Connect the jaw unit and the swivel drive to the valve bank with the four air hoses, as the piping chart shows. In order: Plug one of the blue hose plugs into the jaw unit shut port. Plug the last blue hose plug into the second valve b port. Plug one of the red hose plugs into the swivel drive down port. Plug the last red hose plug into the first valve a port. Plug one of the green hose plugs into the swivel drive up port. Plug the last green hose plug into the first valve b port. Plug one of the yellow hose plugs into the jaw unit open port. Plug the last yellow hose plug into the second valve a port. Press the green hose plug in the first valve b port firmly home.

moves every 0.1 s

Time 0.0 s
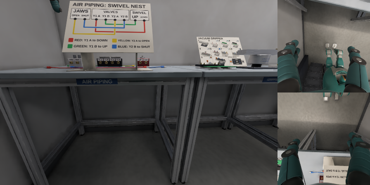C517 R527460313500600500401500483126t500425646i512574647m488574647e593436308 L429463326500600500598500517126t500575645i512426647m488426647e389438273

hold
R500497500 L500497500
R500491499e500491498 L500490499e501491499
R500482499501500500500e500482497 L501482499501500500500e501482497
R500475499e500476496 L501475499e502476497
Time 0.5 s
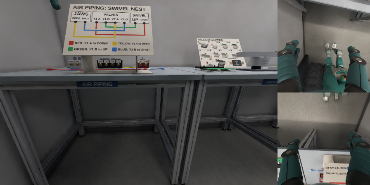C517 R528459312500600501401500483126t500425646i512574647m488574647e593437306 L430462325500600501598500517126t500575645i512426647m488426647e389439272

R500472499e499475496 L500471499e504474498
R500471499e499474495 L499470500e505474498
R500476500501500500500e499477495 L500475500501500500500e504477497
R500483500e500482496 L500482499e502482497
R500484500e501483496 L500484499e502483497
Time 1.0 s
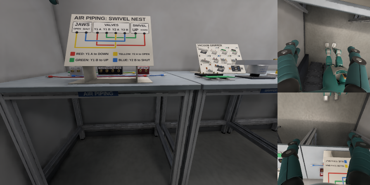C517 R528457310500600502401500483126t500425646i512574647m488574647e593436303 L430460323500600502598500518126t500575645i512426647m488426647e391438269

R500481500e500482496 L500482500e504481498
R500482500e500483496 L500483500e504482498
R500484500499500500500e500482495 L500484501e505482497
R500488501e502483493 L500489502499500500500e505482496
R500497502499500500500e502491496 L500499502498500500500e504490498
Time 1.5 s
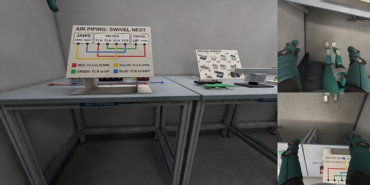C517 R528462309500600501401500483126t500425646i512574647m488574647e593440298 L430465322500600501598500518126t500575645i512426647m488426647e394442266

R500502502499500500500 L500504502
R500504502
hold
hold
hold
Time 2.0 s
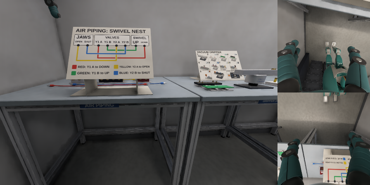C517 R528464309500600500401500483126t500425646i512574647m488574647e593440298 L430467322500600500598500518126t500575645i512426647m488426647e394442266

hold
hold
hold
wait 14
R501506512500501500500t500501500i500499500m500499500e503495497 L498502503t500498500i500502500m500502500
R503512526500502500500t500510500i500490500m500490500e505492495 L496504506t500490500i500510500m500510500e500499499
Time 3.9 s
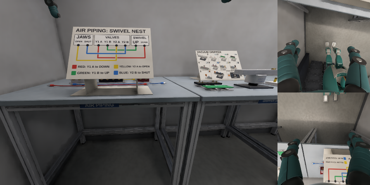C517 R528465313500600500401500484126t500426646i512573647m488573647e594439297 L430468323500600500598500517126t500574646i512427647m488427647e394441266

R506518540500507500500t500512500i500488500m500488500e505490494 L494508505500498500500t500488500i500512500m500512500e498497497
R510521547500512500500t500511500i500489500m500489500e504488493 L493508504501497500500t500489500i500511500m500511500e495497494
R518529539500520500500t500508499i500490499m500490499e509498495 L492513503501495500500t500492500i500511500m500511500e494498494
R525532525501527500500t500506500i500489500m500489500e517508494 L491512503501493499500t500494500i500511500m500511500e493496492
R532531504501530500500t500506500i500489500m500489500e530510486 L492509502501491499500t500494500i500511500m500511500e493494490
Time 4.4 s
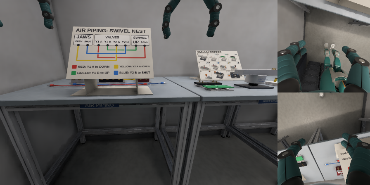C517 R537479331500600499402500518096t500441646i512554647m488554647e598437294 L426473325501600501596499526096t500559646i512446647m488446647e392440263

R536531484501530500500t500506500i500488500m500488500e538509478 L492511501501490499500t500494500i500511500m500511500e493496491
R537528469501529500500t500507499i500489496m500489496 L493511500501489499500t500493499i500511496m500511496e493499492
R537528461500528500500t500508500i500489492m500489492 L493514499501488499500t500493499i500511492m500511492
R535526457500527500500t500508500i500487486m500487486 L493515498501488499500t500492499i500512486m500512486
R534526455499526500500t500509497i500488487m500488487 L492517497501488498500t500491497i500512487m500512487
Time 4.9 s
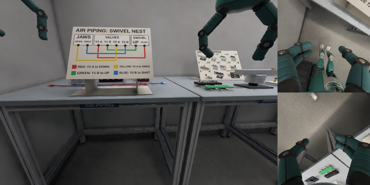C517 R557495312500600501424500565066t500452646i512535637m488535637e620441278 L422481325502600503589497546067t500548645i512464637m488464637e388440259

R534525454499527500500t500509493i500489491m500489491 L492517498501488498500t500491494i500511491m500511491
R533526456499528500500t500509490i500490496m500490496 L491517498500488498500t500491491i500511496m500511496
R532528464499529500500t500512487i500494499m500494499 L491517499500488498500t500487487i500509499m500509499
R531530476500530500500t500511490i500495500m500495500 L491516500500489499500t500489490i500505500m500505500
R529533497500529500500t500509494i500497500m500497500 L490514501500490499500t500491493i500503500m500503500
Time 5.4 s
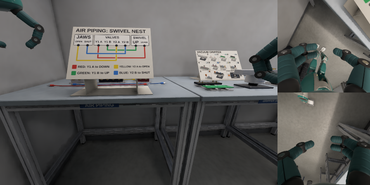C517 R574510294500600501468499595038t500469631i512524631m488524631e634442253 L417489324504600504576494564036t500531631i512477631m488477631e384444256

R526534517499527500500t500506498 L491513501500492499500t500494498
R521533533499520500500t500505500 L492512502500493499500t500495500
R516530539500513500500t500505500i500499500m500499500 L493510502500494499500t500495500
R512523533t500505499 L494507501500496499500t500495499i500501499m500501499
R508516523501502500500t500507498i500497499m500497499 L496504500500497499500t500494498i500503499m500503499
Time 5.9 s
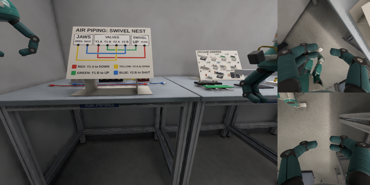C517 R584525310500600499495501600028t500477629i512522630m488522630e634446258 L413495325506600505569493572027t500523629i512478630m488478630e382447254

R504508512t500500499i500499500m500499500 L498502500t500500499i500501500m500501500
Rt500502499i500496499m500496499 Lt500501501i500500501m500500501
Rt500498501i500501500m500501500
Li500499500m500499500
Ri500502501m500502501
hold
B502500500
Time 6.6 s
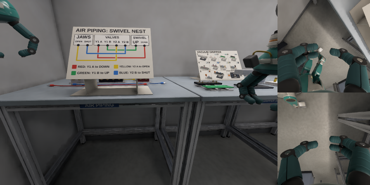C517 R584527312500600500495500600027t500477629i512521631m488521631e633447260 L413495325506600505568492573027t500523630i512479630m488479630e381447254

B508499502
B516498504
B526497506
B535496508
B542494510
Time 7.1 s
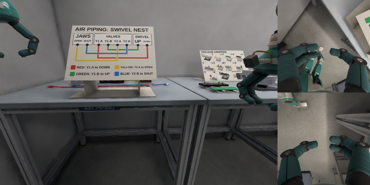C517 R584527312500600500495500600027t500477629i512521631m488521631e633447260 L413495325506600505568492573027t500523630i512479630m488479630e381447254

B548494512
B555493514
B560493515
R499501502 B564493515
B567492516
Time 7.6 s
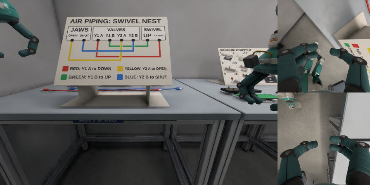C517 R584527312500600500495500600027t500477629i512521631m488521631e633447260 L413495325506600505568492573027t500523630i512479630m488479630e381447254

B569492517
B569492517
B570492517
B568492516
B566492516
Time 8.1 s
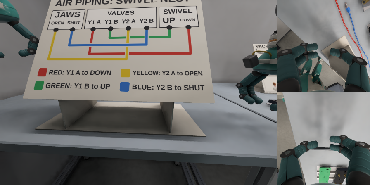C517 R584527312500600500495500600027t500477629i512521631m488521631e633447260 L413495325506600505568492573027t500523630i512479630m488479630e381447254

B562492515
B556493514
B551494512
B544495510
B537496509
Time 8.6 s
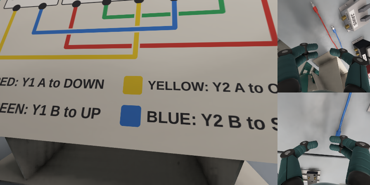C517 R584527312500600500495500600027t500477629i512521631m488521631e633447259 L413495325506600505568492573027t500523630i512479630m488479630e381447253

B529496507
B521497505
B512498503
hold
hold
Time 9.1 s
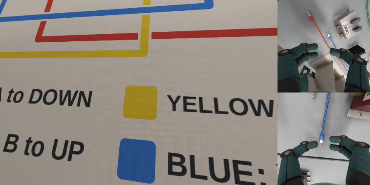C517 R584527312500600500495500600027t500477629i512521631m488521631e633447259 L413495325506600505568492573027t500523630i512479630m488479630e381447253

hold
hold
hold
hold
hold
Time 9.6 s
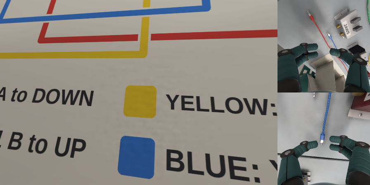C517 R584527312500600500495500600027t500477629i512521631m488521631e633447260 L413495325506600505568492573027t500523630i512479630m488479630e381447254

L504511501500495500500
L509524504500488499500
L513537505500481498500
L515542505501476497500
L516541503500474496500
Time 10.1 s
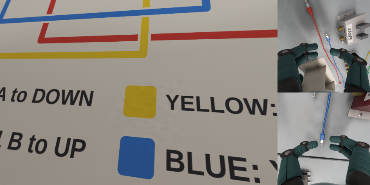C517 R584527312500600500495500600027t500477629i512521631m488521631e633447260 L418509327507600507547491588027t500523630i512479630m488479630e381452255

L516536502499473495500
L515531505499475495500
L514527509499479495500
L511521511500488497500
L506517509500495498500
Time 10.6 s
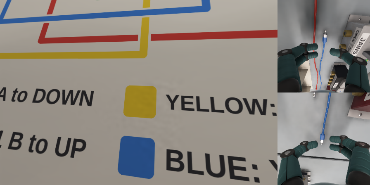C517 R584527312500600500495500600027t500477629i512521631m488521631e633447260 L426525331512599509509490599027t500523630i512479630m488479630e384460260

L502509505500498499500
L501503502
hold
hold
hold
R501509498500506500500 L497508501504501504500
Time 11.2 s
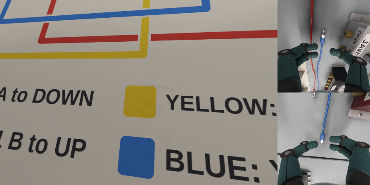C517 R584527312500600500495500600027t500477629i512521631m488521631e633447260 L426527332513599509507490599027t500523630i512479630m488479630e384461261

R502519497500512500500 L496517502507503507500
R502524496500512500500 L497523501508503507500e498503498
R502524497500510500500 L498523501507502506500
R501520499 L499519500
R501514500 L501515501
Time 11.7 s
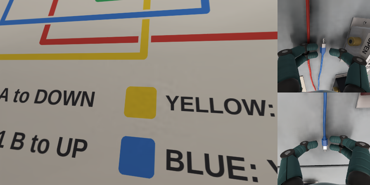C517 R585538311500600500513500599027t500477629i512521631m488521631e633450262 L424538333503598520512480597026t500522629i512479630m488479630e383463260

R501508500 L503508502
L503507501499501501500
R500501501 Li500500501m500500501
L503507502t500502501
hold
Li500500502
hold
Lt500503501m500500501
Rt500505500i500496500m500496500 Lt500497501i500504501m500504501
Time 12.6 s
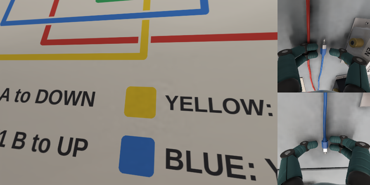C517 R585540311500600500513500599027t500477629i512521631m488521630e633450263 L424538333503598520511480597026t500522629i512479630m488479630e383464260

Rt500506500i500495500m500495500 Lt500495500i500505500
R500502502 L504508502m500505500
Rt500503500i500495500m500495500 Lt500496500i500505500m500505500
Rt500502500i500495500m500495500 Li500505500m500505500
Lt500498500m500505500
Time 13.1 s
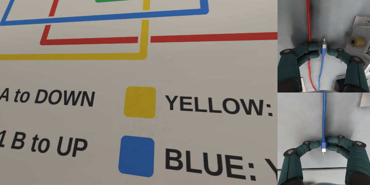C517 R585540311500600500513500599014t500483629i512515630m488515630e633450263 L424538333502598519512481597016t500516630i512483630m488483631e384464261

Rt500503501i500496501m500496501 Lt500498500i500504500m500505500
Rt500499500i500500501m500500501 Lt500497500i500504501m500505500
Rt500501499i500499499m500499499 Lt500497500i500504501
Rt500503498i500498498m500498498 Lt500497500i500504501m500505500
Lt500501500i500499500
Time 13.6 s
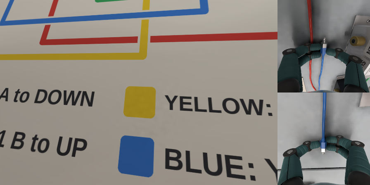C517 R585540311500600500513500599012t500484629i512513630m488513630e633450263 L425538333502598519513481597010t500513630i512486631m488487631e384464261

Rt500504498i500497499m500497499 Lt500499499i500501500m500501500
R500500501 Lt500497498i500503499m500503499
R500498501 L501504502
R500495501t500503500 L501501502t500497498m500503499
R499491501t500502500i500498500m500498500 L501496502t500497498i500503499
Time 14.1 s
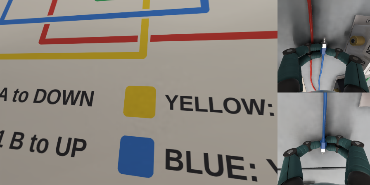C517 R585539311500600500513500599011t500484629i512512630m488513630e633450262 L425538333502598519513481597009t500513630i512487630m488487630e384464261

R499488500 L500491501t500496498i500504499m500504499
R500486500t500503499m500497500 L500487501
R501486500i500497499m500497499 L500485500t500496497
R501491500 L501490500
R500497500
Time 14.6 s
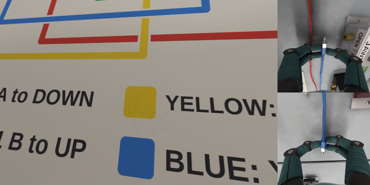C517 R585532311500600500513500599011t500484630i512512630m488512631e634448260 L425532333502598520513480597009t500513630i512487630m488488631e383461260

L500501500
hold
hold
hold
hold
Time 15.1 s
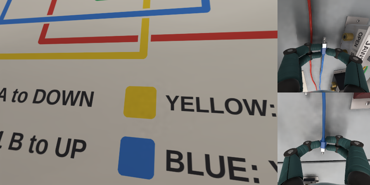C517 R585532311500600500512500599011t500484630i512512630m488512630e634448260 L425532333502598520513480597009t500513630i512487630m488488631e384461260

hold
hold
L500501499
Rt500504498
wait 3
L499508500
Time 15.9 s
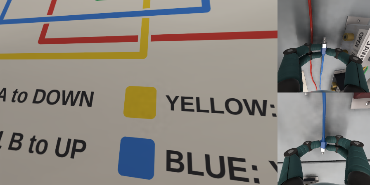C517 R585532311500600500512500599011t500484630i512512630m488512630e634448260 L425533333502598520513480597009t500513630i512487630m488488631e383461260

L499516500
L500517500
L501512500
L501507500
hold
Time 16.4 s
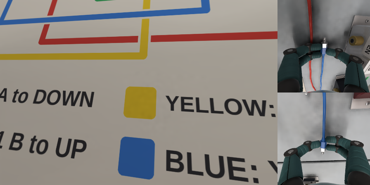C517 R585532311500600500512500599011t500484630i512512630m488512630e633448260 L425538333502598520513480597009t500513630i512488630m488488631e384464260

hold
hold
Lt500496498i500502499m500502499
Lt500501499i500498500m500497499
Lt500507501i500493501m500492500
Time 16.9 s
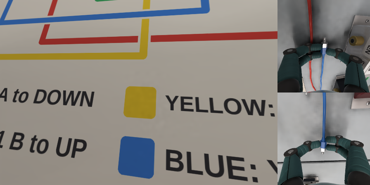C517 R585533311500600500512500599011t500484630i512512630m488512630e633448260 L425538333502598519513480597009t500514629i512487630m488488630e384464261

Lt500509500i500491501m500491501
Lt500511501i500490502m500489502
Lt500511501i500490502m500490502
L501504501t500510501i500491502m500490502
Lt500510501m500491502
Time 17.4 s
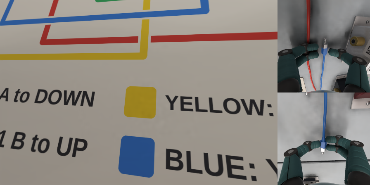C517 R585532311500600500512500599011t500484630i512512630m488512630e634448260 L424538332502598520512480597023t500520628i512479630m488480630e383464260

Lt500509502i500493502m500492502
Lt500509502m500493502
L502503503t500509503
L502502503m500495502
L502497503
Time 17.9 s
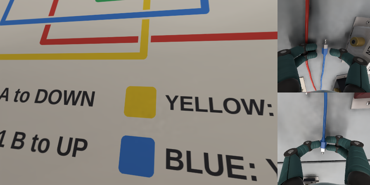C517 R585532311500600500513500599011t500484630i512512630m488512630e634448260 L424538332502598520512480597030t500523629i512476630m488476630e383464260

L503490503t500508503i500497502
L503482503m500498502
L504476503t500505502i500503500m500503500
L503478502t500503501i500504499m500505499
L500486501t500496499i500504499
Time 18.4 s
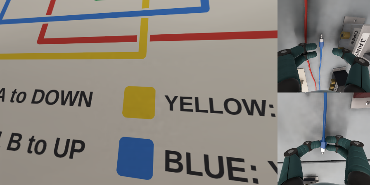C517 R585532311500600500512500599011t500484630i512512630m488512630e633448260 L425529333502598520512480597036t500530631i512476631m488476631e383460259

L499493500t500494498i500503499
Lt500494498
hold
hold
Lt500499500
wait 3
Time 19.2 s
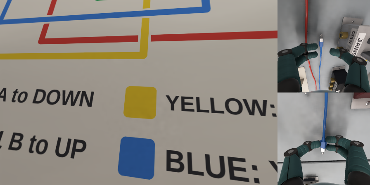C517 R585532311500600500513500599011t500484630i512512630m488512630e634448260 L425528333502598520513480597027t500523629i512478631m488478631e383460259

L500509501500499500500
L501518501
L501524500500499500500e502507503
L500523500
L501519501500499499500
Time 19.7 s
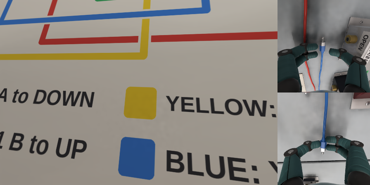C517 R585532311500600500512500599011t500484630i512512630m488512630e634448260 L425536333502598520511480597026t500521629i512478631m488478631e384463260

L502515502t500502501
L503509502
Rt500504497i500498500 Lt500503502
Lt500503501
Lt500504501m500501499
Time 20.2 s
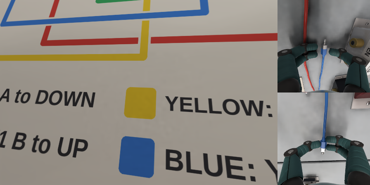C517 R585533311500600500512500599010t500485629i512512631m488512630e633448260 L424538333503598520509480598026t500521629i512478630m488478631e384464260

Lm500502500
hold
hold
L504507502500501501500t500504501
L503507501i500500501
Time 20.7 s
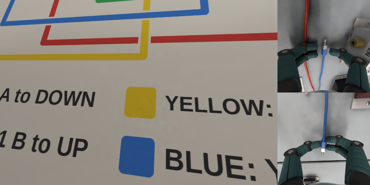C517 R585533311500600500512500599010t500485629i512512631m488512630e634448260 L424538333502598520509480598026t500522629i512479630m488478630e384464260

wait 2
Lt500497501i500503501m500504500
Lt500495501i500504501m500505501
Lt500495500m500505500
L503507502t500496500i500505500m500505500
Lt500497500i500505500m500506500
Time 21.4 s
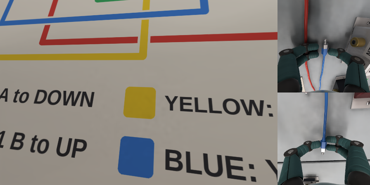C517 R585532311500600500512500599010t500485629i512512631m488512630e633448260 L424538332502598519510481598020t500518630i512481631m488481631e384464261

Lt500497500i500505500
Rt500503498i500497498 Lt500497500i500505500m500506500
Lt500497499i500505499m500506499
Lt500497500i500506500m500506499
Lt500497500m500506499
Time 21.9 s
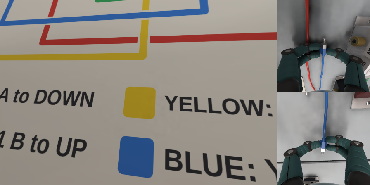C517 R585532311500600500512500599010t500485629i512512631m488512630e633448260 L425538332502598518510482598012t500514630i512484631m488485631e384464261

Lt500497500i500505500m500506499
Lt500501499i500501499m500501499
Lt500499498i500503498m500503498
Lt500497497i500504498m500505498
Lt500496497i500505498
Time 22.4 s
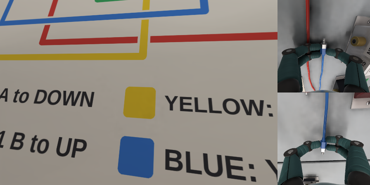C517 R585532311500600500512500599010t500485629i512512631m488512630e633448260 L425538332502598518510482598010t500513629i512486630m488486630e384464261

Lt500496498i500505499m500505498
hold
L500507502
hold
hold
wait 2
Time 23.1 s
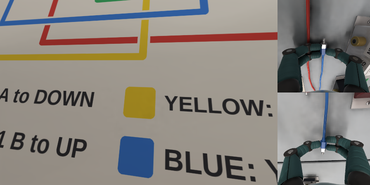C517 R585532311500600500513500599010t500485629i512512631m488512630e633448260 L425539332502598518510481598009t500513629i512486630m488486630e384464261

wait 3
L500504502
L500501502
L500497502
L500492502
L500487501
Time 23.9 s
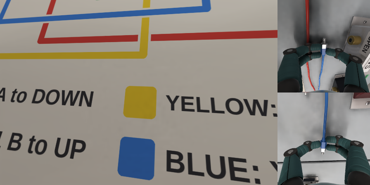C517 R585532311500600500512500599010t500485629i512512631m488512630e634448260 L425536333502598519510481598009t500513629i512487630m488487630e384463260

L500485500
L500490500
L500497500
hold
hold
L500508500
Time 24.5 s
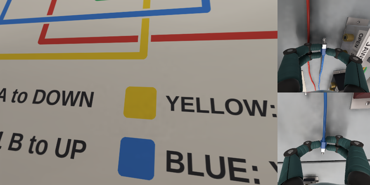C517 R585532311500600500512500599010t500485629i512512631m488512630e634448260 L425532333502598520510480597009t500513630i512487630m488487630e383461260

L500515500
L500517500
L500513500
L500507500
L500503500
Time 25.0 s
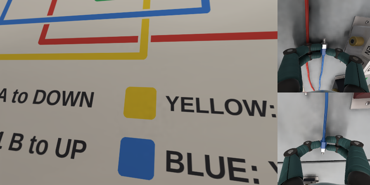C517 R585532311500600500512500599010t500485629i512512631m488512630e633448260 L425538333502598520510480597009t500513630i512487630m488487630e384464260

hold
hold
L500503500
Lt500499498i500500499m500501499
Lt500505499i500495500m500495500
Lt500509501i500492501m500492501
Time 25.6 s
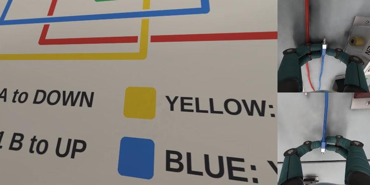C517 R585533311500600500512500599010t500485629i512512631m488512630e633448260 L425538333502598519510481598010t500514629i512487629m488487629e384464261

Lt500510501i500491501m500491501
Lt500510502i500490502m500491502
Lt500509501i500491502m500493501
Lt500508501m500494501
Rt500503499i500497498 Lt500508502i500494502
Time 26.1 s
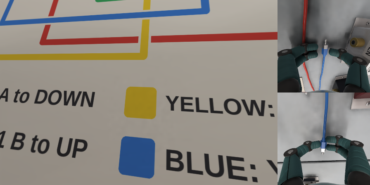C517 R585532311500600500512500599010t500485629i512512631m488512630e634448260 L424538333502598520510480598026t500521628i512479630m488478631e383464260

hold
Lt500507502
L503502502m500499501
L503499502
L503492502i500497502m500500501
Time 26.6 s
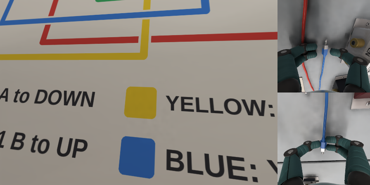C517 R585532311500600500512500599010t500484629i512512630m488512630e634448260 L424538332502598520509480598031t500524629i512477631m488476631e383464260

L504484502i500498502m500501500
L504478502i500501500m500502499
L503477502t500503501i500503499m500503499
L501483501t500498500i500504498
L499490500t500495499i500503499
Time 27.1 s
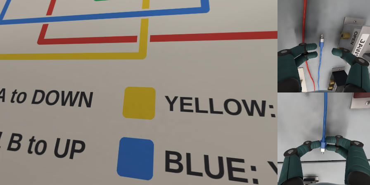C517 R585532311500600500512500599010t500484629i512512630m488512630e633448260 L425529333502598520510480597033t500528630i512477631m488478631e383460259

hold
L500498500
hold
Lt500499500
hold
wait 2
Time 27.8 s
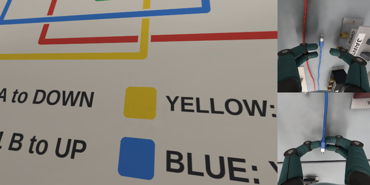C517 R585532311500600500512500599010t500484629i512512630m488512630e634448260 L425527333502598520510480597027t500523630i512478631m488479631e383459259

L500509501500501496500
L500519502499501492500
L499524502499501491500
L499524501500501493500e498511499
L500520500500501496500
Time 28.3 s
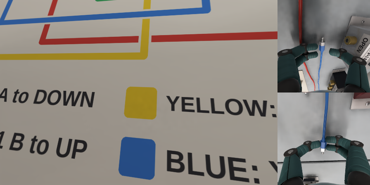C517 R585532311500600500513500599010t500484629i512512630m488512630e634448260 L425536333513597519509480597026t500521629i512478631m488479631e382464258

L502515501
L503507502t500502501
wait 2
Lt500502501i500498503
Li500497504
Lt500503501
Li500496505
hold
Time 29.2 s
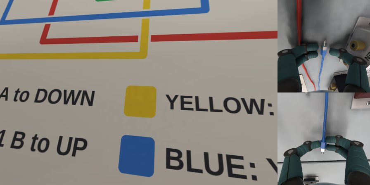C517 R585532311500600500512500599010t500484629i512512630m488512630e634448260 L424539333514597519509480598025t500522629i512480629m488479631e382465258

hold
Li500495506
L504505502i500494506
hold
Li500493506
Ri500498500 Lt500503501
Li500492507
Lt500497501i500499505m500504500
Lt500495500i500503502m500505500
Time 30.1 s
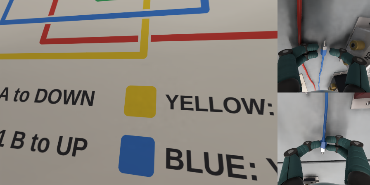C517 R585532311500600500512500599011t500485630i512512631m488512630e634448260 L424538333514597518509480598025t500522630i512480630m488479631e382465259

Li500504501m500505500
L504507501t500496500i500504501m500505500
Lt500497500i500503502m500505500
Li500503502m500505500
Lt500497500m500505500
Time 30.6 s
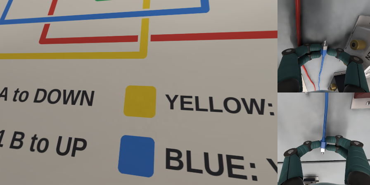C517 R585532311500600500512500599011t500485630i512512631m488512630e634448260 L425539333514597518509480598012t500515630i512487629m488486631e382466259

L502505501t500502500i500500502m500501500
Lt500499499i500499501m500501499
Lt500497497i500500501m500502498
Li500501500m500503498
Lt500497499
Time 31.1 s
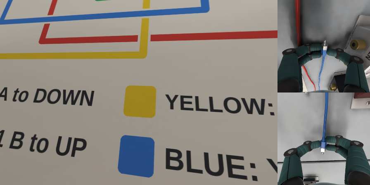C517 R585532311500600500512500599011t500485630i512512631m488512630e633448260 L425539333514597518509480598010t500515629i512487629m488488630e382466259

hold
Li500501501
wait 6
L502504501
L502502501
L502499500
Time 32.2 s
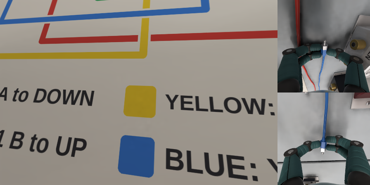C517 R585532311500600500512500599011t500485630i512512631m488512630e634448260 L425539333514597518509481598010t500514629i512487629m488488630e382466259

L503494500
L502489500i500503499
L501485501i500504498m500503499
L500486500t500497499
L500491500t500496498m500504499
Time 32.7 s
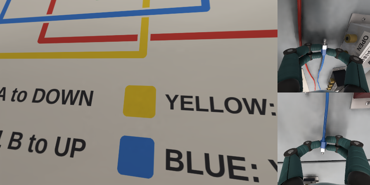C517 R585532311500600500513500599011t500485630i512512631m488512630e634448260 L425533333514597519510480597009t500514629i512488629m488488630e382463258

hold
Li500503499
Ri500497498
L500501500
L500508500
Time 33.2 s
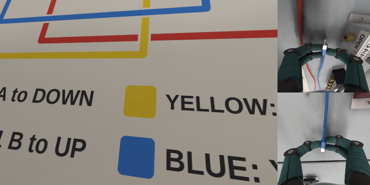C517 R585532311500600500513500599010t500485630i512512630m488512630e634448260 L425532333514597519510480597009t500514630i512488629m488488631e382463258

L500515500
L500516500
L500512500
L500508499
Lt500496498i500504498
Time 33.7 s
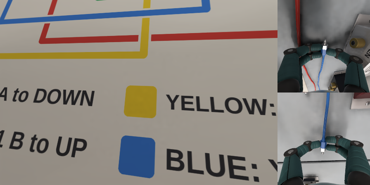C517 R585532311500600500512500599010t500485630i512512630m488512630e634448260 L425538333514597519509480597009t500514629i512488629m488488631e382466258

hold
hold
Lt500498499i500502499m500502499
Lt500500499i500500501m500501500
Lt500502500i500498500m500498500
Lt500503500i500497500m500497500
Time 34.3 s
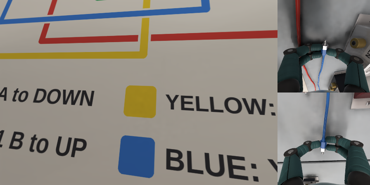C517 R585532311500600500512500599010t500485630i512512630m488512630e634448260 L425538333514597519509479597010t500515629i512488629m488488631e382466258

Lt500505500i500495500m500495500
Lt500509501i500492501m500491500
Lt500510501i500491501
Lt500510501i500491502
Li500491503
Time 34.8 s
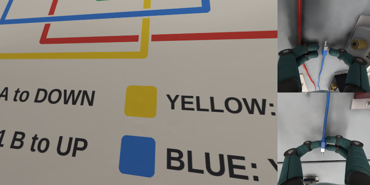C517 R585532311500600500512500599010t500485630i512512630m488512630e634448260 L425539333514597519509480597024t500521628i512481628m488479631e382466258

Lt500508502i500492503
Li500491503
Li500491504
L503501503
L503500503i500492504
L503495503i500492505
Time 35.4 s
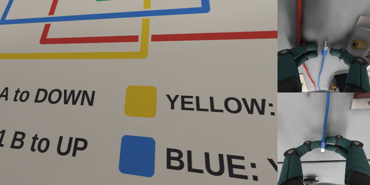C517 R585532311500600500513500599010t500485630i512512630m488512630e634448260 L425538333514597519509480598028t500523629i512478629m488478631e381466258

L503487504t500506502i500492505
L504480503
L504476503i500503499
L503480501t500503501i500507497
L500486500t500496499
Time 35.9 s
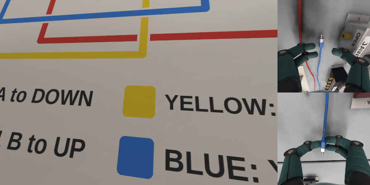C517 R585532311500600500512500599010t500485630i512512630m488512630e633448260 L425529333514597519509480597035t500528631i512474632m488478631e381462258

L500493500t500495499
L500497500t500495499
hold
hold
hold
hold
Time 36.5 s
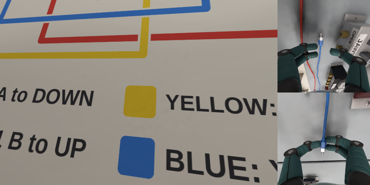C517 R585532311500600500512500599010t500485630i512512630m488512630e634448260 L425527333514597519510480597028t500523630i512478631m488478631e382461257

L500509500
L501518500
L502524500500501500500
L501524500
L502522499
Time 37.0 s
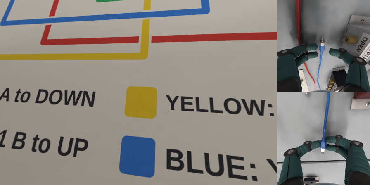C517 R585532311500600500512500599010t500485630i512512630m488512630e634448260 L425536333515597520510479597026t500521629i512478631m488478631e381464258

L504522500e504506506
L504508503
Lt500504502
Lt500504502
Lt500505502i500498503
hold
Li500498504
Lt500505502i500497504
hold
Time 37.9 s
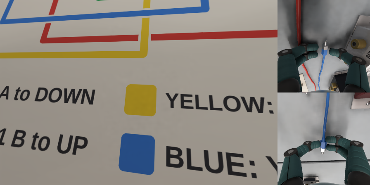C517 R585532311500600500512500599010t500485630i512512630m488512630e634448260 L425538333514597519509479597025t500521629i512480629m488478631e381465258

Lt500506502i500496505
Rt500504497i500498499 L505505504
L505505505t500506501i500495505
L505505505499502500500i500495505
Li500494506
Lt500507502
hold
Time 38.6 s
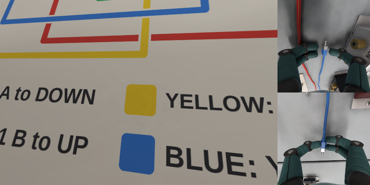C517 R585532311500600500512500599010t500485629i512512630m488512630e634448260 L425538333514597519509480598025t500521629i512480630m488478631e382465259

L505506505t500499502i500501504m500504500
Lt500496501i500503502m500505500
Lt500496500i500504501m500505500
L505507503t500497500i500505500m500505500
Lt500498501i500504501m500505500
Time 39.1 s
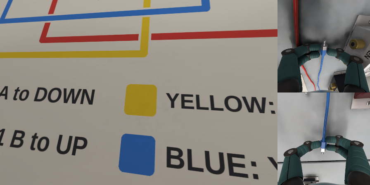C517 R585532311500600500512500599010t500485629i512512630m488512630e634448260 L425538334514597519509479597013t500515629i512486629m488484631e382465259

Lt500498501i500503501m500505500
Lt500498501i500503502m500505500
Lt500501500i500499501m500501500
Lt500499498i500501500m500502498
Lt500497497i500501499m500503497
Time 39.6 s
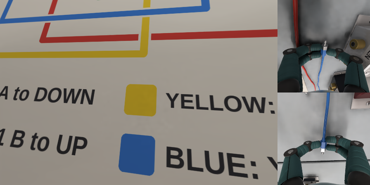C517 R585532311500600500512500599010t500485629i512512630m488512630e634448260 L425538334514597519509480597010t500514629i512488629m488487631e382465259

Lm500503498
Li500502500m500504498
Lm500504499
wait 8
L504502501
L504499501
L504494501
L504489501
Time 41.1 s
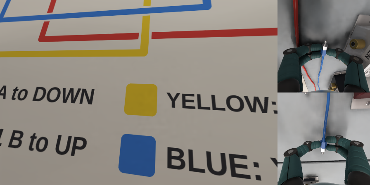C517 R585532311500600500513500599010t500485629i512512630m488512630e634448260 L425538333515597518510480598010t500514629i512487630m488487630e382465258

Rt500503499 L504484502t500496499i500503499
L502485501
L500491500t500498499i500502499m500502499
L499497500
Lt500498498
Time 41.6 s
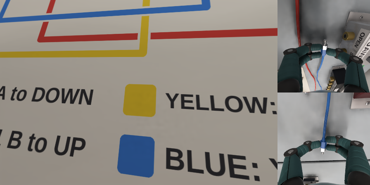C517 R585532311500600500513500599010t500485629i512512630m488512630e634448260 L426532334514597518511480597009t500514629i512488630m488487631e382462258

hold
L500502500
L500508500
L500515499
L500516500
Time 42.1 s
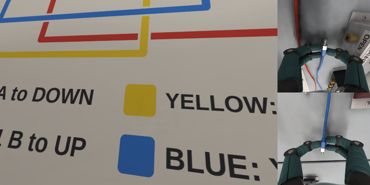C517 R585532311500600500513500599010t500485629i512512630m488512630e634448260 L426535334514597518511480597009t500514629i512488630m488487630e382464259

L500512500
L501509501i500503499m500503499
Lt500497499
Lm500504499
hold
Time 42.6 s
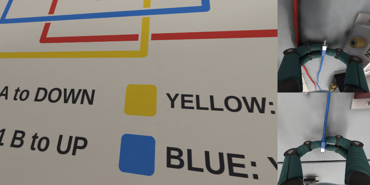C517 R585532311500600500513500599010t500485629i512512630m488512630e634448260 L426538333515597519510479597009t500513629i512488630m488487631e382465258

Lm500503499
Lt500499499i500501499m500501499
Lt500501500i500499500m500499500
Lt500503500i500498500m500498500
Lt500504500i500496500m500496500
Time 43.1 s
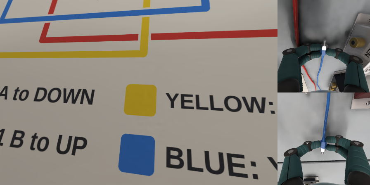C517 R585532311500600500512500599010t500485629i512512630m488512630e634448260 L425538333515597520510479597010t500513628i512486630m488486631e382465258

Lt500506501i500495500m500495500
Lt500511502i500493501m500493500
Lt500512502i500494501
Lt500513502i500494502
Lt500512502i500493503
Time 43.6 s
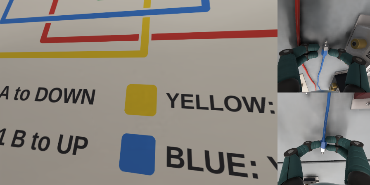C517 R585532311500600500512500599010t500485629i512512630m488512630e634448260 L425538333514597519510479597022t500520628i512482629m488479631e382465258

Lt500511503i500493503m500499500
Lt500511502i500492503
Lt500511503
Li500492504
Li500492504
L505500505t500510503i500491505
L505498505t500510503
L505491505i500491505
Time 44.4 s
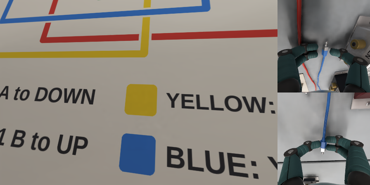C517 R585532311500600500512500599010t500485629i512512630m488512630e634448260 L425538333514597519509480598028t500524629i512478631m488478631e382465258

L506484505
L507477504t500508502i500497501
L507475503t500507502i500504498
L503482501t500500501i500506498
L500490500t500493499i500505498
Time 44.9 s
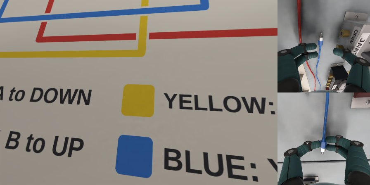C517 R585532311500600500513500599010t500485629i512512630m488512630e633448260 L426528334514597518511480597036t500531632i512476632m488478631e382461258

L499495500t500492498i500503499
Lt500494498
hold
hold
L500501500t500499500
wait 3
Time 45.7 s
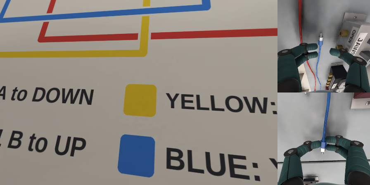C517 R585532311500600500512500599010t500485629i512512630m488512630e634448260 L426527334514597518511480597028t500523630i512478631m488478631e382461258

R510500499 L509500498497500503500
R520500497 L519500496493500505500
R527500496 L526500496490500507500
R528500497 L526500497489500509500
R524500497 L522500497491500508500
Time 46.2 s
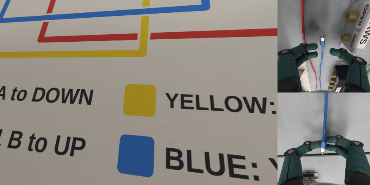C517 R597532309500600500512500599010t500485629i512512630m488512630e635446253 L436527332503600504512496599028t500523630i512478631m488478631e391460267

R518501498 L517499497494500505500
R509500499 L509500498
R503500499
hold
hold
hold
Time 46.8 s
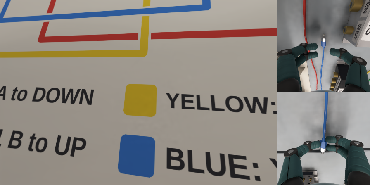C517 R600532309500600500513500599010t500485629i512512630m488512630e636445250 L440527331500600500512500599028t500523630i512478631m488478631e395460271

L500508500500499500500
L500517501500498500500
L500524501500498500500e503508503
L500524501
L500519500500499500500
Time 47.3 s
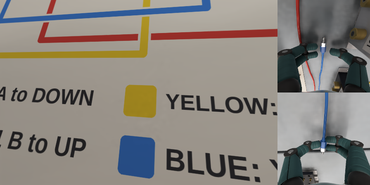C517 R600532309500600500512500599010t500485629i512512630m488512630e636445250 L440537331500600500510500599028t500523630i512478631m488478631e396463272

L500514499
hold
L500502500
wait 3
L501502500t500495500i500505500m500505500
L501503500
Li500505500m500505500
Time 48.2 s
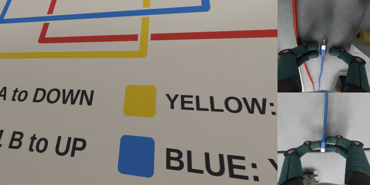C517 R600532309500600500512500599010t500485629i512512630m488512630e636445250 L440539331500600500509500600021t500520629i512481630m488481630e396465272

Lt500497500i500505500m500505500
Lm500504500
Lt500498500i500504500m500504500
Lt500497501i500504501m500504501
Lt500502501i500501501m500499501
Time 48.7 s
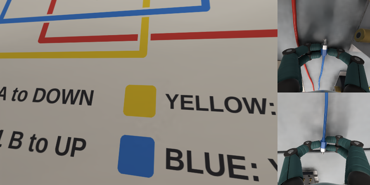C517 R600532309500600500512500599010t500485629i512512630m488512630e636445250 L440539331500600500509500600013t500516629i512487630m488487630e396465272

Lt500500499i500500499m500501500
Lt500498498i500501499m500502499
Lt500496498i500502499m500502499
Lm500503499
L500500500t500496499i500503499
L500496500
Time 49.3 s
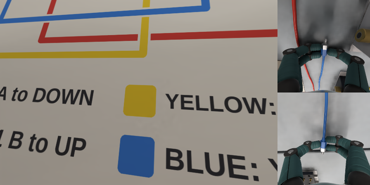C517 R600532309500600500512500599010t500485629i512512630m488512630e636445250 L440540331500600500509500600012t500516628i512487630m488487630e396465272

L500492500
L500488500i500503500
L500485500t500497499i500502500
L500485500
L500491500
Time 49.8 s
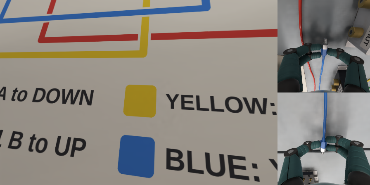C517 R600532309500600500512500599010t500485629i512512630m488512630e636445250 L440533331500600500509500600012t500516629i512487630m488487630e396462272

L500497500
hold
hold
R491499493500498500500t500504498i500497499m500497499 L496499494500505500500i500503498
R480497488499495501500t500506497i500495498m500495498 L493498489500510500500t500494497i500505498m500505498
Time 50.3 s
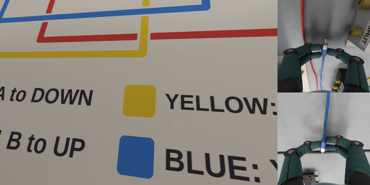C517 R597532307500600500510500599010t500485629i512512630m488512630e636445250 L439532329500600500514500599012t500516629i512487630m488487630e395461271

R466497493499487502500t500507496i500494497m500494497 L492497487500516500500t500493496i500505497
R456498502498479503500t500507496 L493497487500521500500i500506498m500506498
R449497507498474503500i500494497m500494497 L492498488500524500500t500493496
R447495508499473504500e486508537 L491498489500525500500
R445494507500473505500e484508537 L490498489500526500500
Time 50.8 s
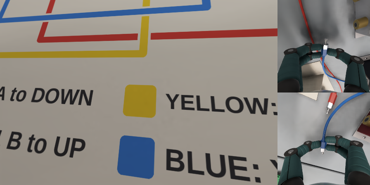C517 R572530308495600496469502595009t500485629i512511630m488511630e632449263 L435531323500600500553500585010t500515629i512488630m488488630e389460266

R444493507501473506500e481509537 L490498489500526500500
R445496508502473506500e476509538 L489498490500526500500
R444497513503473506500e472509539 L488498493500526500500
R445501517503474506500 L487499498500526500500
R447503519504474506500 L488500503500525500500
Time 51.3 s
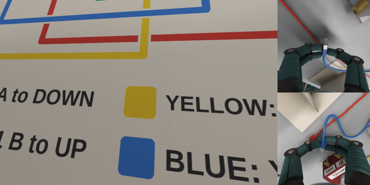C517 R542529315486599495427493568009t500485629i512511630m488511630e618454284 L428530320500600501586499550010t500515629i512488630m488488630e384459260

R448506519505473505500 L492501509500526500500
R448506517506473505500 L496502513500526500500
R447505510506473505500 L498503515500526501500
R446503503507473504500e462508523 L499502515500526501500
R450502500507476503500e462505520 L501502516500523500500
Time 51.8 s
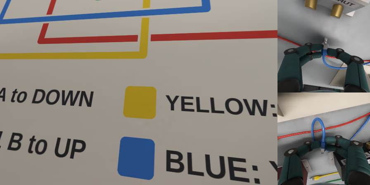C517 R513531320480598498405481523009t500485629i512511630m488511630e598461300 L426531327500600500600500505010t500515629i512488630m488488630e387462263

R456501501507479502500 L501502517501520500500
R470502506505486501500 L502503517501512500500
R484500511504493500500 L502501517500505500500
R495501508 L502502510
R499501503501499500500
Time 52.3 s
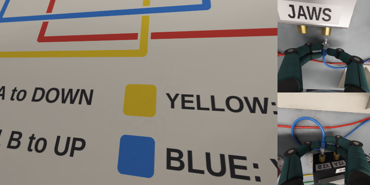C517 R502531324480598501402480504009t500485629i512511630m488511630e586463305 L427532334500600500599500489010t500515629i512488630m488488630e392463269

hold
hold
hold
hold
R501500501500499500500t500511494i500492496m500491496 L500500502499499500500t500489494i500508496m500508496
R502500503501498500500t500512493i500490495m500490495 L500500504t500488493i500509495m500510495
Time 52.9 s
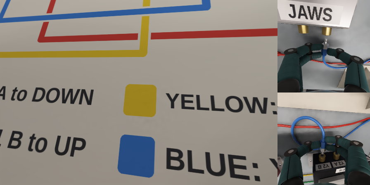C517 R502531324480598501402480503008t500486629i512511630m488511630e586463305 L427532334500600500600500490010t500515629i512488630m488488630e392464269

R502500505t500513493m500489495 L501500506499499500500t500487493i500510495
R501500505 L501500506m500511495
R501500505i500490495 L501500506
R501500505m500489494 L501500505
L500500504
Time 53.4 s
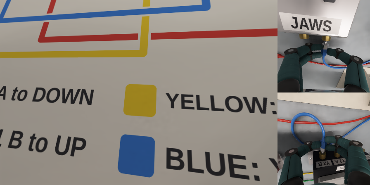C517 R503531326480598501402480502007t500486629i512510630m488511631e586463305 L428532337500600499600500491009t500515629i512489630m488489630e395464271

Rt500514492i500489494m500488494 Lt500486491i500511494m500512493e503496502
Rt500515490i500487493m500486492 Lt500484489i500513493m500513492
Rt500517489i500486492m500485492 Lt500483488i500514492m500515491
Rt500518488i500485491m500484491
hold
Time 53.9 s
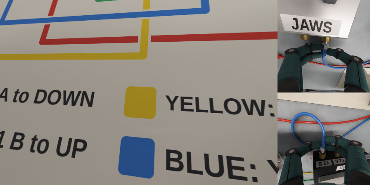C517 R503532326480598501402480502007t500487629i512510630m488511631e586464305 L427533337500600499600500491008t500514629i512489630m488489630e395464271

R501500502 Lm500514492
R501500506 L501499505
R501501509 L501499508
R501501510 L502500509
R502500510 L502500509
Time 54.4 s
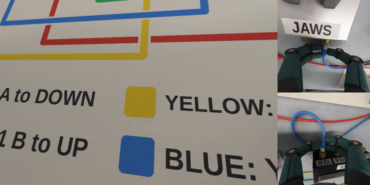C517 R503532328480598501402480502006t500487629i512510630m488511631e586464306 L428533339500600499600500491008t500514629i512489630m488489630e397464273

R502500510 L502500509
R501501511 L502500510
R501501511t500516489i500486492m500486492 L502500511
R502501512 L502500511
L501500510
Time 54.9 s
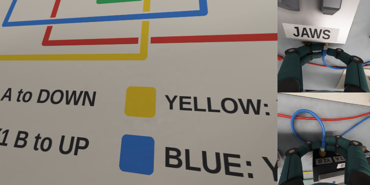C517 R503532329480598501402480501006t500487629i512510630m488511631e585464306 L428533340500600498600500491008t500514629i512489630m488489630e398464274

R501500510t500517488m500485491 L501500509
hold
Ri500485491m500484491
Rt500516490i500486492m500486492
Rt500513492i500488494m500488494
Rt500511493i500490495m500490495
R501500507t500509495i500492496m500492496 L501501506
R501501505 L501501503
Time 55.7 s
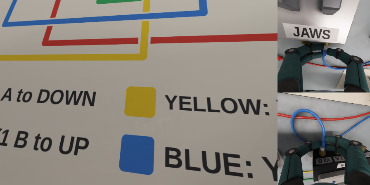C517 R503532329480598501402480501007t500487630i512510631m488511631e585464306 L428533340500600499600500491008t500514629i512489630m488489630e398464274

R500501502t500508495i500493496m500493496 L500501500
R500501501t500506496i500494497m500494497 L500500499
L500500499
R501500501t500508496m500493497
Ri500493496m500492496
Rt500509495
Lt500487492i500510495m500510495
Rt500506496i500496497m500495497 Lt500495497i500504498m500504498
R501500502t500499499i500503499m500502499 L501500500t500501500i500499500m500499500
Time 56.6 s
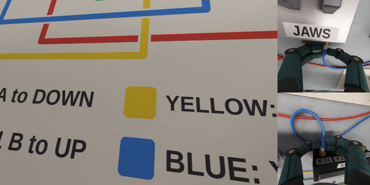C517 R503532329480598501402480502008t500486630i512510631m488511631e586464305 L428532339500600499600500491008t500515629i512489630m488489630e397464272

R501499502t500495500i500507499m500506499 L501499500t500502500i500498500m500498500
R501496502t500494501i500508500m500507500 L500496500t500503500i500497500m500497500
R502488500500501500500t500495500i500507500m500506500 L500487499500499500500t500504499i500496499m500496499
R505480496499503499500t500498500i500503500m500503500 L498478498500496501500i500495500m500495500
R511478492498511498500 L492476495500487501500t500501500
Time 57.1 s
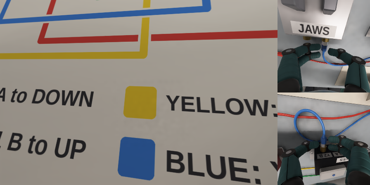C517 R505527328481598501402480504021t500480630i512519631m488519631e587461305 L428527339500600499600500494018t500519629i512484630m488484630e396461272

R517481489496520498500e513484494 L485480494500478500500
R522489488495525497500i500499500e517485492 L479489494500473500500
R525496488495527497500 L476496494500471500500
R525499488495528497500 L475499494500470500500
R525500488495529496500 L475500494500470500500
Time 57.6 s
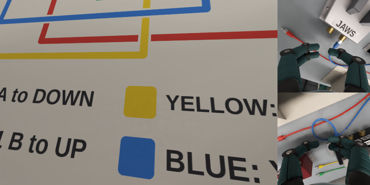C517 R516521322486599501413487547021t500480630i512518630m488519630e596455300 L417521335500600499591500541020t500519629i512482630m488482630e390458266

R524500488496529496500 L475500495500470500500
R524500488496528496500 L475501495500470500500
R525501488496528496500 L475502495500470501500
R526502488497529496500e515493489 L475502495500470501500
R525504489498529496500e517493488 L476504495501470500500
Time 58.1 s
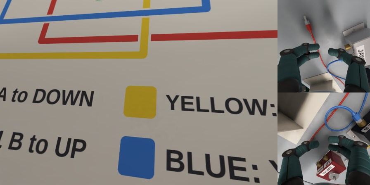C517 R530522316494600500449496586021t500480630i512518630m488519630e605452295 L403522333500600499555501583020t500519629i512482630m488482630e385458261

R524505489498528496500e514494489 L476505495501471500500
R524507489498527496500e515498489 L476507494500472500500
R523508489499524497500 L477508494500475500500
R521510490500516498500 L478510494500483500500
R517509492500508499500 L481509495500491500500
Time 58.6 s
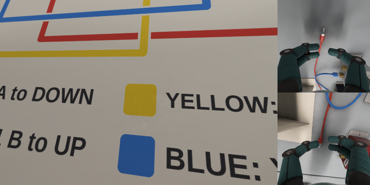C517 R543525310499600500491500600021t500480630i512518630m488519630e613451289 L391525330500600500512500599020t500519629i512482630m488482630e380458256

R510506496 L489506497500496500500
L496502499
hold
hold
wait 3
L501499501
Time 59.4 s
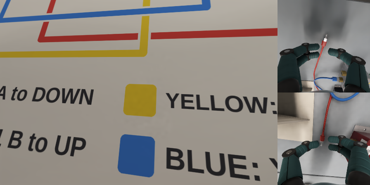C517 R545527309500600500493500600021t500480630i512518630m488519630e615451287 L388527329500600500509500600020t500519629i512482630m488482630e380459255

hold
hold
hold
R503509498500507500500t500497500i500504500m500503500 L500509501500508500500t500504500i500496500m500496500e502500502
R505518497500513500500 L500518501500515500500
R505523497500514500500 L500524501500515500500t500503500m500497500
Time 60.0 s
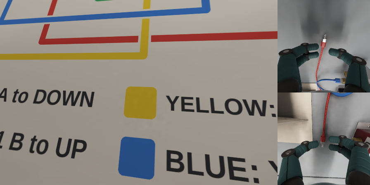C517 R546531309500600500503500600025t500479630i512520630m488520630e615453287 L388531329500600500519500598025t500521629i512480630m488480630e380460256

R504524498500511500500 L499525501500511500500
R502519499500506500500 L500520501500506500500
R501513500 L500513500
R500507500 L500506500
hold
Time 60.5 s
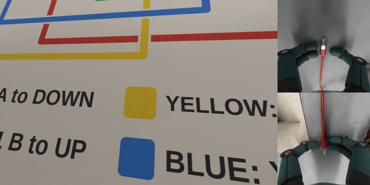C517 R547540308500600500513500599027t500478629i512522630m488521630e615457288 L388540329500600500530500596027t500522629i512478630m488479630e381465257

L500501500
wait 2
Rt500506500i500495500m500495500 Lt500494500i500505500m500505500
R500501500 L500502500
hold
Rt500503500i500495500m500496500 Lt500497501i500504501m500504501
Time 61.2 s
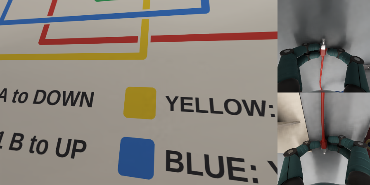C517 R547540308500600500513500599017t500483629i512517630m488517630e615457288 L388540330500600500529500596017t500517629i512483630m488483630e381465257

R500501500m500496501 Li500504501m500504501
Rt500502501i500496501m500496501 Lt500498501i500504501m500504501
Rt500500501i500496501m500499501 Lt500501500i500505500m500505500
Rt500498500i500495500m500501500 Lt500500499i500501499m500501499
Rt500500499i500499499m500499499 Lt500498498i500501499m500501499
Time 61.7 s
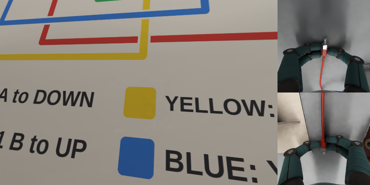C517 R547540308500600500513500599013t500483629i512512631m488514630e615457288 L388540329500600500529500596013t500517629i512487630m488487630e381465257

Rt500503499i500499499m500497499 Lt500496498i500501499m500502499
R500501499t500505498i500499499m500496499 Li500502499m500502499
Lt500496498i500503499m500503499
R500498500t500504498i500497499 L500499500
R500495500 L500496500
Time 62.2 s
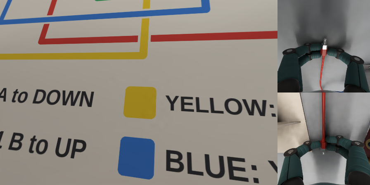C517 R547539308500600500513500599011t500485629i512513630m488513630e615457288 L388540329500600500529500596012t500515629i512487630m488487630e381465257

R500490501t500503499 L500491500t500496499m500503499
R500487500i500498499 L500487500t500498500i500502500m500502500
R500486500 L500485500
R500486500 L500486500t500498499
R500491500 L500491500500501500500t500497499i500503499m500503499
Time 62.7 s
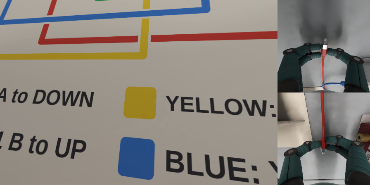C517 R547532308500600500513500599011t500485629i512512630m488513630e616454286 L388533329500600500530500596012t500516629i512487631m488487631e381462256

hold
hold
R500500500
R501500500 L502500500t500496498m500504499
R505498500500494500500t500506497i500496498m500495498 L511497499500501500500t500493496i500505498m500505497
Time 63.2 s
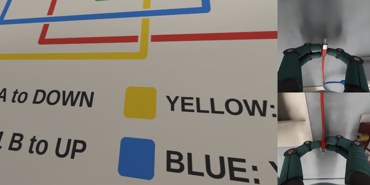C517 R548532308500600500512500599011t500485629i512512630m488513630e616454286 L389533329500600500530500595011t500516630i512487630m488487631e380461256

R509497500500487501500i500495498 L522494497500504499500t500492496m500506497
R512496502499481502500t500507497m500494498 L532490496500512496500i500506498m500506497
R514496503499476502500i500495498 L539487494501520494500
R514495502500472502500t500507496i500494497m500493497 L544484492501525493500
R512493500500471501500t500509495i500493497m500492496e507493490 L546483489501526493500i500505497
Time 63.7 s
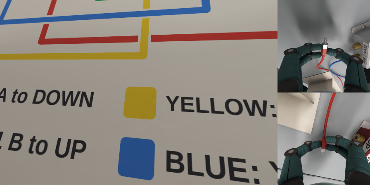C517 R554530309497600499470500595009t500486629i512511630m488512630e621452280 L409526326509600500558495581010t500515630i512488631m488488630e380459255

R510493499499471501500i500492497 L550484489502526493500e503495504
R507495501499471501500t500510494i500492496m500491496 L551487491502526493500e506495507
R504498504500471500500 L553492498502526493500
R502502508500471500500t500507496i500495497m500494497 L553501503502526493500
R499504511500471500500 L551508506503526493500
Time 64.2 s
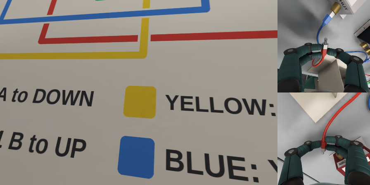C517 R557528311497600496425501567009t500486629i512511630m488512630e622451279 L437522324520598497588483544010t500515630i512488630m488488630e385459261

R497506511500471500500 L551511506504526493500
R497507508500471500500t500508496 L551512503505525492500
R498505505501471500500 L551512501506525492500
R499503501502472500500 L548513501506523492500
R500502498502476500500 L541514503505519493500
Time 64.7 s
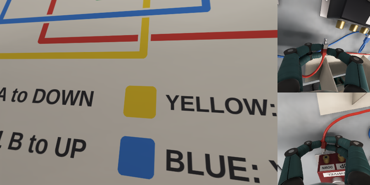C517 R556531314499600497402500520009t500486630i512511630m488512630e620454282 L464529326531595494595468499010t500515630i512488630m488488630e396467272

R501503502501483500500 L528513505503512496500
R502503508500491500500 L516510507502506498500
R502502507500497500500 L507506505
R501501502500499500500
R500500500
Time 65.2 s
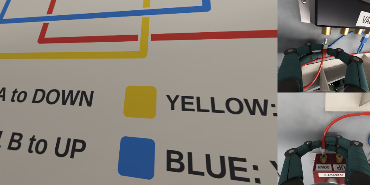C517 R556532316500600497400500508009t500486630i512511630m488512630e620454283 L470532328534594494594466490010t500515630i512488630m488488630e401471275

hold
hold
R500499502500497500500t500509495i500493497m500492497e498496501 L500500503500499500500t500491494i500506498m500507497
R500499504501494500500t500513492i500490495m500489495 L501500505500497500500t500487492i500509496m500509496
R500499506501495500500 L501500506t500487491m500510495
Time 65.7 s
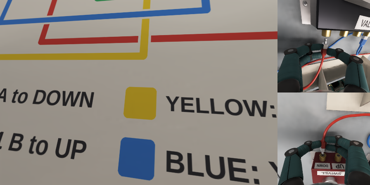C517 R556532317500600498400500502008t500486630i512511630m488512631e620453283 L470532329534594495594466493009t500514629i512488630m488488630e402471276

R500501506t500513492i500490495m500489494 L501501506t500487491i500510495
R500500506 L501500506t500487492m500511495
R501500505 L501500505
hold
Lt500486491i500511495m500512494
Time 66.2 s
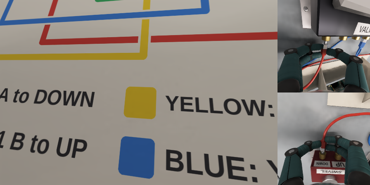C517 R557532319500600498400500502008t500486630i512510630m488511631e619454284 L471532331534594495594466493008t500514629i512488630m488488630e403472277

Rt500514491i500489494m500488494 L500500502t500484489i500513493m500513493
Rt500516489i500488493m500487492 Lt500483488i500514493m500515492
Rt500517488i500486492m500486492
Rt500518487m500485491
R500500502 L501500503t500483488i500515491
R500500505i500486492 L502500505
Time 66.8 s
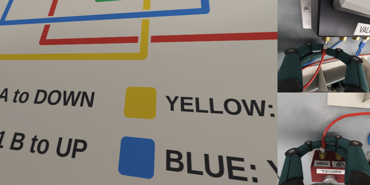C517 R557532319500600498400500502007t500487629i512510630m488511630e619454284 L470533331534594495594466493007t500513629i512489630m488489630e403472277

R501500509 L502499508
R501500510 L502499509
R501500509 L502499509
R501500510 L502499510
R501500511 L502500511
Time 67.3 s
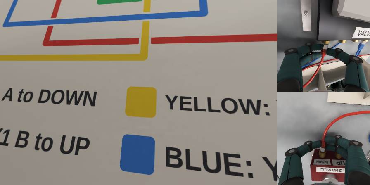C516 R557532321500600497400500502007t500487629i512510630m488511630e618455285 L471532334534594494594466493007t500513629i512489630m488489630e406472279

R502500511 L502500511
R501500510 L502500509
R501500509 L502499509
R501500510 L502499510
hold
hold
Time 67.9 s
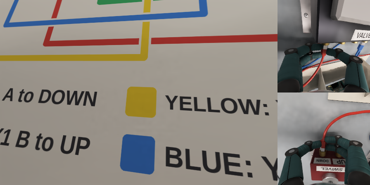C516 R557532322500600497400500501007t500487629i512510630m488511630e618455286 L471533334534594494594466493008t500513629i512489630m488489630e407472279

R501500507 L501499507
R500500504 L501499504
R500500502 L501500501
R500500500 L501500500
R500500500 L501500500
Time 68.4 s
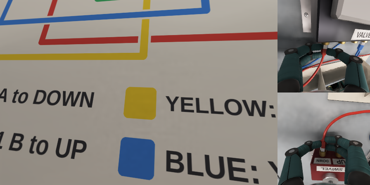C517 R557532321500600498400500502007t500487629i512510630m488511630e618454284 L471532333534594495594466493007t500513629i512489630m488489630e405472278

R500500500
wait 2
R500499501t500516489i500487492m500487492 L501499501t500491494i500508496m500508496
Rt500508494i500495496m500494496 Lt500501500i500501500m500501500
R500498501t500498499i500505499m500504499 L500498501t500502500i500499500m500499500
R500496501t500494500i500508500m500507500 L500497501t500502500i500498500m500497500
R499487500t500494500i500508500m500507500 L499496501t500503499i500497499m500496499
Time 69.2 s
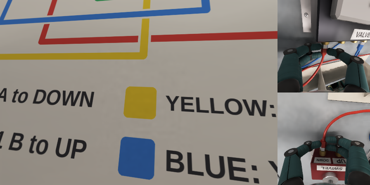C517 R557531322500600498400500502012t500485629i512513630m488514630e618454284 L471532333534594495594466493012t500516630i512487631m488487631e405472278

R499478499500502500500i500507501 L498496501t500504499i500495499m500495499
R499467499500509500500t500498500i500502500m500502500 L498495501t500503500m500495500e499494500
R499460503501517500500 L498494500m500497500
R498464514501523501500i500499500 L497493500i500499501
R496474524501526501500e490489507 L497492500
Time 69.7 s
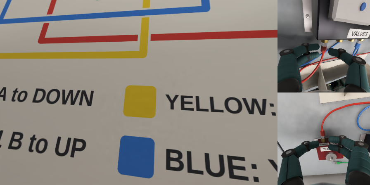C517 R556514324499600500403499524021t500480629i512519630m488518630e619449283 L470528334534594495594466493020t500519629i512482630m488482630e404469278

R494485532501527501500e485494513 L497491501
R492493537502528501500 L496490501
R492499539502528501500 L495490499
R492499540502528502500 L496487499
R492501540502528502500 L495488498
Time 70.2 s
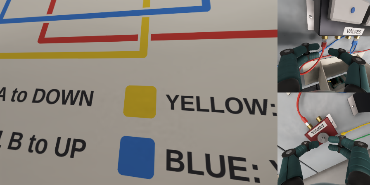C517 R552510344497600503428496569021t500480629i512518630m488518630e609448291 L468523334534594495594466493020t500519629i512482631m488482630e403466277

R492504538502528502500 L496489498
R492509537502528502500 L496490498
R493515536502528502500e477507515 L496490497
R493520533502527503500 L496492497
R493523532502527503500 L497493498
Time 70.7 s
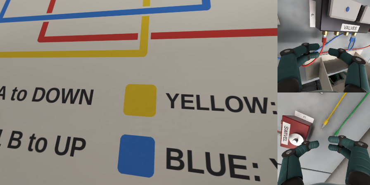C517 R548516363495600507472492596021t500480629i512518630m488518630e596453300 L465517332534594495594466493020t500519629i512482631m488482630e401463275

R493525532501525503500 L498494499
R493524532501521503500 L498495499
R494519527501512501500 L499496499
R495513519501505500500 L499497499
R497507510
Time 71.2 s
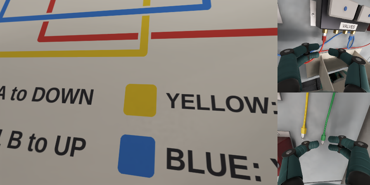C517 R545527378494599509503491600021t500480629i512518630m488518630e582461306 L465515332534594495594466493020t500519629i512482631m488482630e400462275

L500499500
hold
hold
hold
R502508499500507500500t500497500i500503500m500503500
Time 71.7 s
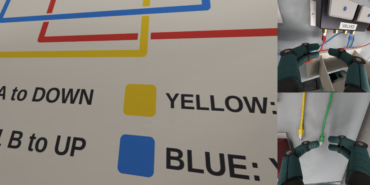C517 R545527379494599510503491599021t500480629i512518630m488518630e581462307 L465515332534594495594466493020t500519629i512482631m488482630e400462275

R504517498500514500500
R505524498500515500500
R503524499501512500500e501507499
R501520499500507500500
R500513499
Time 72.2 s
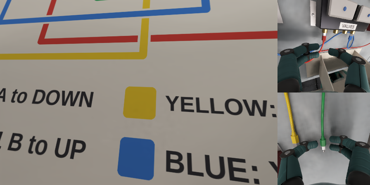C517 R546538378497599511524490596027t500477629i512521630m488521630e582466306 L465515332534594495594466493020t500519629i512482631m488482630e400462275

R500508499500500500500
L500500500
Rt500499501
Rt500499502
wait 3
R501502501t500504501i500495500m500495500
R502503501
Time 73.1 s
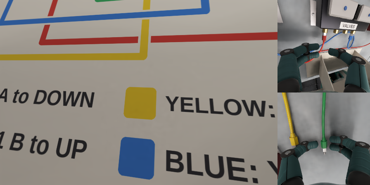C517 R546539378496599511524490596025t500478629i512521630m488521630e582467306 L465515332534594495594466493020t500519629i512482631m488482630e400463275

hold
Rt500502501i500495500m500495500
Rt500502501i500495500m500495500
Ri500495500m500495500
Rt500502501i500495500m500495500
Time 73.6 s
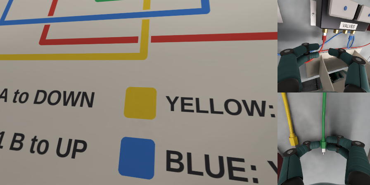C517 R546540378496599511525490596013t500483628i512513630m488514631e582467306 L465515332534594495594466493020t500519629i512482631m488482630e400463275

Rt500498501i500495500m500501500
R501503500t500499501i500500499m500499500
Rt500501500i500499499m500498499
Rt500504499i500498498m500496498
R501502500t500503499
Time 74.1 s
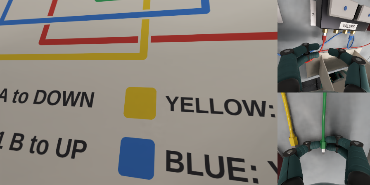C517 R546540378497599511524490596011t500484628i512511630m488512630e582467306 L465515332534594495594466493020t500519629i512482631m488482630e400463275

R501499500t500504499i500496498m500496498
R501496500
R501491500i500497499
R500487500i500497499m500496499
R500485501
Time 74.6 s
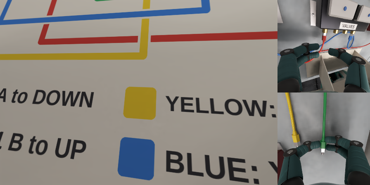C517 R546536378497599511524490596010t500484629i512511630m488512630e583466306 L465515332534594495594466493020t500519629i512482631m488482630e400462275

R500486501
R500491500
hold
hold
hold
R495490496500498500500t500507497i500494498m500494497
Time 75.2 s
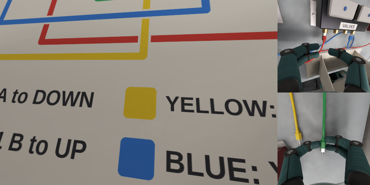C517 R546533378497599511524490596010t500484629i512511630m488512631e583464306 L464515332534594495594466493020t500519629i512482631m488482630e400462275

R489479492499494499500t500510495i500492497m500491496
R484471487499487497500i500492496m500491495
R482471482498480495500t500510495i500492496e498480499
R482472477497475494500i500492496m500491496e499479498
R483476472496473494500
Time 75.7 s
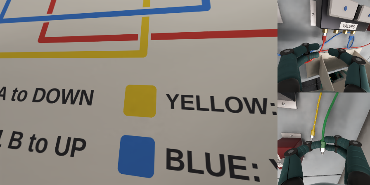C517 R538519370500600508496492600007t500486629i512509630m488511630e583454305 L465515332534594495594466493020t500519629i512482631m488482630e400462275

R486481469495472495500t500510495
R488487466495472496500i500491495m500490495
R490492463495472496500
R492495462494473496500
R495498461494473496500e509493495
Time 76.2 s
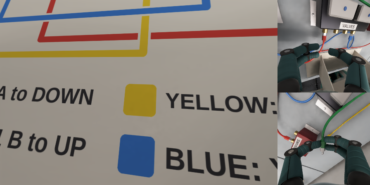C517 R532512351507600502446502584007t500486629i512509631m488510631e587450303 L464515332534594495594466493020t500519629i512482631m488482630e400462275

R498500461494473496500e509493495
R500502461493473497500e510496495
R502505461492473497500
R506507462492473498500 L500500500
R511509465492473498500
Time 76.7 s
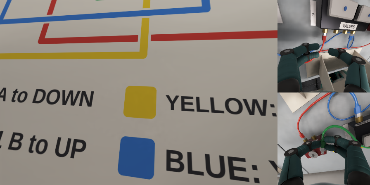C517 R533514330513599495413514546007t500486629i512509631m488510631e593448301 L465515332534594495594466493020t500519629i512482631m488482630e400462275

R515513467492473498500
R518517471492474499500
R520527479493479499500e515509494
R519534488495486499500e512511496
R514531496497493500500
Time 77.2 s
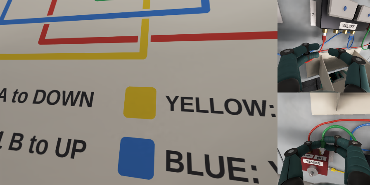C517 R543525317519598490402519505007t500486629i512509631m488510631e601453298 L465515332534594495594466493020t500519629i512482631m488482630e400462275

R508523501
R504511503
hold
hold
hold
hold
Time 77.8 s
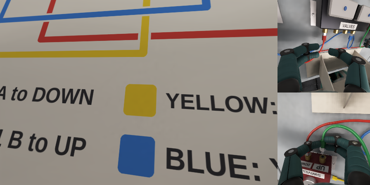C517 R545531317519598489402519503007t500486629i512509631m488510631e602455297 L464515332534594495594466493020t500519629i512482631m488482630e400462275

R500500503t500515490i500487492m500487492
R500500506t500518488i500485491m500485491
R500500507m500484491
R500500506
R500500505t500519487i500485490
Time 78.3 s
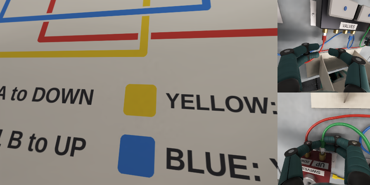C517 R545531320519598489402519503006t500486630i512508631m488509630e601456298 L464515332534594495594466493020t500519629i512482631m488482630e400462275

R501500505
hold
hold
hold
R501500504
R501500506
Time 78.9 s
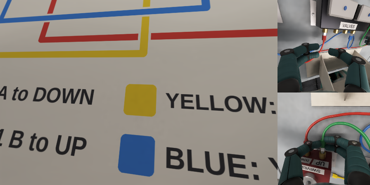C517 R546531321519598489402519503006t500486630i512509631m488510631e601456298 L465515332534594495594466493020t500519629i512482631m488482630e400462275

R501500508
R501500508
R502500509
R502500509
R501500510
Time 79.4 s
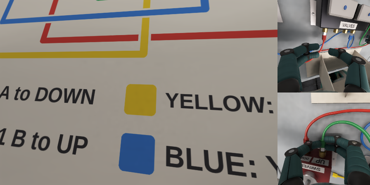C517 R546531323519598489402519503006t500486630i512509632m488510631e600456299 L465515332534594495594466493020t500519629i512482631m488482630e400462275

R501500509
R501500508
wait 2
R501500506
R501500504
R501500502
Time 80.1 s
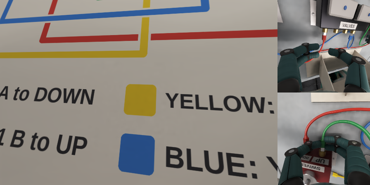C517 R546531323519598489402519503006t500486630i512509632m488510631e600456299 L464515332534594495594466493020t500519629i512482631m488482630e400462275

R500500500
hold
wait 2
R500500501t500517489i500486491m500486492 Lt500503500i500497500m500497500
Rt500509494i500495495m500494496
R500499502t500499498i500506498m500505499
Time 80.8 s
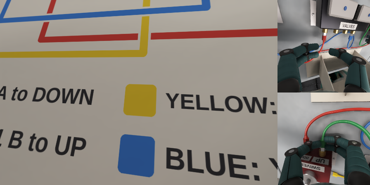C517 R546531323519598489402519503006t500486630i512509632m488510631e600456298 L464515332534594495594466493024t500521629i512480631m488480630e400462275

R500497502t500495500i500509499m500508500 L500499501
R500495502t500494500i500510499m500509500 L497491506
R500494501t500494501i500509501 L494482513499498501500
R500492500500499499500t500498500i500503500m500503500 L489477520498492502500
R500490500 L484476522496486504500
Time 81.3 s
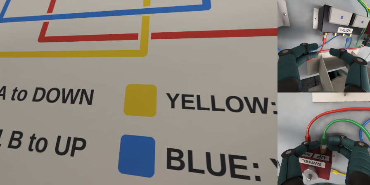C517 R546528323519598489402520503022t500480630i512520630m488519630e600455298 L462508337533594495594467498026t500522629i512479631m488479630e403459277

R500488501i500498500m500499500 L475480517496480505500
R501486502500500501500 L467486510496476505500
R502483504 L461492501496474505500
R503481505499500501500 L458494495496474504500
R505483507497499502500e502491497 L455497491496474504500e475491479
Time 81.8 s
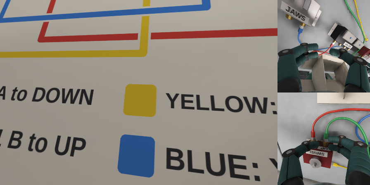C517 R547520325518598489402518502020t500481629i512518630m488518630e601452297 L444501341526597500588476541026t500522629i512479631m488479630e398453273

R507485508495499503500 L453499488496474503500e473490475
R507487508495499503500 L452499485497474503500e472492473
R507490506496500503500 L453500482497474503500
R506491505497500502500 L455500481497476503500
R505492504498500501500 L460500482497479502500
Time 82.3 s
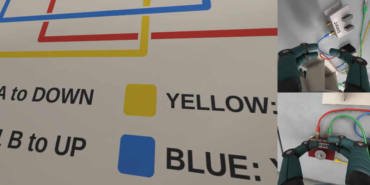C517 R550514328513597482401513500020t500481629i512518630m488518630e603450296 L418501332519598506560484578026t500522629i512479631m488479630e384450258

R503494503498500501500 L470501485498484501500
R502496503 L480500490498489501500
R501498501 L490500495499494501500
hold
hold
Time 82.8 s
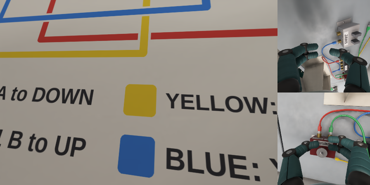C517 R551512329512597480401512500020t500481629i512518630m488518630e603449296 L409501328516598507545487589026t500522629i512479631m488479630e379449252

hold
B500501498
B499504492
B499508484
B498513475
B498517467
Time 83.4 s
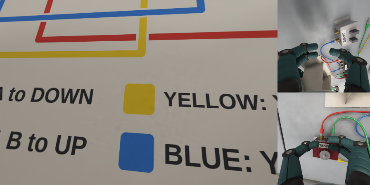C517 R551512329512597480401512500020t500481629i512518630m488518630e603449296 L409501328516598507545487588026t500522629i512479631m488479630e379449252

B498521459
B497524451
R500500501 B497527444
B497531439
B497533434
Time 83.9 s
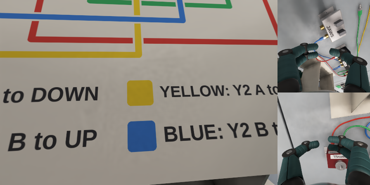C517 R551512330512597480401512500020t500481629i512518630m488518630e603449296 L409501328516598506545487588026t500522629i512479631m488479630e379449252

B497535429
B497537426
B497538424
B497539423
B497539423
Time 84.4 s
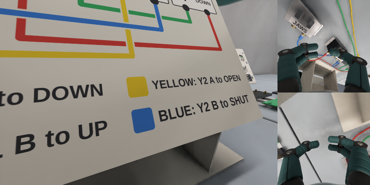C517 R551512330512597480401512500020t500481629i512518630m488518630e603449296 L409501328516598506545487588026t500522629i512479631m488479630e380449252

B497538424
B497537425
B497536427
R500500500 B497534431
B497532436
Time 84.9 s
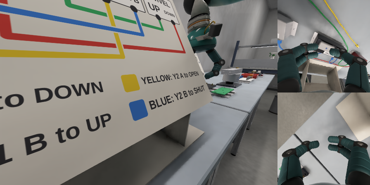C517 R551512329512597480401512500020t500481629i512518630m488518630e603449296 L409501328516598506545487588026t500522629i512479631m488479630e380449252

B497530441
B497526448
B498523455
B498519462
B498515469
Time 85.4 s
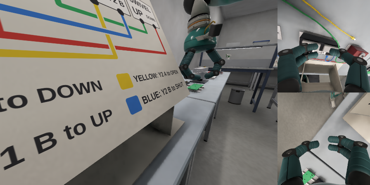C517 R551511329512597480401512500020t500481629i512518630m488518630e603449296 L409501328516598506545487588026t500522629i512479631m488479630e380449252

B498511477
B499507487
hold
hold
hold
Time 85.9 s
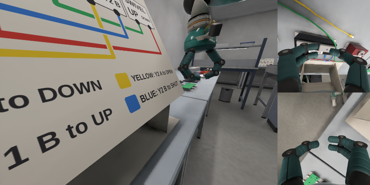C517 R551512329512597480401512500020t500481629i512518630m488518630e603449296 L409501328516598506545487588026t500522629i512479631m488479630e380449252

hold
hold
L498500499500499500500
L490500494499495500500
L480501488499489501500
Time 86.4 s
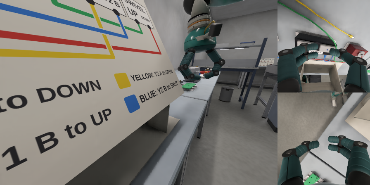C517 R551512329512597480401512500020t500481629i512518630m488518630e603449296 L407501327516598507542487590026t500522629i512479631m488479630e379449251

L468502481498483501500
L461502476497478502500
L457503472497475502500
L457506470497475502500
L457508468497475501500
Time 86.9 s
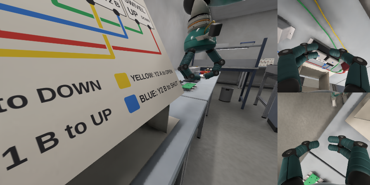C517 R551512329512597480401512500020t500481629i512518630m488518630e603449296 L387503314510599507504492600026t500522629i512479631m488479630e371448235

L458510467497474501500
L459513467496474502500
L461517468496474502500
L465522471496474502500
L470527475496474503500
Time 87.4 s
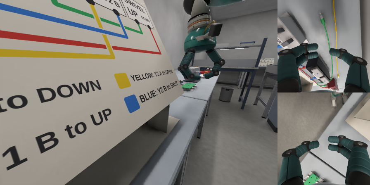C517 R551512329512597480401512500020t500481629i512518630m488518630e603449296 L365511296504600505457498590026t500522629i512479631m488479630e367447219

L476532484496478503500
L481535493496483502500
L486530499498490502500
L490521500
L495510500500499500500
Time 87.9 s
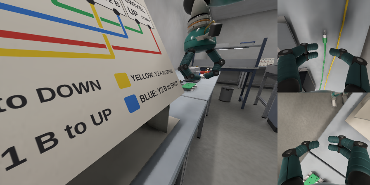C517 R551512329512597480401512500020t500481629i512518630m488518630e603449295 L356526292500600500435500576026t500522629i512479631m488479630e367451219

hold
hold
hold
hold
L498509499500497500500e501499502
L496518499500495500500
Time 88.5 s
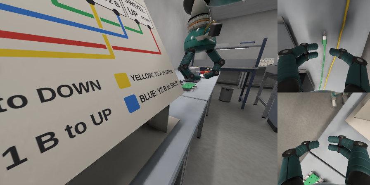C517 R551511329512597480401512500020t500481629i512518630m488518630e603449296 L355528292500600500433500574026t500522629i512479631m488479630e367451220

L496523499500495501500
L496524499500495501500
L498520499
L499514499
L500507500
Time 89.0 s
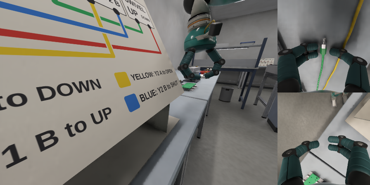C517 R551511329512597480401512500020t500481629i512518630m488518630e603449296 L353539291500600500428500570026t500522629i512479631m488479630e367453223

L500502500
Li500499500
Lm500499501
hold
Lt500501501
Li500498501
hold
Lt500496501i500503501m500503501
Lt500495500i500504500m500504500
L500502500i500505500m500505500
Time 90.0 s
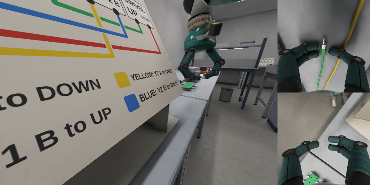C517 R551511329512597480401512500020t500481629i512518630m488518630e603449296 L353539291500600500428499570021t500519630i512481630m488481630e366454223

L500503500t500497500i500505500m500505500
Lt500497500i500505500m500505500
hold
Lt500497500i500504500m500504500
Lt500502500i500500501m500500501
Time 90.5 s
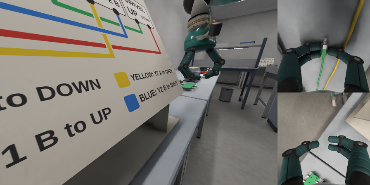C517 R551511329512597480401512500020t500481629i512518630m488518630e603449296 L353539292499600500428499570013t500516629i512486630m488486630e366454223

Lt500500499i500501500m500501500
Lt500498498i500502499m500502499
Lt500496498
L499502499i500503499m500503499
L499501499t500496499
L499499500
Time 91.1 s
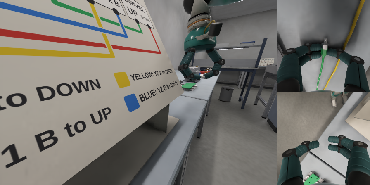C517 R551511329512597480401512500020t500481629i512518630m488518630e603449296 L353539291500600500428500570011t500516628i512487629m488487629e366454223

L499496500
L500491500t500497499
L500488500i500502500m500502500
L500486500t500498499
L500485500
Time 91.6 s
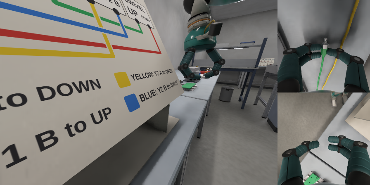C517 R551511329512597480401512500020t500481629i512518630m488518630e603449296 L353535291499600500428500570012t500516629i512487630m488487630e367452222

L500490500t500497499i500503499m500503499
L500497500
hold
hold
L502488501500500499500t500495498i500504498m500504498
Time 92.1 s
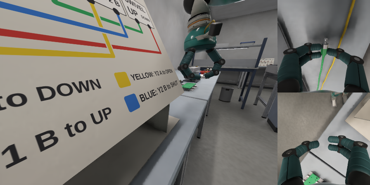C517 R551511329512597480401512500020t500481629i512518630m488518630e603449296 L353532291500600500428500570011t500516629i512487630m488487630e367452221

L507477504501501498500t500493496i500506497m500506497
L519478514502504497500
L532486524502507496500t500493496m500506497
L541492533502510496500
L545493537503513496500e506503529
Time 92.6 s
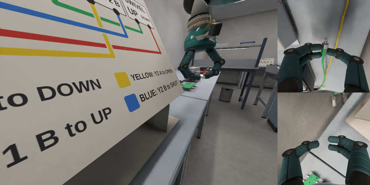C517 R551511329512597480401512500020t500481629i512518630m488518630e603449296 L366523301505600503435501576010t500515629i512488630m488488630e368451226

L545493537503515497500e509500532
L544491538504517498500e511500532
L542491538505517498500e512503533
L542488539505516499500e514504533
L539486539505515500500
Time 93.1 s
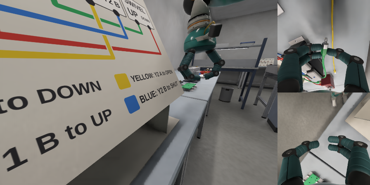C517 R551512329512597480401513500020t500481629i512518630m488518630e603449296 L389519322511599508461497592010t500515629i512488630m488488630e374453243

L537484541506515500500
L536487543505514500500
L537488544505514501500
L540490541505514502500
L543491533505514503500
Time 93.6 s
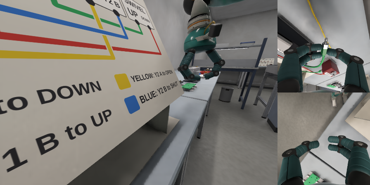C517 R551512329512597480401513500020t500481629i512518630m488518630e603449295 L410512344512598513487488598009t500515629i512488630m488489630e388454263

L549495517504514503500t500492496i500506498m500506498
L554498500504515504500t500493497i500505498m500505498
L554502485503516505500e507492505
L552505475501516506500t500493496
L548509469499516506500m500506497
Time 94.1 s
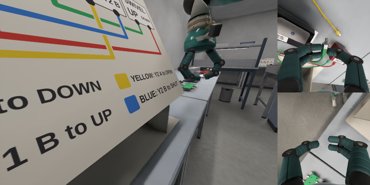C517 R551512329512597480401513500020t500481629i512518630m488518630e603449296 L437511343508598515517483597009t500515629i512488630m488489630e395452270

L543513464497516506500m500505497
L533518458496515506500i500506498m500506498
L522522453494514505500
L507521449493513505500t500492495m500506497
L494518447492513505500i500507497m500507497e487499489
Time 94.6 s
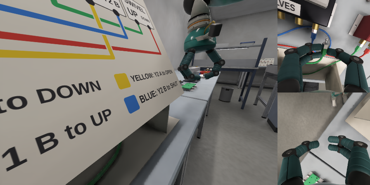C517 R551512329512597480401512500020t500481629i512518630m488518630e603449296 L452521320500600506544494590009t500515629i512489630m488489630e394452269

L483513448491512505500
L476510450490510505500t500491495m500507496
L470513460488507506500t500490494i500508496m500508496
L468518473488504506500t500489494
L473518489491502504500t500491495
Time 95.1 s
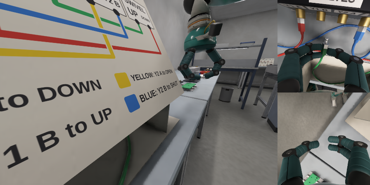C517 R551511329512597480401512500020t500481629i512518630m488518630e603449296 L439528296490599489557515581008t500514629i512489630m488489630e386453261

L481514502495501502500t500492496i500506497m500506497
L490508504
hold
hold
L500500501
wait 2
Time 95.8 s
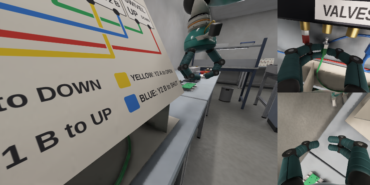C517 R551511329512597480401512500020t500481629i512518630m488518630e603449296 L434532297488598485558520579008t500514630i512489630m488489630e385455261

hold
L497498503499496499500t500489493i500509495m500509495
L495498505498492498500t500487492i500511495m500510495
L494499505i500511494m500511494
L495500504t500487492
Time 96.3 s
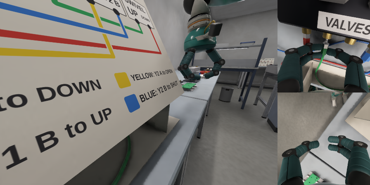C517 R551511329512597480401512500020t500481629i512518630m488518630e603449296 L432532298491598482552520583007t500514630i512489630m488490630e384455260

L496499504500499500500
L496500504t500486491i500511494m500511494
L497500503
Lt500484490i500513493m500513493
L498500502t500483488i500514492m500514492
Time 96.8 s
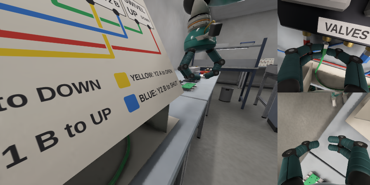C517 R551511329512597480401512500020t500481629i512518630m488518630e603449296 L431531299491598482552520583007t500513629i512489630m488490630e384455260

Lt500482487i500515491m500515491
hold
hold
L497501503
L494501505
L493500506
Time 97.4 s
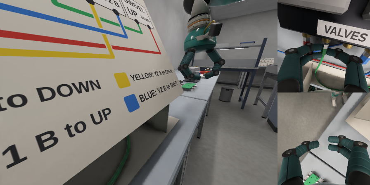C517 R551511329512597480401512500020t500481629i512518630m488518630e603449296 L430532300491598482552520583006t500513629i512489630m488490630e384455260

L492500507
L492500507
L492500507
L493500506
L493500506
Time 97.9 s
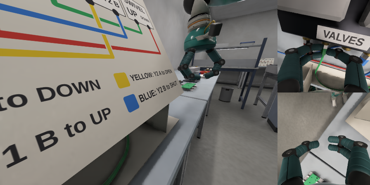C517 R551511329512597480401512500020t500481629i512518630m488518630e603449296 L429532301491598481552520583006t500513629i512489630m488490630e384455260

L492501507
hold
hold
L495500505
L498500502
L501500500
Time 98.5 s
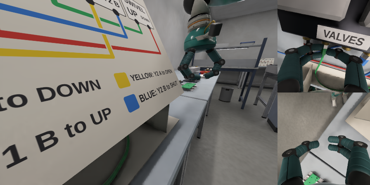C517 R551511329512597480401512500020t500481629i512518630m488518630e603449296 L429531301491598482552520583006t500513629i512489630m488490630e384455260

L503500498
L503500498
Lt500484489i500514492m500513492e502496501
Lt500482488i500515491m500515491
hold
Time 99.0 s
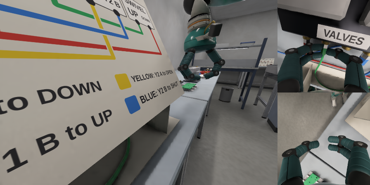C517 R551512329512597480401512500020t500481629i512518630m488518630e603449295 L430532300491598482551520584006t500513629i512489630m488490630e384454260

hold
Lt500484489i500514492m500513492
L502499499t500491494i500507496m500506496
Lt500502499i500497499m500496499
L502496499t500506501i500493500m500492500
L500487499t500506501i500493500m500492500
L495477497t500505501i500494501
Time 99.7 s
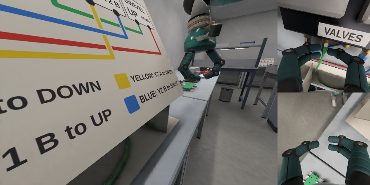C517 R551512329512597480401512500020t500481629i512518630m488518630e603449296 L430529300491598482551520583016t500518630i512484630m488484630e384453259

L483468492501498499500t500502500i500498501
L469465486501494499500m500499500
L457470482501491500500
L448478481501488500500
L443488481501485500500
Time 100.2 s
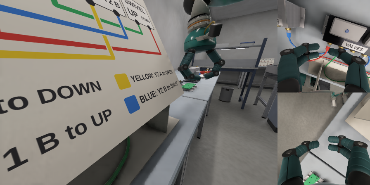C517 R551512329512597480401512500020t500481629i512518630m488518630e603449296 L412514293494598483541518590021t500520630i512482631m488482630e374446241

L441494483501483501500
L440498487501481502500
L439501490501479502500
L439502492500478502500
L439502493499478502500
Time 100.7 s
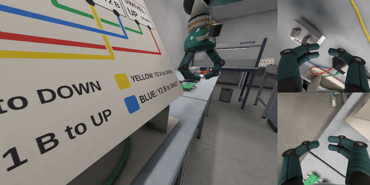C517 R551512329512597480401512500020t500481629i512518630m488518630e603449296 L380513286498599484505516599021t500520630i512482631m488482630e368446222

L440505493500479502500
L440509492500480503500e499501494
L440511490500481504500e500500497
L441512489501482504500
L442512486502483504500
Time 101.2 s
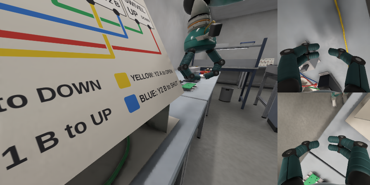C517 R551512329512597480401512500020t500481629i512518630m488518630e603449296 L348517281500599483469516594021t500520630i512482631m488482630e367447220

L442512482503482504500
L444510479505482504500
L445509477505482505500
L449510476506484505500
L455512477507487504500
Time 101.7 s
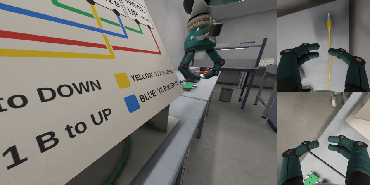C517 R551511329512597480401512500020t500481629i512518630m488518630e603449296 L318523270498600491439506579021t500520630i512482631m488482630e366451219

L465512481505492503500
L477511488502497502500
L489507495
L496502498501500501500
hold
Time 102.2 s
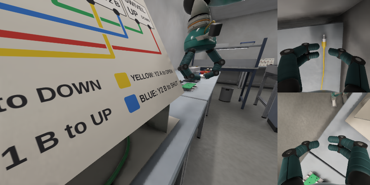C517 R551512329512597480401512500020t500481629i512518630m488518630e603449296 L306527264496600496433500575021t500520630i512482631m488482630e366454220

hold
hold
hold
L500509501499498500500t500503499i500496499m500497500
L500518501500497500500
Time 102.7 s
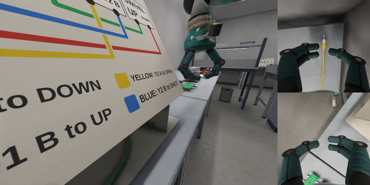C517 R551511329512597480401512500020t500481629i512518630m488518630e603449296 L306529264495600496432500573023t500521629i512481631m488480630e366455220

L500525501500497500500t500503500i500497500
L499525500500497500500
L499520500
L500513500
L500506500
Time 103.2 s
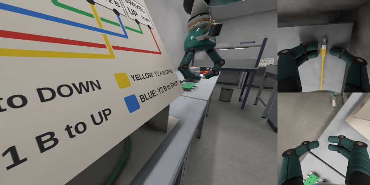C517 R551511329512597480401512500020t500481629i512518630m488518630e603449296 L306539264496600496430500571027t500523629i512478631m488479630e366460223

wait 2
Lm500499501
hold
Lm500499502
hold
Lt500499500
Lt500495500i500504499m500503501
L500503500i500505500m500504501
Lt500496500i500505500m500504501
Lt500497500i500505500m500504501
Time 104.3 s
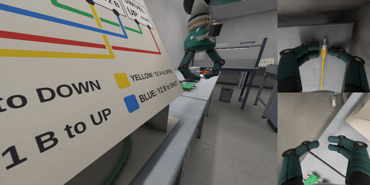C517 R551512329512597480401512500020t500481629i512518630m488518630e603449296 L306539264496600496430500571019t500518629i512482631m488482630e366460223

Li500505500m500504501
Lt500498500i500505500m500504501
Lt500497500i500505500m500504501
Lt500502500i500499500m500504501
Lt500500499i500501499m500499500
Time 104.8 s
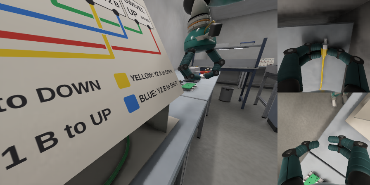C517 R551512329512597480401512500020t500481629i512518630m488518630e603449296 L306539264496600496430500571013t500517629i512487631m488487630e366460223

Lt500498498i500502498m500500499
Lt500495498i500504498m500501499
Lt500496499i500503499m500501500
Li500503499m500502500
L501499500t500497499
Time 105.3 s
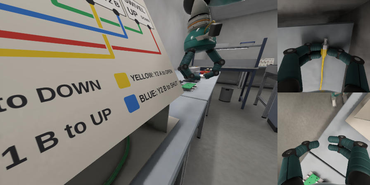C517 R551512329512597480401512500020t500481629i512518630m488518630e603449296 L306540264496600496430500571012t500516628i512487630m488487629e366460223

L501496500i500504499
L500491500t500496499m500503500
L500487500
L500485500
L500486500
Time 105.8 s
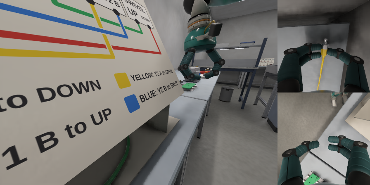C517 R551511329512597480401512500020t500481629i512518630m488518630e603449296 L306535264495600496430500571011t500516629i512488630m488487630e366458221

L500491500
hold
hold
hold
L506493507t500493496i500506497m500506497
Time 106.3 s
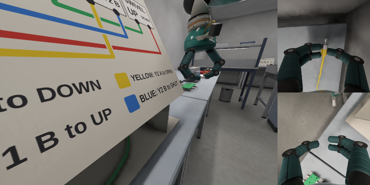C517 R551511329512597480401512500020t500481629i512518630m488518630e603449296 L306532264496600496430500571011t500516629i512488630m488487630e366457221

L513486516500501500500t500490495i500509496m500508496
L520479525500503500500
L525474531500506500500t500491496i500507497m500507497e504487506
L528470534500510500500t500493497i500506498m500505498
L529468535500513500500t500493496
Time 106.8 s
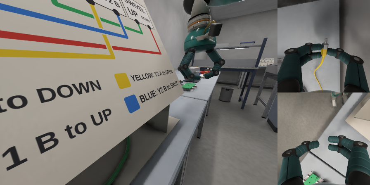C517 R551512329512597480401512500020t500481629i512518630m488518630e603449296 L319519279495600497439499579010t500515630i512489631m488488630e367451222

L531469534499514499500
L533469533499515499500i500506497
L535468532500515500500
L537468530500515500500
L539469526500515500500
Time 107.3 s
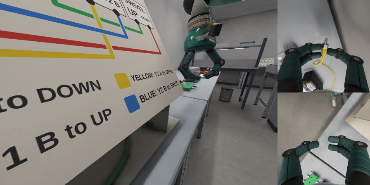C517 R551512329512597480401513500020t500481629i512518630m488518630e603449296 L337502296494600497463500593010t500515630i512489631m488488630e369446228

L541469523500515500500
L541470520499514500500
L541471519499514500500e508488512
L540472518499512500500
L536475515500509499500
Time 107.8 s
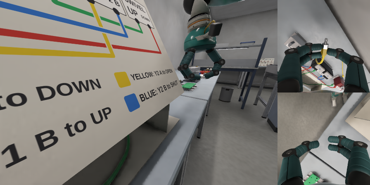C517 R551511329512597480401513500020t500481629i512518630m488518630e603449296 L359485307493600498486501599010t500515630i512489631m488488630e373440234

L527481512500506499500
L517488508
L508494504
L503498501
hold
hold
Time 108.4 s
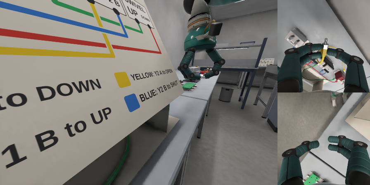C517 R551511329512597480401512500020t500481629i512518630m488518630e603449296 L366481310493600498490501599010t500515629i512489631m488488630e375439238

hold
B501497503
B502493509
B502489515
B503485521
B505480526
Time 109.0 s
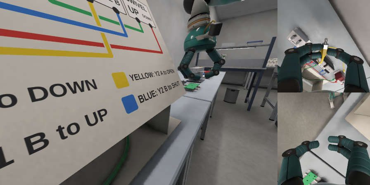C517 R551511329512597480401513500020t500481629i512518630m488518630e603449296 L365481310493600498490501599010t500515629i512489631m488488630e375439238

B506476531
B507473536
L501500501 B507470540
B508467544
B509465546
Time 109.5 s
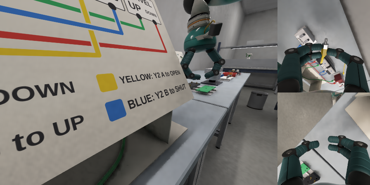C517 R551511329512597480401513500020t500481629i512518630m488518630e603449296 L365481310493600499490501599010t500515629i512489631m488488630e375439238

B510464549
B510463550
B510462551
B509463550
B509464549
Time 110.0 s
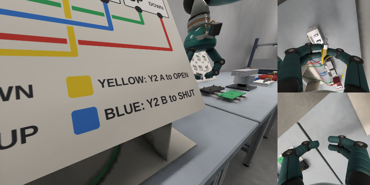C517 R551511329512597480401512500020t500481629i512518630m488518630e603449296 L365481310493600499490501599010t500515629i512489631m488488630e375439238

B509465547
B508467544
B508469541
B507472537
B506475533
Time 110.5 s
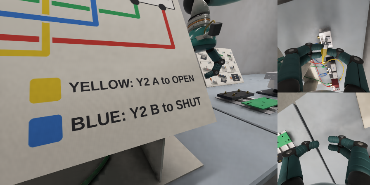C517 R551511329512597480401512500020t500481629i512518630m488518630e603449296 L365481310493600499490501599010t500515629i512489631m488488630e375439238

B505479528
B504483523
B503487517
B502492511
hold
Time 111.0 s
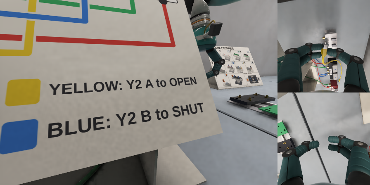C517 R551511329512597480401512500020t500481629i512518630m488518630e603449296 L365481310493600498490501599010t500515629i512489631m488488630e375439238

hold
hold
hold
hold
L503510494500505499500
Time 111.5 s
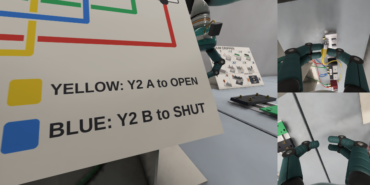C517 R551511329512597480401512500020t500481629i512518630m488518630e603449296 L365481310493600498490501599010t500515629i512489631m488488630e375439238

L505521487500510498500
L505527483501518496500
L506526484501525495500
L506527484502529495500
L507528483502530494500m500506497
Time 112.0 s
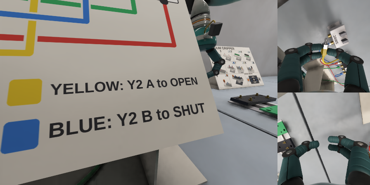C517 R551511329512597480401512500020t500481629i512518630m488518630e603449296 L369494302500600501526499597010t500515629i512489631m488488630e370442227

L506528482503530494500
L506529483504530495500i500505498
L506529485504530496500t500492495i500506497m500507496
L506530489505529496500t500493496i500505498m500506497
L505531495506529495500
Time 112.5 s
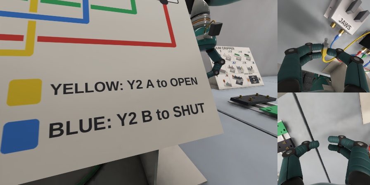C517 R551511329512597480401512500020t500481629i512518630m488518630e603449296 L372510294510599505573489568009t500515629i512489631m488488630e367445216

L503533499506529496500
L502536506505525497500
L501538512504520498500
L500533513503511499500e501508518
L499524511t500492496i500506497
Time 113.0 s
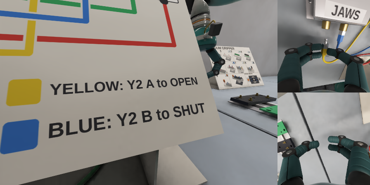C517 R551511329512597480401512500020t500481629i512518630m488518630e603449296 L374529297518598508592480533009t500515629i512489631m488488630e367450221

L499512506501501500500t500491495i500507496m500507496
Lt500492496i500506497
Lt500494496m500506497
hold
hold
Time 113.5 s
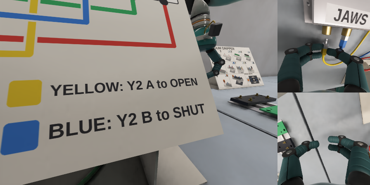C517 R551511329512597480401512500020t500481629i512518630m488518630e603449296 L373532299518598508593480532009t500515629i512489631m488489629e367451223

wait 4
L499500500
hold
L500500500
hold
L500499502499499500500t500490494i500508496m500508496
L498499504497497499500t500488493i500510495m500509495
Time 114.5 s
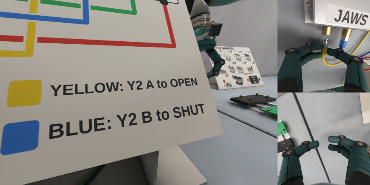C517 R551511329512597480401512500020t500481629i512518630m488518630e603449296 L373532299518598508592480533009t500515629i512489631m488489629e367451224

L497499505497497499500t500487492i500511494m500510495
L498500505
L499500505
L499500505
L498500504
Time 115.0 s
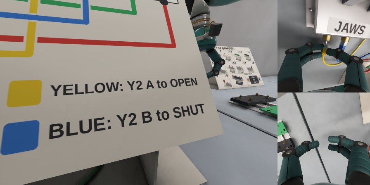C517 R551511329512597480401512500020t500481629i512518630m488518630e603449296 L372532302519598506591480536008t500514629i512490631m488489630e368452227

L499500503t500487492i500511494m500511494
Lt500485491i500513493m500513493
Lt500484489i500514492m500514491
Lt500483489m500515491
hold
hold
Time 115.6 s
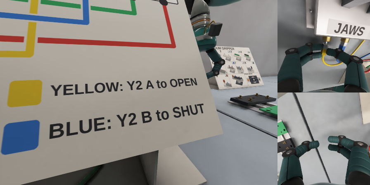C517 R551511329512597480401512500020t500481629i512518630m488518630e603449296 L372532302519598506591480536007t500514629i512490631m488489630e368452228

L499500505
L498500508
L498500508
L497500509
L497500510
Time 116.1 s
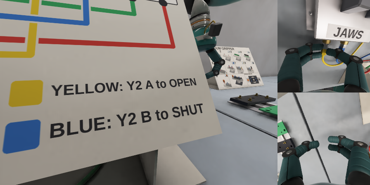C517 R551511329512597480401512500020t500481629i512518630m488518630e603449296 L371532304519598505591481536007t500514629i512490630m488489630e368453230

L497500510
L497500510i500515491m500514491
L497500509
L497500509
hold
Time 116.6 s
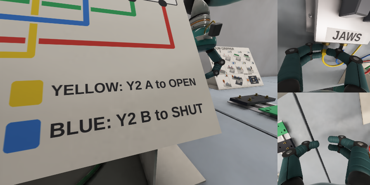C517 R551511329512597480401512500020t500481629i512518630m488518630e603449296 L371532305519598505591481536007t500514629i512490630m488489630e368453231

hold
L498500506
L499500503
L499500501
L500500499
L500500499
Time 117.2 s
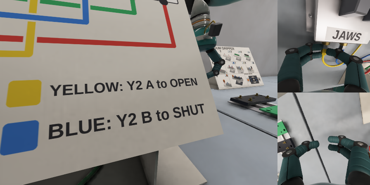C517 R551511329512597480401512500020t500481629i512518630m488518630e603449296 L371532304519598506591480536007t500513629i512490630m488489630e368453229

Lt500485489i500514492m500513492
Lt500488492i500511494m500510494
hold
Rt500497500i500504500m500504500 Lt500491495i500508496m500508496
Lt500497498i500503499m500503499
L499500500t500501500i500499500m500499500
L499499501t500502500i500498500m500498500
R498499501 L499498501t500503500i500496500m500496500
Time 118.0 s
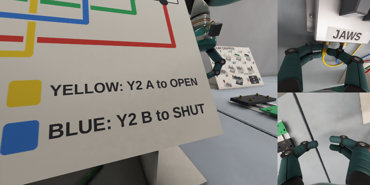C517 R551511329512597480401512500027t500478629i512521630m488522630e603449296 L371531304519598506591480536010t500516630i512489631m488488631e368453229

R489496507500501500500 L499495501t500504500i500495500m500495500
R478493514501504500500 L498492500t500504500i500494500m500495500
R469490519503511499500 L497490500t500502500
R468487520504518498500 L497487499
R477487514505524498500 L497483498
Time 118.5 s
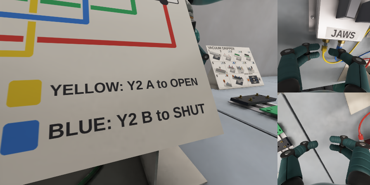C517 R539507337511598481402514516027t500478629i512522630m488522630e592449301 L370527304519598506591480536020t500520629i512483631m488482631e368452228

R489489507506528498500 L497481497
R500491502505530499500 L497478496
R508492499504529499500e513491492 L497477495
R513493498504530499500e516489490 L497479495
R514495498503530499500 L498482495
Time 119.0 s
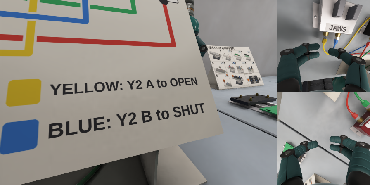C517 R539502338505599486425513565027t500478629i512522630m488522630e594445299 L368515302519598506591480536020t500520629i512482631m488482631e368448225

R516497499503528499500 L498485496
R517499500502526498500 L499487496
R513499501502520499500 L499490498
R509500501502514500500 L499494498
R505501500 L499497499
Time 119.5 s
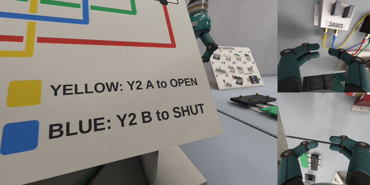C517 R546501338501599489458510590027t500478629i512522630m488522630e601444295 L368509300519598506591480536020t500520629i512482631m488482631e368447223

R502500500500502499500
hold
hold
B500500501
B499496509
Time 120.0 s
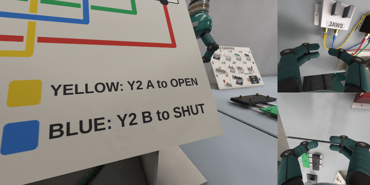C517 R547501338501599489460511591027t500478629i512522630m488522630e602443295 L368509300519598506591480536020t500520629i512482631m488482631e368447223

B499489524
B499481541
B498475555
B498471563
B498469567
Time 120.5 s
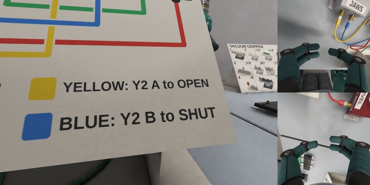C517 R547501338501599489460511591027t500478629i512522630m488522630e602444295 L368509300519598506591480536020t500520629i512482631m488482631e368447223

B498469567
B498472562
B499477551
B499484537
B500491520
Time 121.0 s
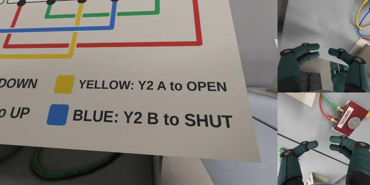C517 R547501338501599489460511591027t500478629i512522630m488522630e601443295 L368509300519598506591480536020t500520629i512482631m488482631e368447223

hold
B500500501
B499500502
B499498504
B500497506
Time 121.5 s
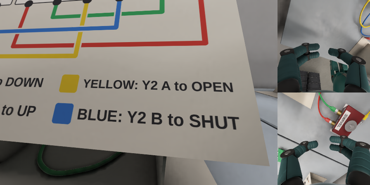C517 R547501338502599489460511591027t500478629i512522630m488522630e602443295 L368509300519598506591480536020t500520629i512482631m488482631e368447223

B500496508
B500496509
B499495510
B499495512
B499494513
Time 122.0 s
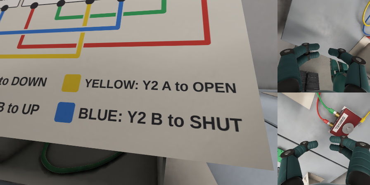C517 R547501338501599489460511591027t500478629i512522630m488522630e602444295 L368509300519598506591480536020t500520629i512482631m488482631e368447223

B499494514
B500493514
B500493515
B499493516
B499492517
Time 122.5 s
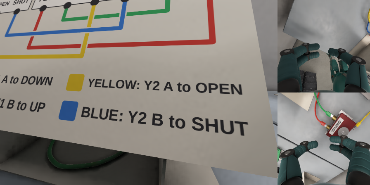C517 R547501338501599489460511591027t500478629i512522630m488522630e602443295 L368509300519598506591480536020t500520629i512482631m488482631e368447223

B499492518
B499492518
B499492518
B499492517
B499492518
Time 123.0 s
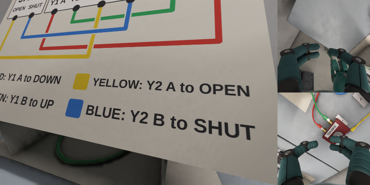C517 R547501338502599489460511591027t500478629i512522630m488522630e602443295 L368509300519598506591480536020t500520629i512482631m488482631e368447223

B499492518
B500492517
B500492516
B499493516
B499493516
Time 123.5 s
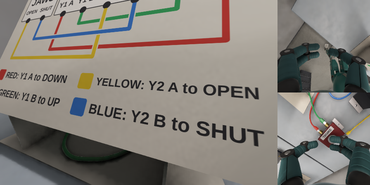C517 R547502338501599489460511591027t500478629i512522630m488522630e602443295 L368509300519598506591480536020t500520629i512482631m488482631e368447222

B499494514
B499494513
B499494512
B500495512
B500496510
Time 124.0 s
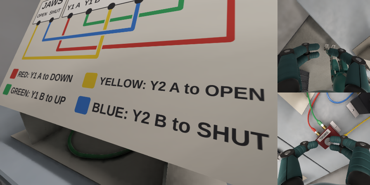C517 R547501338501599489460511591027t500478629i512522630m488522630e601443295 L368509300519598506591480536020t500520629i512482631m488482631e368447223

B500496509
B500496507
B499497506
B499498504
B500499503
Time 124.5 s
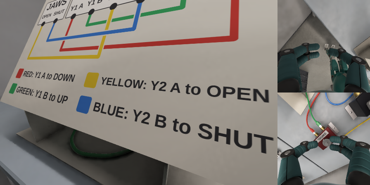C517 R547501338501599489460511591027t500478629i512522630m488522630e601443295 L368509300519598506591480536020t500520629i512482631m488482631e368447223

hold
hold
hold
hold
hold
hold
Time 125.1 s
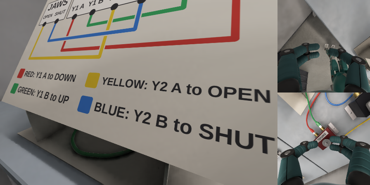C517 R547501338501599489460511591027t500478629i512522630m488522630e602443295 L368509300519598506591480536020t500520629i512482631m488482631e368447223

hold
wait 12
R501502511500504499500
R501504522501510499500
R502506530501517498500
R502507533501523497500
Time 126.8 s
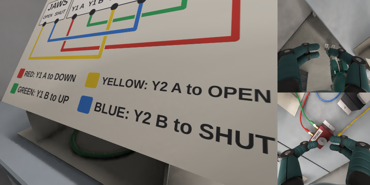C517 R547503346502599489473511596027t500478629i512522630m488522630e597445298 L368509300519598506591480536020t500520629i512482631m488482631e368447223

R502510534502527497500
R501515533502528497500
R501523527502528497500
R501529521502528496500e484511507
R502534513502524497500
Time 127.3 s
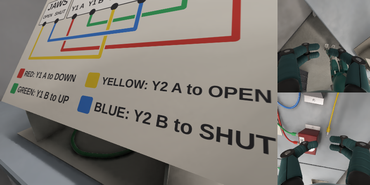C517 R548513362503600490525509597027t500478629i512522630m488522630e586451304 L368509300519598506591480536020t500520629i512482631m488482631e368447223

R501535507502519498500
R501532502502511499500
R501522500
R500512499
hold
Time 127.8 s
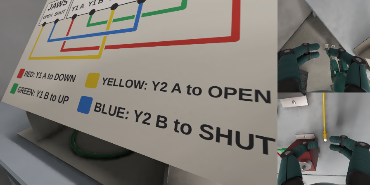C517 R549527363503600492542506591027t500478629i512522630m488522630e586457305 L368509300519598506591480536020t500520629i512482631m488482631e368447223

hold
hold
hold
R501509500
R501518500500499500500
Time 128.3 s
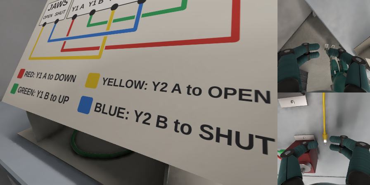C517 R549529363503600492541506591027t500478629i512522630m488522630e586458305 L368509300519598506591480536020t500520629i512482631m488482631e368447223

R501524500499498500500
R500523500
R500520500
R500513500
R500507500e499499500
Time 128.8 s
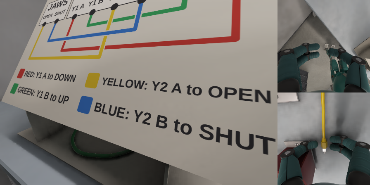C517 R549539364503600492540506591027t500478629i512521630m488522630e584464306 L368509300519598506591480536020t500520629i512482631m488482631e368447223

Re499497500
hold
Ri500500502
hold
Ri500501502
Ri500501502
hold
Rt500504500i500497501m500496500
R500502499t500505500i500496501m500495500
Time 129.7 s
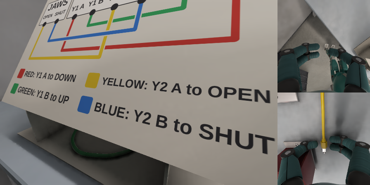C517 R549539364503600492540506591026t500478629i512521630m488521630e584463306 L368509300519598506591480536020t500520629i512482631m488482631e368447223

Ri500496501
R501502499t500503500i500496501m500495500
Rt500503500i500496501m500495500
Ri500496501m500495500
R500502499t500503500i500496501m500495500
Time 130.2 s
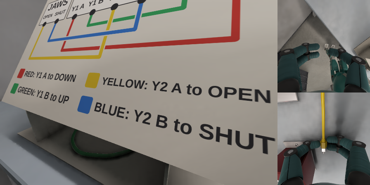C517 R549539364503600492540506592013t500484630i512514630m488514630e585463306 L368509300519598506591480536020t500520629i512482631m488482631e368447223

Rt500499500i500496501m500500501
Ri500496501m500501500
Rt500500499i500501500m500499499
Rt500503499i500501500m500497499
Rt500506497i500499499m500495498
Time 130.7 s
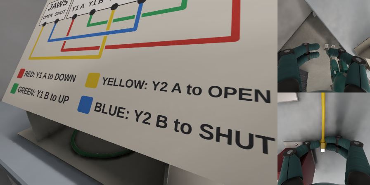C517 R549539363503600492540506591012t500483629i512511629m488513630e585463306 L368509300519598506591480536020t500520629i512482631m488482631e368447223

Rt500505498
R500499500
R500496500t500504498
R500491500i500497499
R500487500i500497499
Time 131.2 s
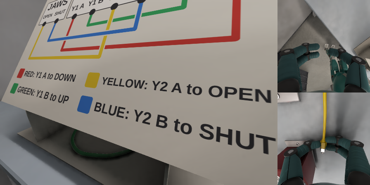C517 R549537363503600492540507592010t500485629i512511629m488512630e585462306 L368509300519598506591480536020t500520629i512482631m488482631e368447223

R500485500
R500485500
R500491500
hold
R500500500
hold
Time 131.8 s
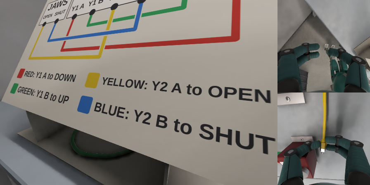C517 R549532363503600492540507591010t500485629i512511630m488512630e585460305 L368509300519598506591480536020t500520629i512482631m488482631e368447223

R500498500t500506497i500497499m500495498
R500488500t500509496i500494498m500492497
R499476500t500510495i500493497m500491496
R498461501
R498452501t500510494i500492496m500491495
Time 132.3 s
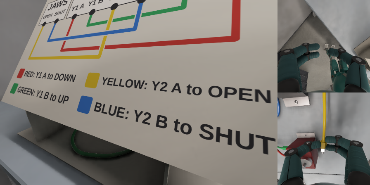C517 R549522363503600492540506592008t500486629i512511630m488512630e585455305 L368509300519598506591480536020t500520629i512482631m488482631e368447223

R498446500501498500500e499472494
R498445498503497501500
R498443497505495501500
R497444495505492501500
R495443493505489501500
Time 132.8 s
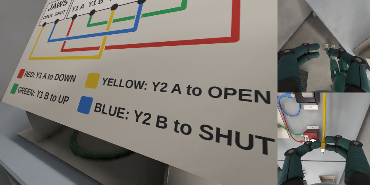C517 R547492363501600499532501595008t500486629i512510630m488511630e587441301 L368509300519598506591480536020t500520629i512482631m488482631e368447223

R494445491505487501500e502474490
R492447487505484500500e501473488
R489452482504481499500
R486469478503478499500
R484486475502476499500
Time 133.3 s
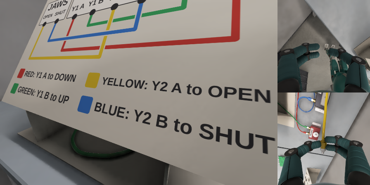C517 R542467355500600508500492600008t500486629i512510630m488511630e589430296 L368509300519598506591480536020t500520629i512482631m488482631e368447223

R483496474501476500500
R483499474501477500500
R486500478500482500500
R490500484500488500500
R494500492
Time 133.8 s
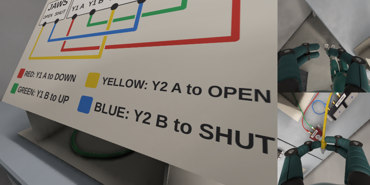C517 R534466342498600509465491593008t500486629i512510630m488511630e592429294 L368509300519598506591480536020t500520629i512482631m488482631e368447223

hold
hold
hold
hold
R500500500500499500500
hold
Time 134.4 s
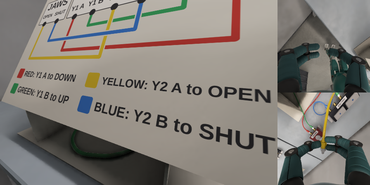C517 R534466342498600509463491593008t500486629i512510630m488511630e592429294 L368509300519598506591480536020t500520629i512482631m488482631e368447223

B500500509
B500500525
B500500540
R499500499 B500500546
B500500539
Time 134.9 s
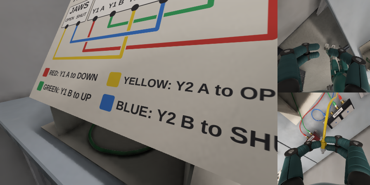C517 R534466342498600509463491592008t500486629i512510630m488511630e592429294 L368509300519598506591480536020t500520629i512482631m488482631e368447223

B500500522
hold
hold
hold
hold
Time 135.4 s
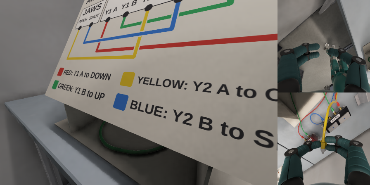C517 R534466342498600509463491592008t500486629i512510630m488511630e592429294 L368509300519598506591480536020t500520629i512482631m488482631e368447223

hold
R496509500499496500500
R492519500498492500500
R487530500497489500500
R483536500496486500500
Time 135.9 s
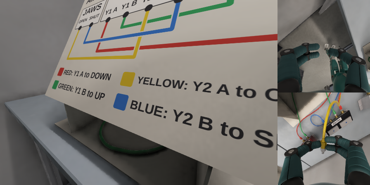C517 R530473342497600506454493589008t500486629i512510630m488511630e591432296 L368509300519598506591480536020t500520629i512482631m488482631e368447223

R480544500496483499500
R478548500497480498500e484519514
R477549501498479497500e481520514
R475548502500478497500e478521514
R475550503500478496500e475521513
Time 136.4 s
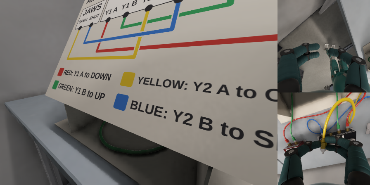C517 R519498342500600501425500566008t500486629i512510630m488511630e582443303 L368509300519598506591480536020t500520629i512482631m488482631e368447223

R477551502500480495500
R484550500500483497500
R491549499500487498500
R497541499500493499500
R499533500
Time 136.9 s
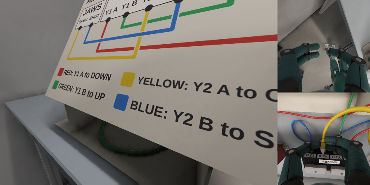C517 R511524342506600501410505543008t500486629i512510630m488511630e574456308 L368509300519598506591480536020t500520629i512482631m488482631e368447223

R500523502e498509501
R502516503500500500500
R501507501
hold
R500500500
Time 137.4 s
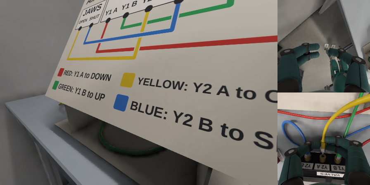C517 R512532343506600501410505543008t500486629i512510630m488511630e573460308 L368509300519598506591480536020t500520629i512482631m488482631e368447223

hold
hold
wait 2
R500500501
R502500504501500500500t500515491i500489494m500487493
R504500507501500499500t500517489i500487493m500485492
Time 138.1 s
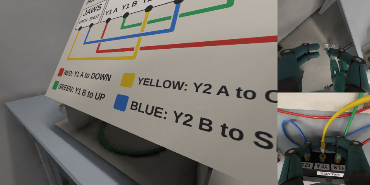C517 R512532343506600501410505543007t500486629i512510630m488511630e573460308 L368509300519598506591480536020t500520629i512482631m488482631e368447223

R504501508501500499500t500517488
R505501509t500517489
R506501510t500515490i500489494m500487493
R506502511t500514491i500490495m500488494
R505502510
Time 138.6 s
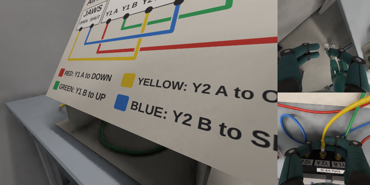C517 R513532346506600502409505542006t500486629i512509630m488510630e573460308 L368509300519598506591480536020t500520629i512482631m488482631e368447223

Rt500516490i500489494m500488493
hold
Rt500517489i500488493m500487492
hold
Rt500517488i500487492m500486492
R502503505
R501503503t500518487m500485491
R499503500
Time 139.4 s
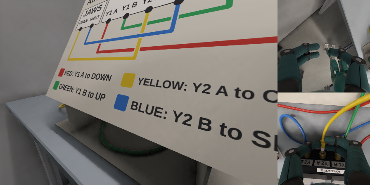C517 R513532346506600503410505543006t500486630i512509630m488510630e573460308 L368509300519598506591480536020t500520629i512482631m488482631e368447223

R499502500
R499501501
R500501503
R501501505
R502501506
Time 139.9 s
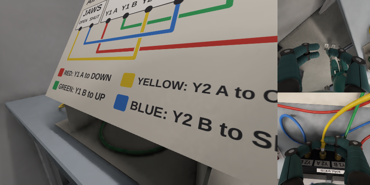C517 R513532346506600502410505543006t500486630i512509630m488510631e573460308 L368509300519598506591480536020t500520629i512482631m488482631e368447223

R503501508t500519487i500486492
hold
hold
hold
R501502505
R500501502
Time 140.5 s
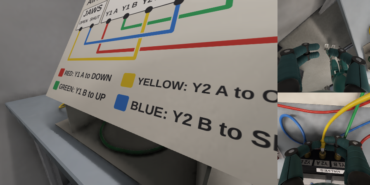C517 R513532346506600502410505543006t500486630i512509630m488509631e573460308 L368509300519598506591480536020t500520629i512482631m488482631e368447223

R500500503
R500500504
R500499505
R501498505
R501500505
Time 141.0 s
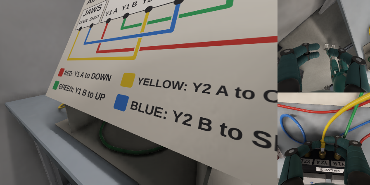C517 R513531346507600502410505543006t500486630i512509630m488510631e573460308 L368509300519598506591480536020t500520629i512482631m488482631e368447223

R501503505
R501503503
R501502504
R501502505
R502501505
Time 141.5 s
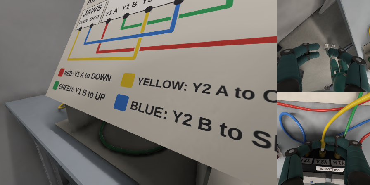C517 R513531347507600502410505543006t500486630i512509630m488509631e573460308 L368509300519598506591480536020t500520629i512482631m488482631e368447223

R502502505
hold
hold
hold
R502502506
R504501508
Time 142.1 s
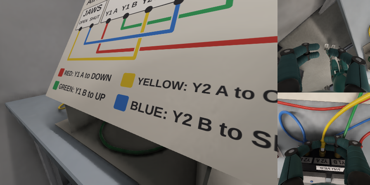C517 R514531347506600502410505543006t500486630i512509630m488509631e573460308 L368509300519598506591480536020t500520629i512482631m488482631e368447223

R505501510
R506501512
R506501513
R507502513
R507502514
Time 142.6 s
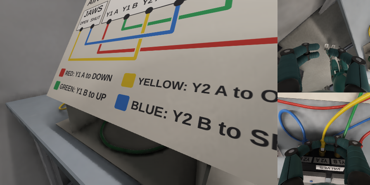C516 R514531348506600502409505542006t500486630i512509630m488509631e573460309 L368509300519598506591480536020t500520629i512482631m488482631e368447223

R507502514
R508502515
hold
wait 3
R507502513
R507502514
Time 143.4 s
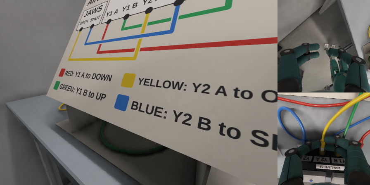C516 R515531349506600502409504542006t500486630i512509630m488509631e573461309 L368509300519598506591480536020t500520629i512482631m488482631e368447223

R508502515
R508502516
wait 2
R506502511
R503501507
R501501504
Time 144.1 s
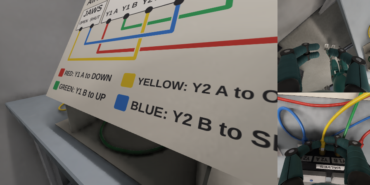C517 R515531349506600503409504542006t500486630i512509630m488509631e574460308 L368509300519598506591480536020t500520629i512482631m488482631e368447223

R500501502e497497501
R500501502
hold
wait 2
R499501501
R498501500
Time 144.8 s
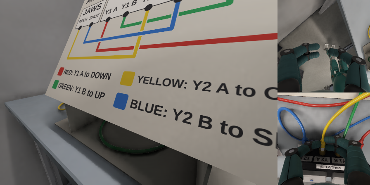C517 R515531348506600503410505543006t500486630i512509630m488509631e573459308 L368508300519598506591480536020t500520629i512482631m488482631e368447223

R498501499
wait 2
R499501500t500518488i500488492m500486491
R500500501t500510493i500496496m500494495
R501498501t500500498i500505499m500504498
R500495501t500496500i500508500m500507500
R500488502t500495500i500507500m500507500
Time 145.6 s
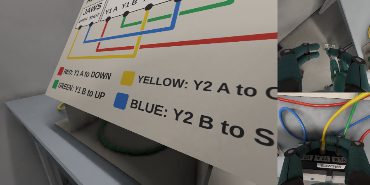C517 R515529348506600503410505543013t500484630i512514630m488514630e574459308 L368509300519598506591480536020t500520629i512482631m488482631e368447223

R500482501m500506501
R500476500t500499500i500502500m500502500
R500472500
R500481500
hold
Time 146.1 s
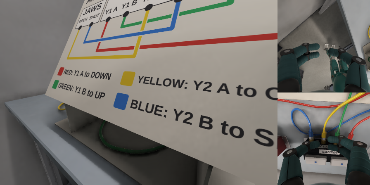C517 R515518349507600502410505543018t500482630i512517630m488517631e574454307 L368509300519598506591480536020t500520629i512482631m488482631e368447223

hold
hold
R505486498500501500500t500496500i500504500m500504500
R512471496500502501500t500488501i500512500m500512500e514483494
R524464492500503503500t500482504i500520507m500520507e526478490
R534465489499505504500t500483507i500516507m500516507
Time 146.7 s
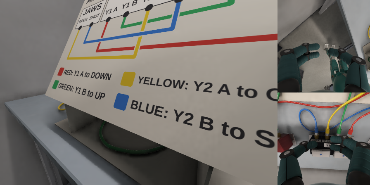C517 R520509347505600502411503545037t500473631i512527632m488527632e580448305 L368509300519598506591480536020t500520629i512482631m488482631e368447223

R541473487498506504500i500511507m500511507
R541482487498505503500i500505503
R533489489499504502500m500502501
R523492492
R511496496
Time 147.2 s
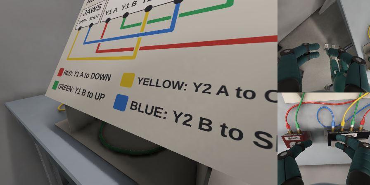C517 R538499341500600501415499552059t500462637i512538639m488538639e599444297 L368509300519598506591480536020t500520629i512482631m488482631e368447223

R503499499
Rt500499500
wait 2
Rt500498502i500502501m500502501
Rt500490507i500510506m500510506
Rt500477509i500520508m500520508
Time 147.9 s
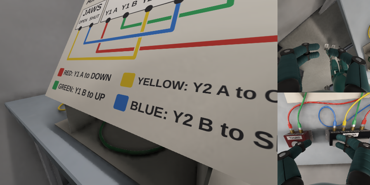C517 R539499340500600500415500552066t500458640i512541640m488541640e599444296 L368509300519598506591480536020t500520629i512482631m488482631e368447223

Rt500471506i500526507m500526507
Rt500475502i500523503m500523503
Rt500486500m500514501
Ri500509499m500509499
Rt500498500
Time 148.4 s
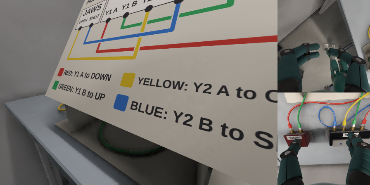C517 R539499340500600500415500552126t500426646i512571647m488571647e599444296 L368509300519598506591480536020t500520629i512482631m488482631e368447223

Ri500503500
R495503501502499499500t500508499i500490500m500491500
R487508502505498497500t500512499i500487500m500488500
R476513505508497496500t500511500m500488500
R465515509510497497500t500509500i500489500m500489500e475500512
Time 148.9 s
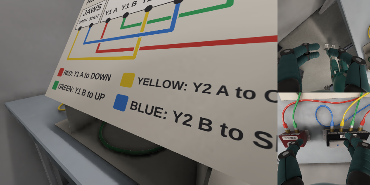C517 R534502342504600507413500550109t500436645i512562647m488562647e595445299 L368509300519598506591480536020t500520629i512482631m488482631e368447223

R459519511509498500500t500507500i500488500m500488500
R457524513505500505500t500507500i500488500m500488500
R460526513500501508500t500506500i500489500m500489500
R462522513495502509500t500507500i500488500m500488500
R468515511493502507500t500507500i500488500m500488500
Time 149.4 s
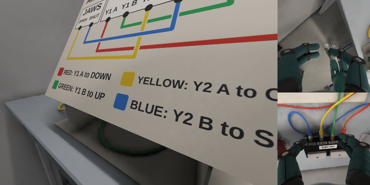C517 R512514348496599511414491550083t500446646i512546647m488546647e580451306 L368509300519598506591480536020t500520629i512482631m488482631e368447223

R476510507494502505500t500508500i500488500m500488500
R486505504497501503500t500509500i500488500m500488500
R495502502499500501500t500509500i500488500m500488500
R500501500t500509500i500488500m500488500
Rt500511500i500488500m500488500
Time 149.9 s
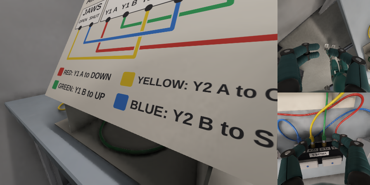C517 R505516350491599505415490552053t500459646i512528647m488528647e573455308 L368509300519598506591480536020t500520629i512482631m488482631e368447223

Rt500512500i500495500m500494500
Rt500512500i500495500m500495500
Rt500513500
Rt500504499i500495499m500496499
Rt500512496i500489497m500489497
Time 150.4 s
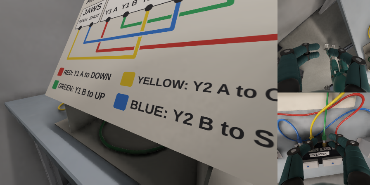C517 R505517350491599506415490552028t500475646i512520647m488520647e573455308 L368509300519598506591480536020t500520629i512482631m488482631e368447223

R499504500t500504499i500498499m500498499
R498512501t500512497i500493498m500493498
R498520501t500499502i500506502m500506502
R497523500e497507501
R497522500
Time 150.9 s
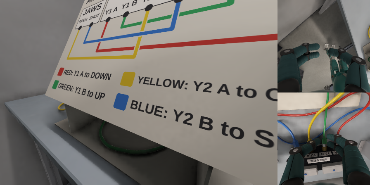C517 R504524351492599505415490552019t500481645i512517646m488517646e572458308 L368509300519598506591480536020t500520629i512482631m488482631e368447223

R497517500m500503500
R499511500i500501500
hold
R500501500
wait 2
Rt500505500i500495500m500496500
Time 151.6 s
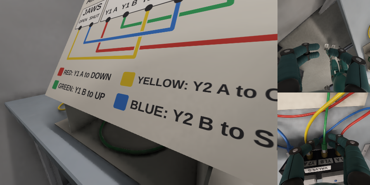C517 R503529351491599506415490552024t500479646i512520647m488520646e571460308 L368509300519598506591480536020t500520629i512482631m488482631e368447223

hold
Rt500505500i500495500m500496500
Rt500505500i500494500m500495500
Rt500505500i500494500
Rt500505500i500494500m500495500
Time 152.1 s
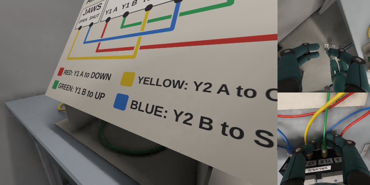C517 R503529351491599506415490552010t500487646i512513647m488515647e571460308 L368509300519598506591480536020t500520629i512482631m488482631e368447223

Rt500505500i500494500m500501500
Rt500503500i500494500m500501500
Rt500500499i500493500
R500500500t500500499i500492499
Ri500492499
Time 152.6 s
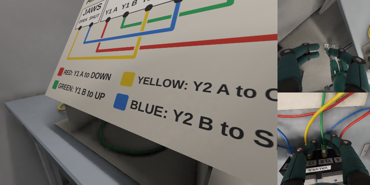C517 R503529351491599506415490552007t500487646i512507648m488515647e571460308 L368509300519598506591480536020t500520629i512482631m488482631e368447223

Rt500506498i500495497m500497499
Rt500512496i500492496m500493498
Rt500511496
hold
Rt500510496m500495498
Ri500491496
R500500501m500494498
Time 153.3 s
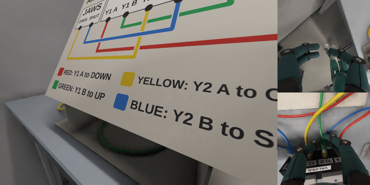C517 R503529351491599506415490552004t500489646i512506648m488513646e571460308 L368509300519598506591480536020t500520629i512482631m488482631e368447223

R502500503t500511496
R503500504t500511495i500490496
R503500505t500512494i500490495m500493497
R504500506t500514494i500488495m500492497
R504500507t500516493i500487494m500490496
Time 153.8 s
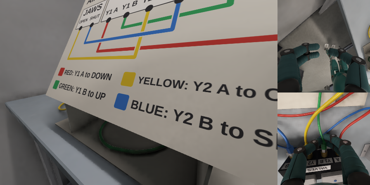C517 R504529351491599505415490552003t500489646i512506647m488513646e571461309 L368509300519598506591480536020t500520629i512482631m488482631e368447223

R505500507t500517492i500486493m500489496
R505500507t500518491i500485493m500488495
hold
R505500507
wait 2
R506500509
R507500510
R507500511
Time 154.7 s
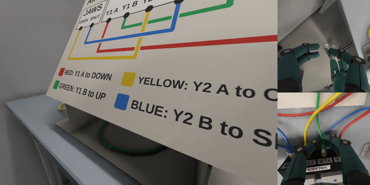C517 R504529352491599504415490551003t500489646i512506647m488512646e571461309 L368509300519598506591480536020t500520629i512482631m488482631e368447223

R508500511
hold
hold
R506500508
R504500504
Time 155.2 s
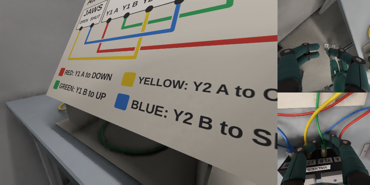C517 R504529352491599504415490551003t500489646i512506647m488512646e571461309 L368509300519598506591480536020t500520629i512482631m488482631e368447223

R502500501
R500500499
R499500498
R499500497
hold
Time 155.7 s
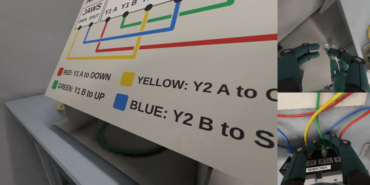C517 R503529351491599506415490552002t500490646i512506647m488512646e572461308 L368509300519598506591480536020t500520629i512482631m488482631e368447223

hold
R500500499m500489495
R500501501t500511494i500492495m500493497
Rt500499498i500505498m500501499
R500499500t500490500i500513500m500507501
R501492500t500489500i500514500m500508501
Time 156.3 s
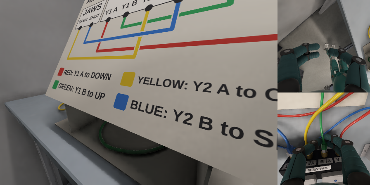C517 R503529351491599506415490552008t500487645i512510646m488514646e571461308 L368509300519598506591480536020t500520629i512482631m488482631e368447223

R502483500t500490501i500512501m500507501
R503472498t500496500i500505500m500503500
R506464497
R515459494e515476494
R527461492499500499500
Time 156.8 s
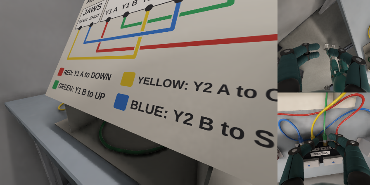C517 R507514349491599506415490552025t500478645i512520646m488520646e576453307 L368509300519598506591480536020t500520629i512482631m488482631e368447223

R537468490498500498500
R544478489497500497500
R544482489498500497500
R540485490498500497500
R530488492498500497500
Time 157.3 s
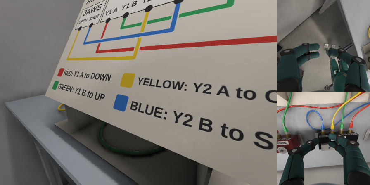C517 R529501344496600503415495552025t500479645i512520646m488520646e593447300 L368509300519598506591480536020t500520629i512482631m488482631e368447223

R520491495e513493492
R510495497e507494495
hold
R500500500
hold
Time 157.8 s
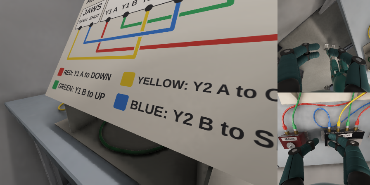C517 R534498342497600502415496552025t500479645i512520646m488520646e597444298 L368509300519598506591480536020t500520629i512482631m488482631e368447223

hold
hold
hold
hold
hold
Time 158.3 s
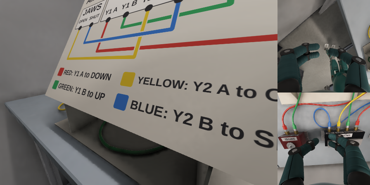C517 R534498342497600502415497552025t500479645i512520646m488520646e597444298 L368509300519598506591480536020t500520629i512482631m488482631e368447223

hold
hold
hold
hold
hold
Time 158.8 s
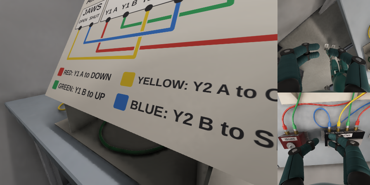C517 R534498342497600502415497552025t500479645i512520646m488520646e597444298 L368509300519598506591480536020t500520629i512482631m488482631e368447223

done
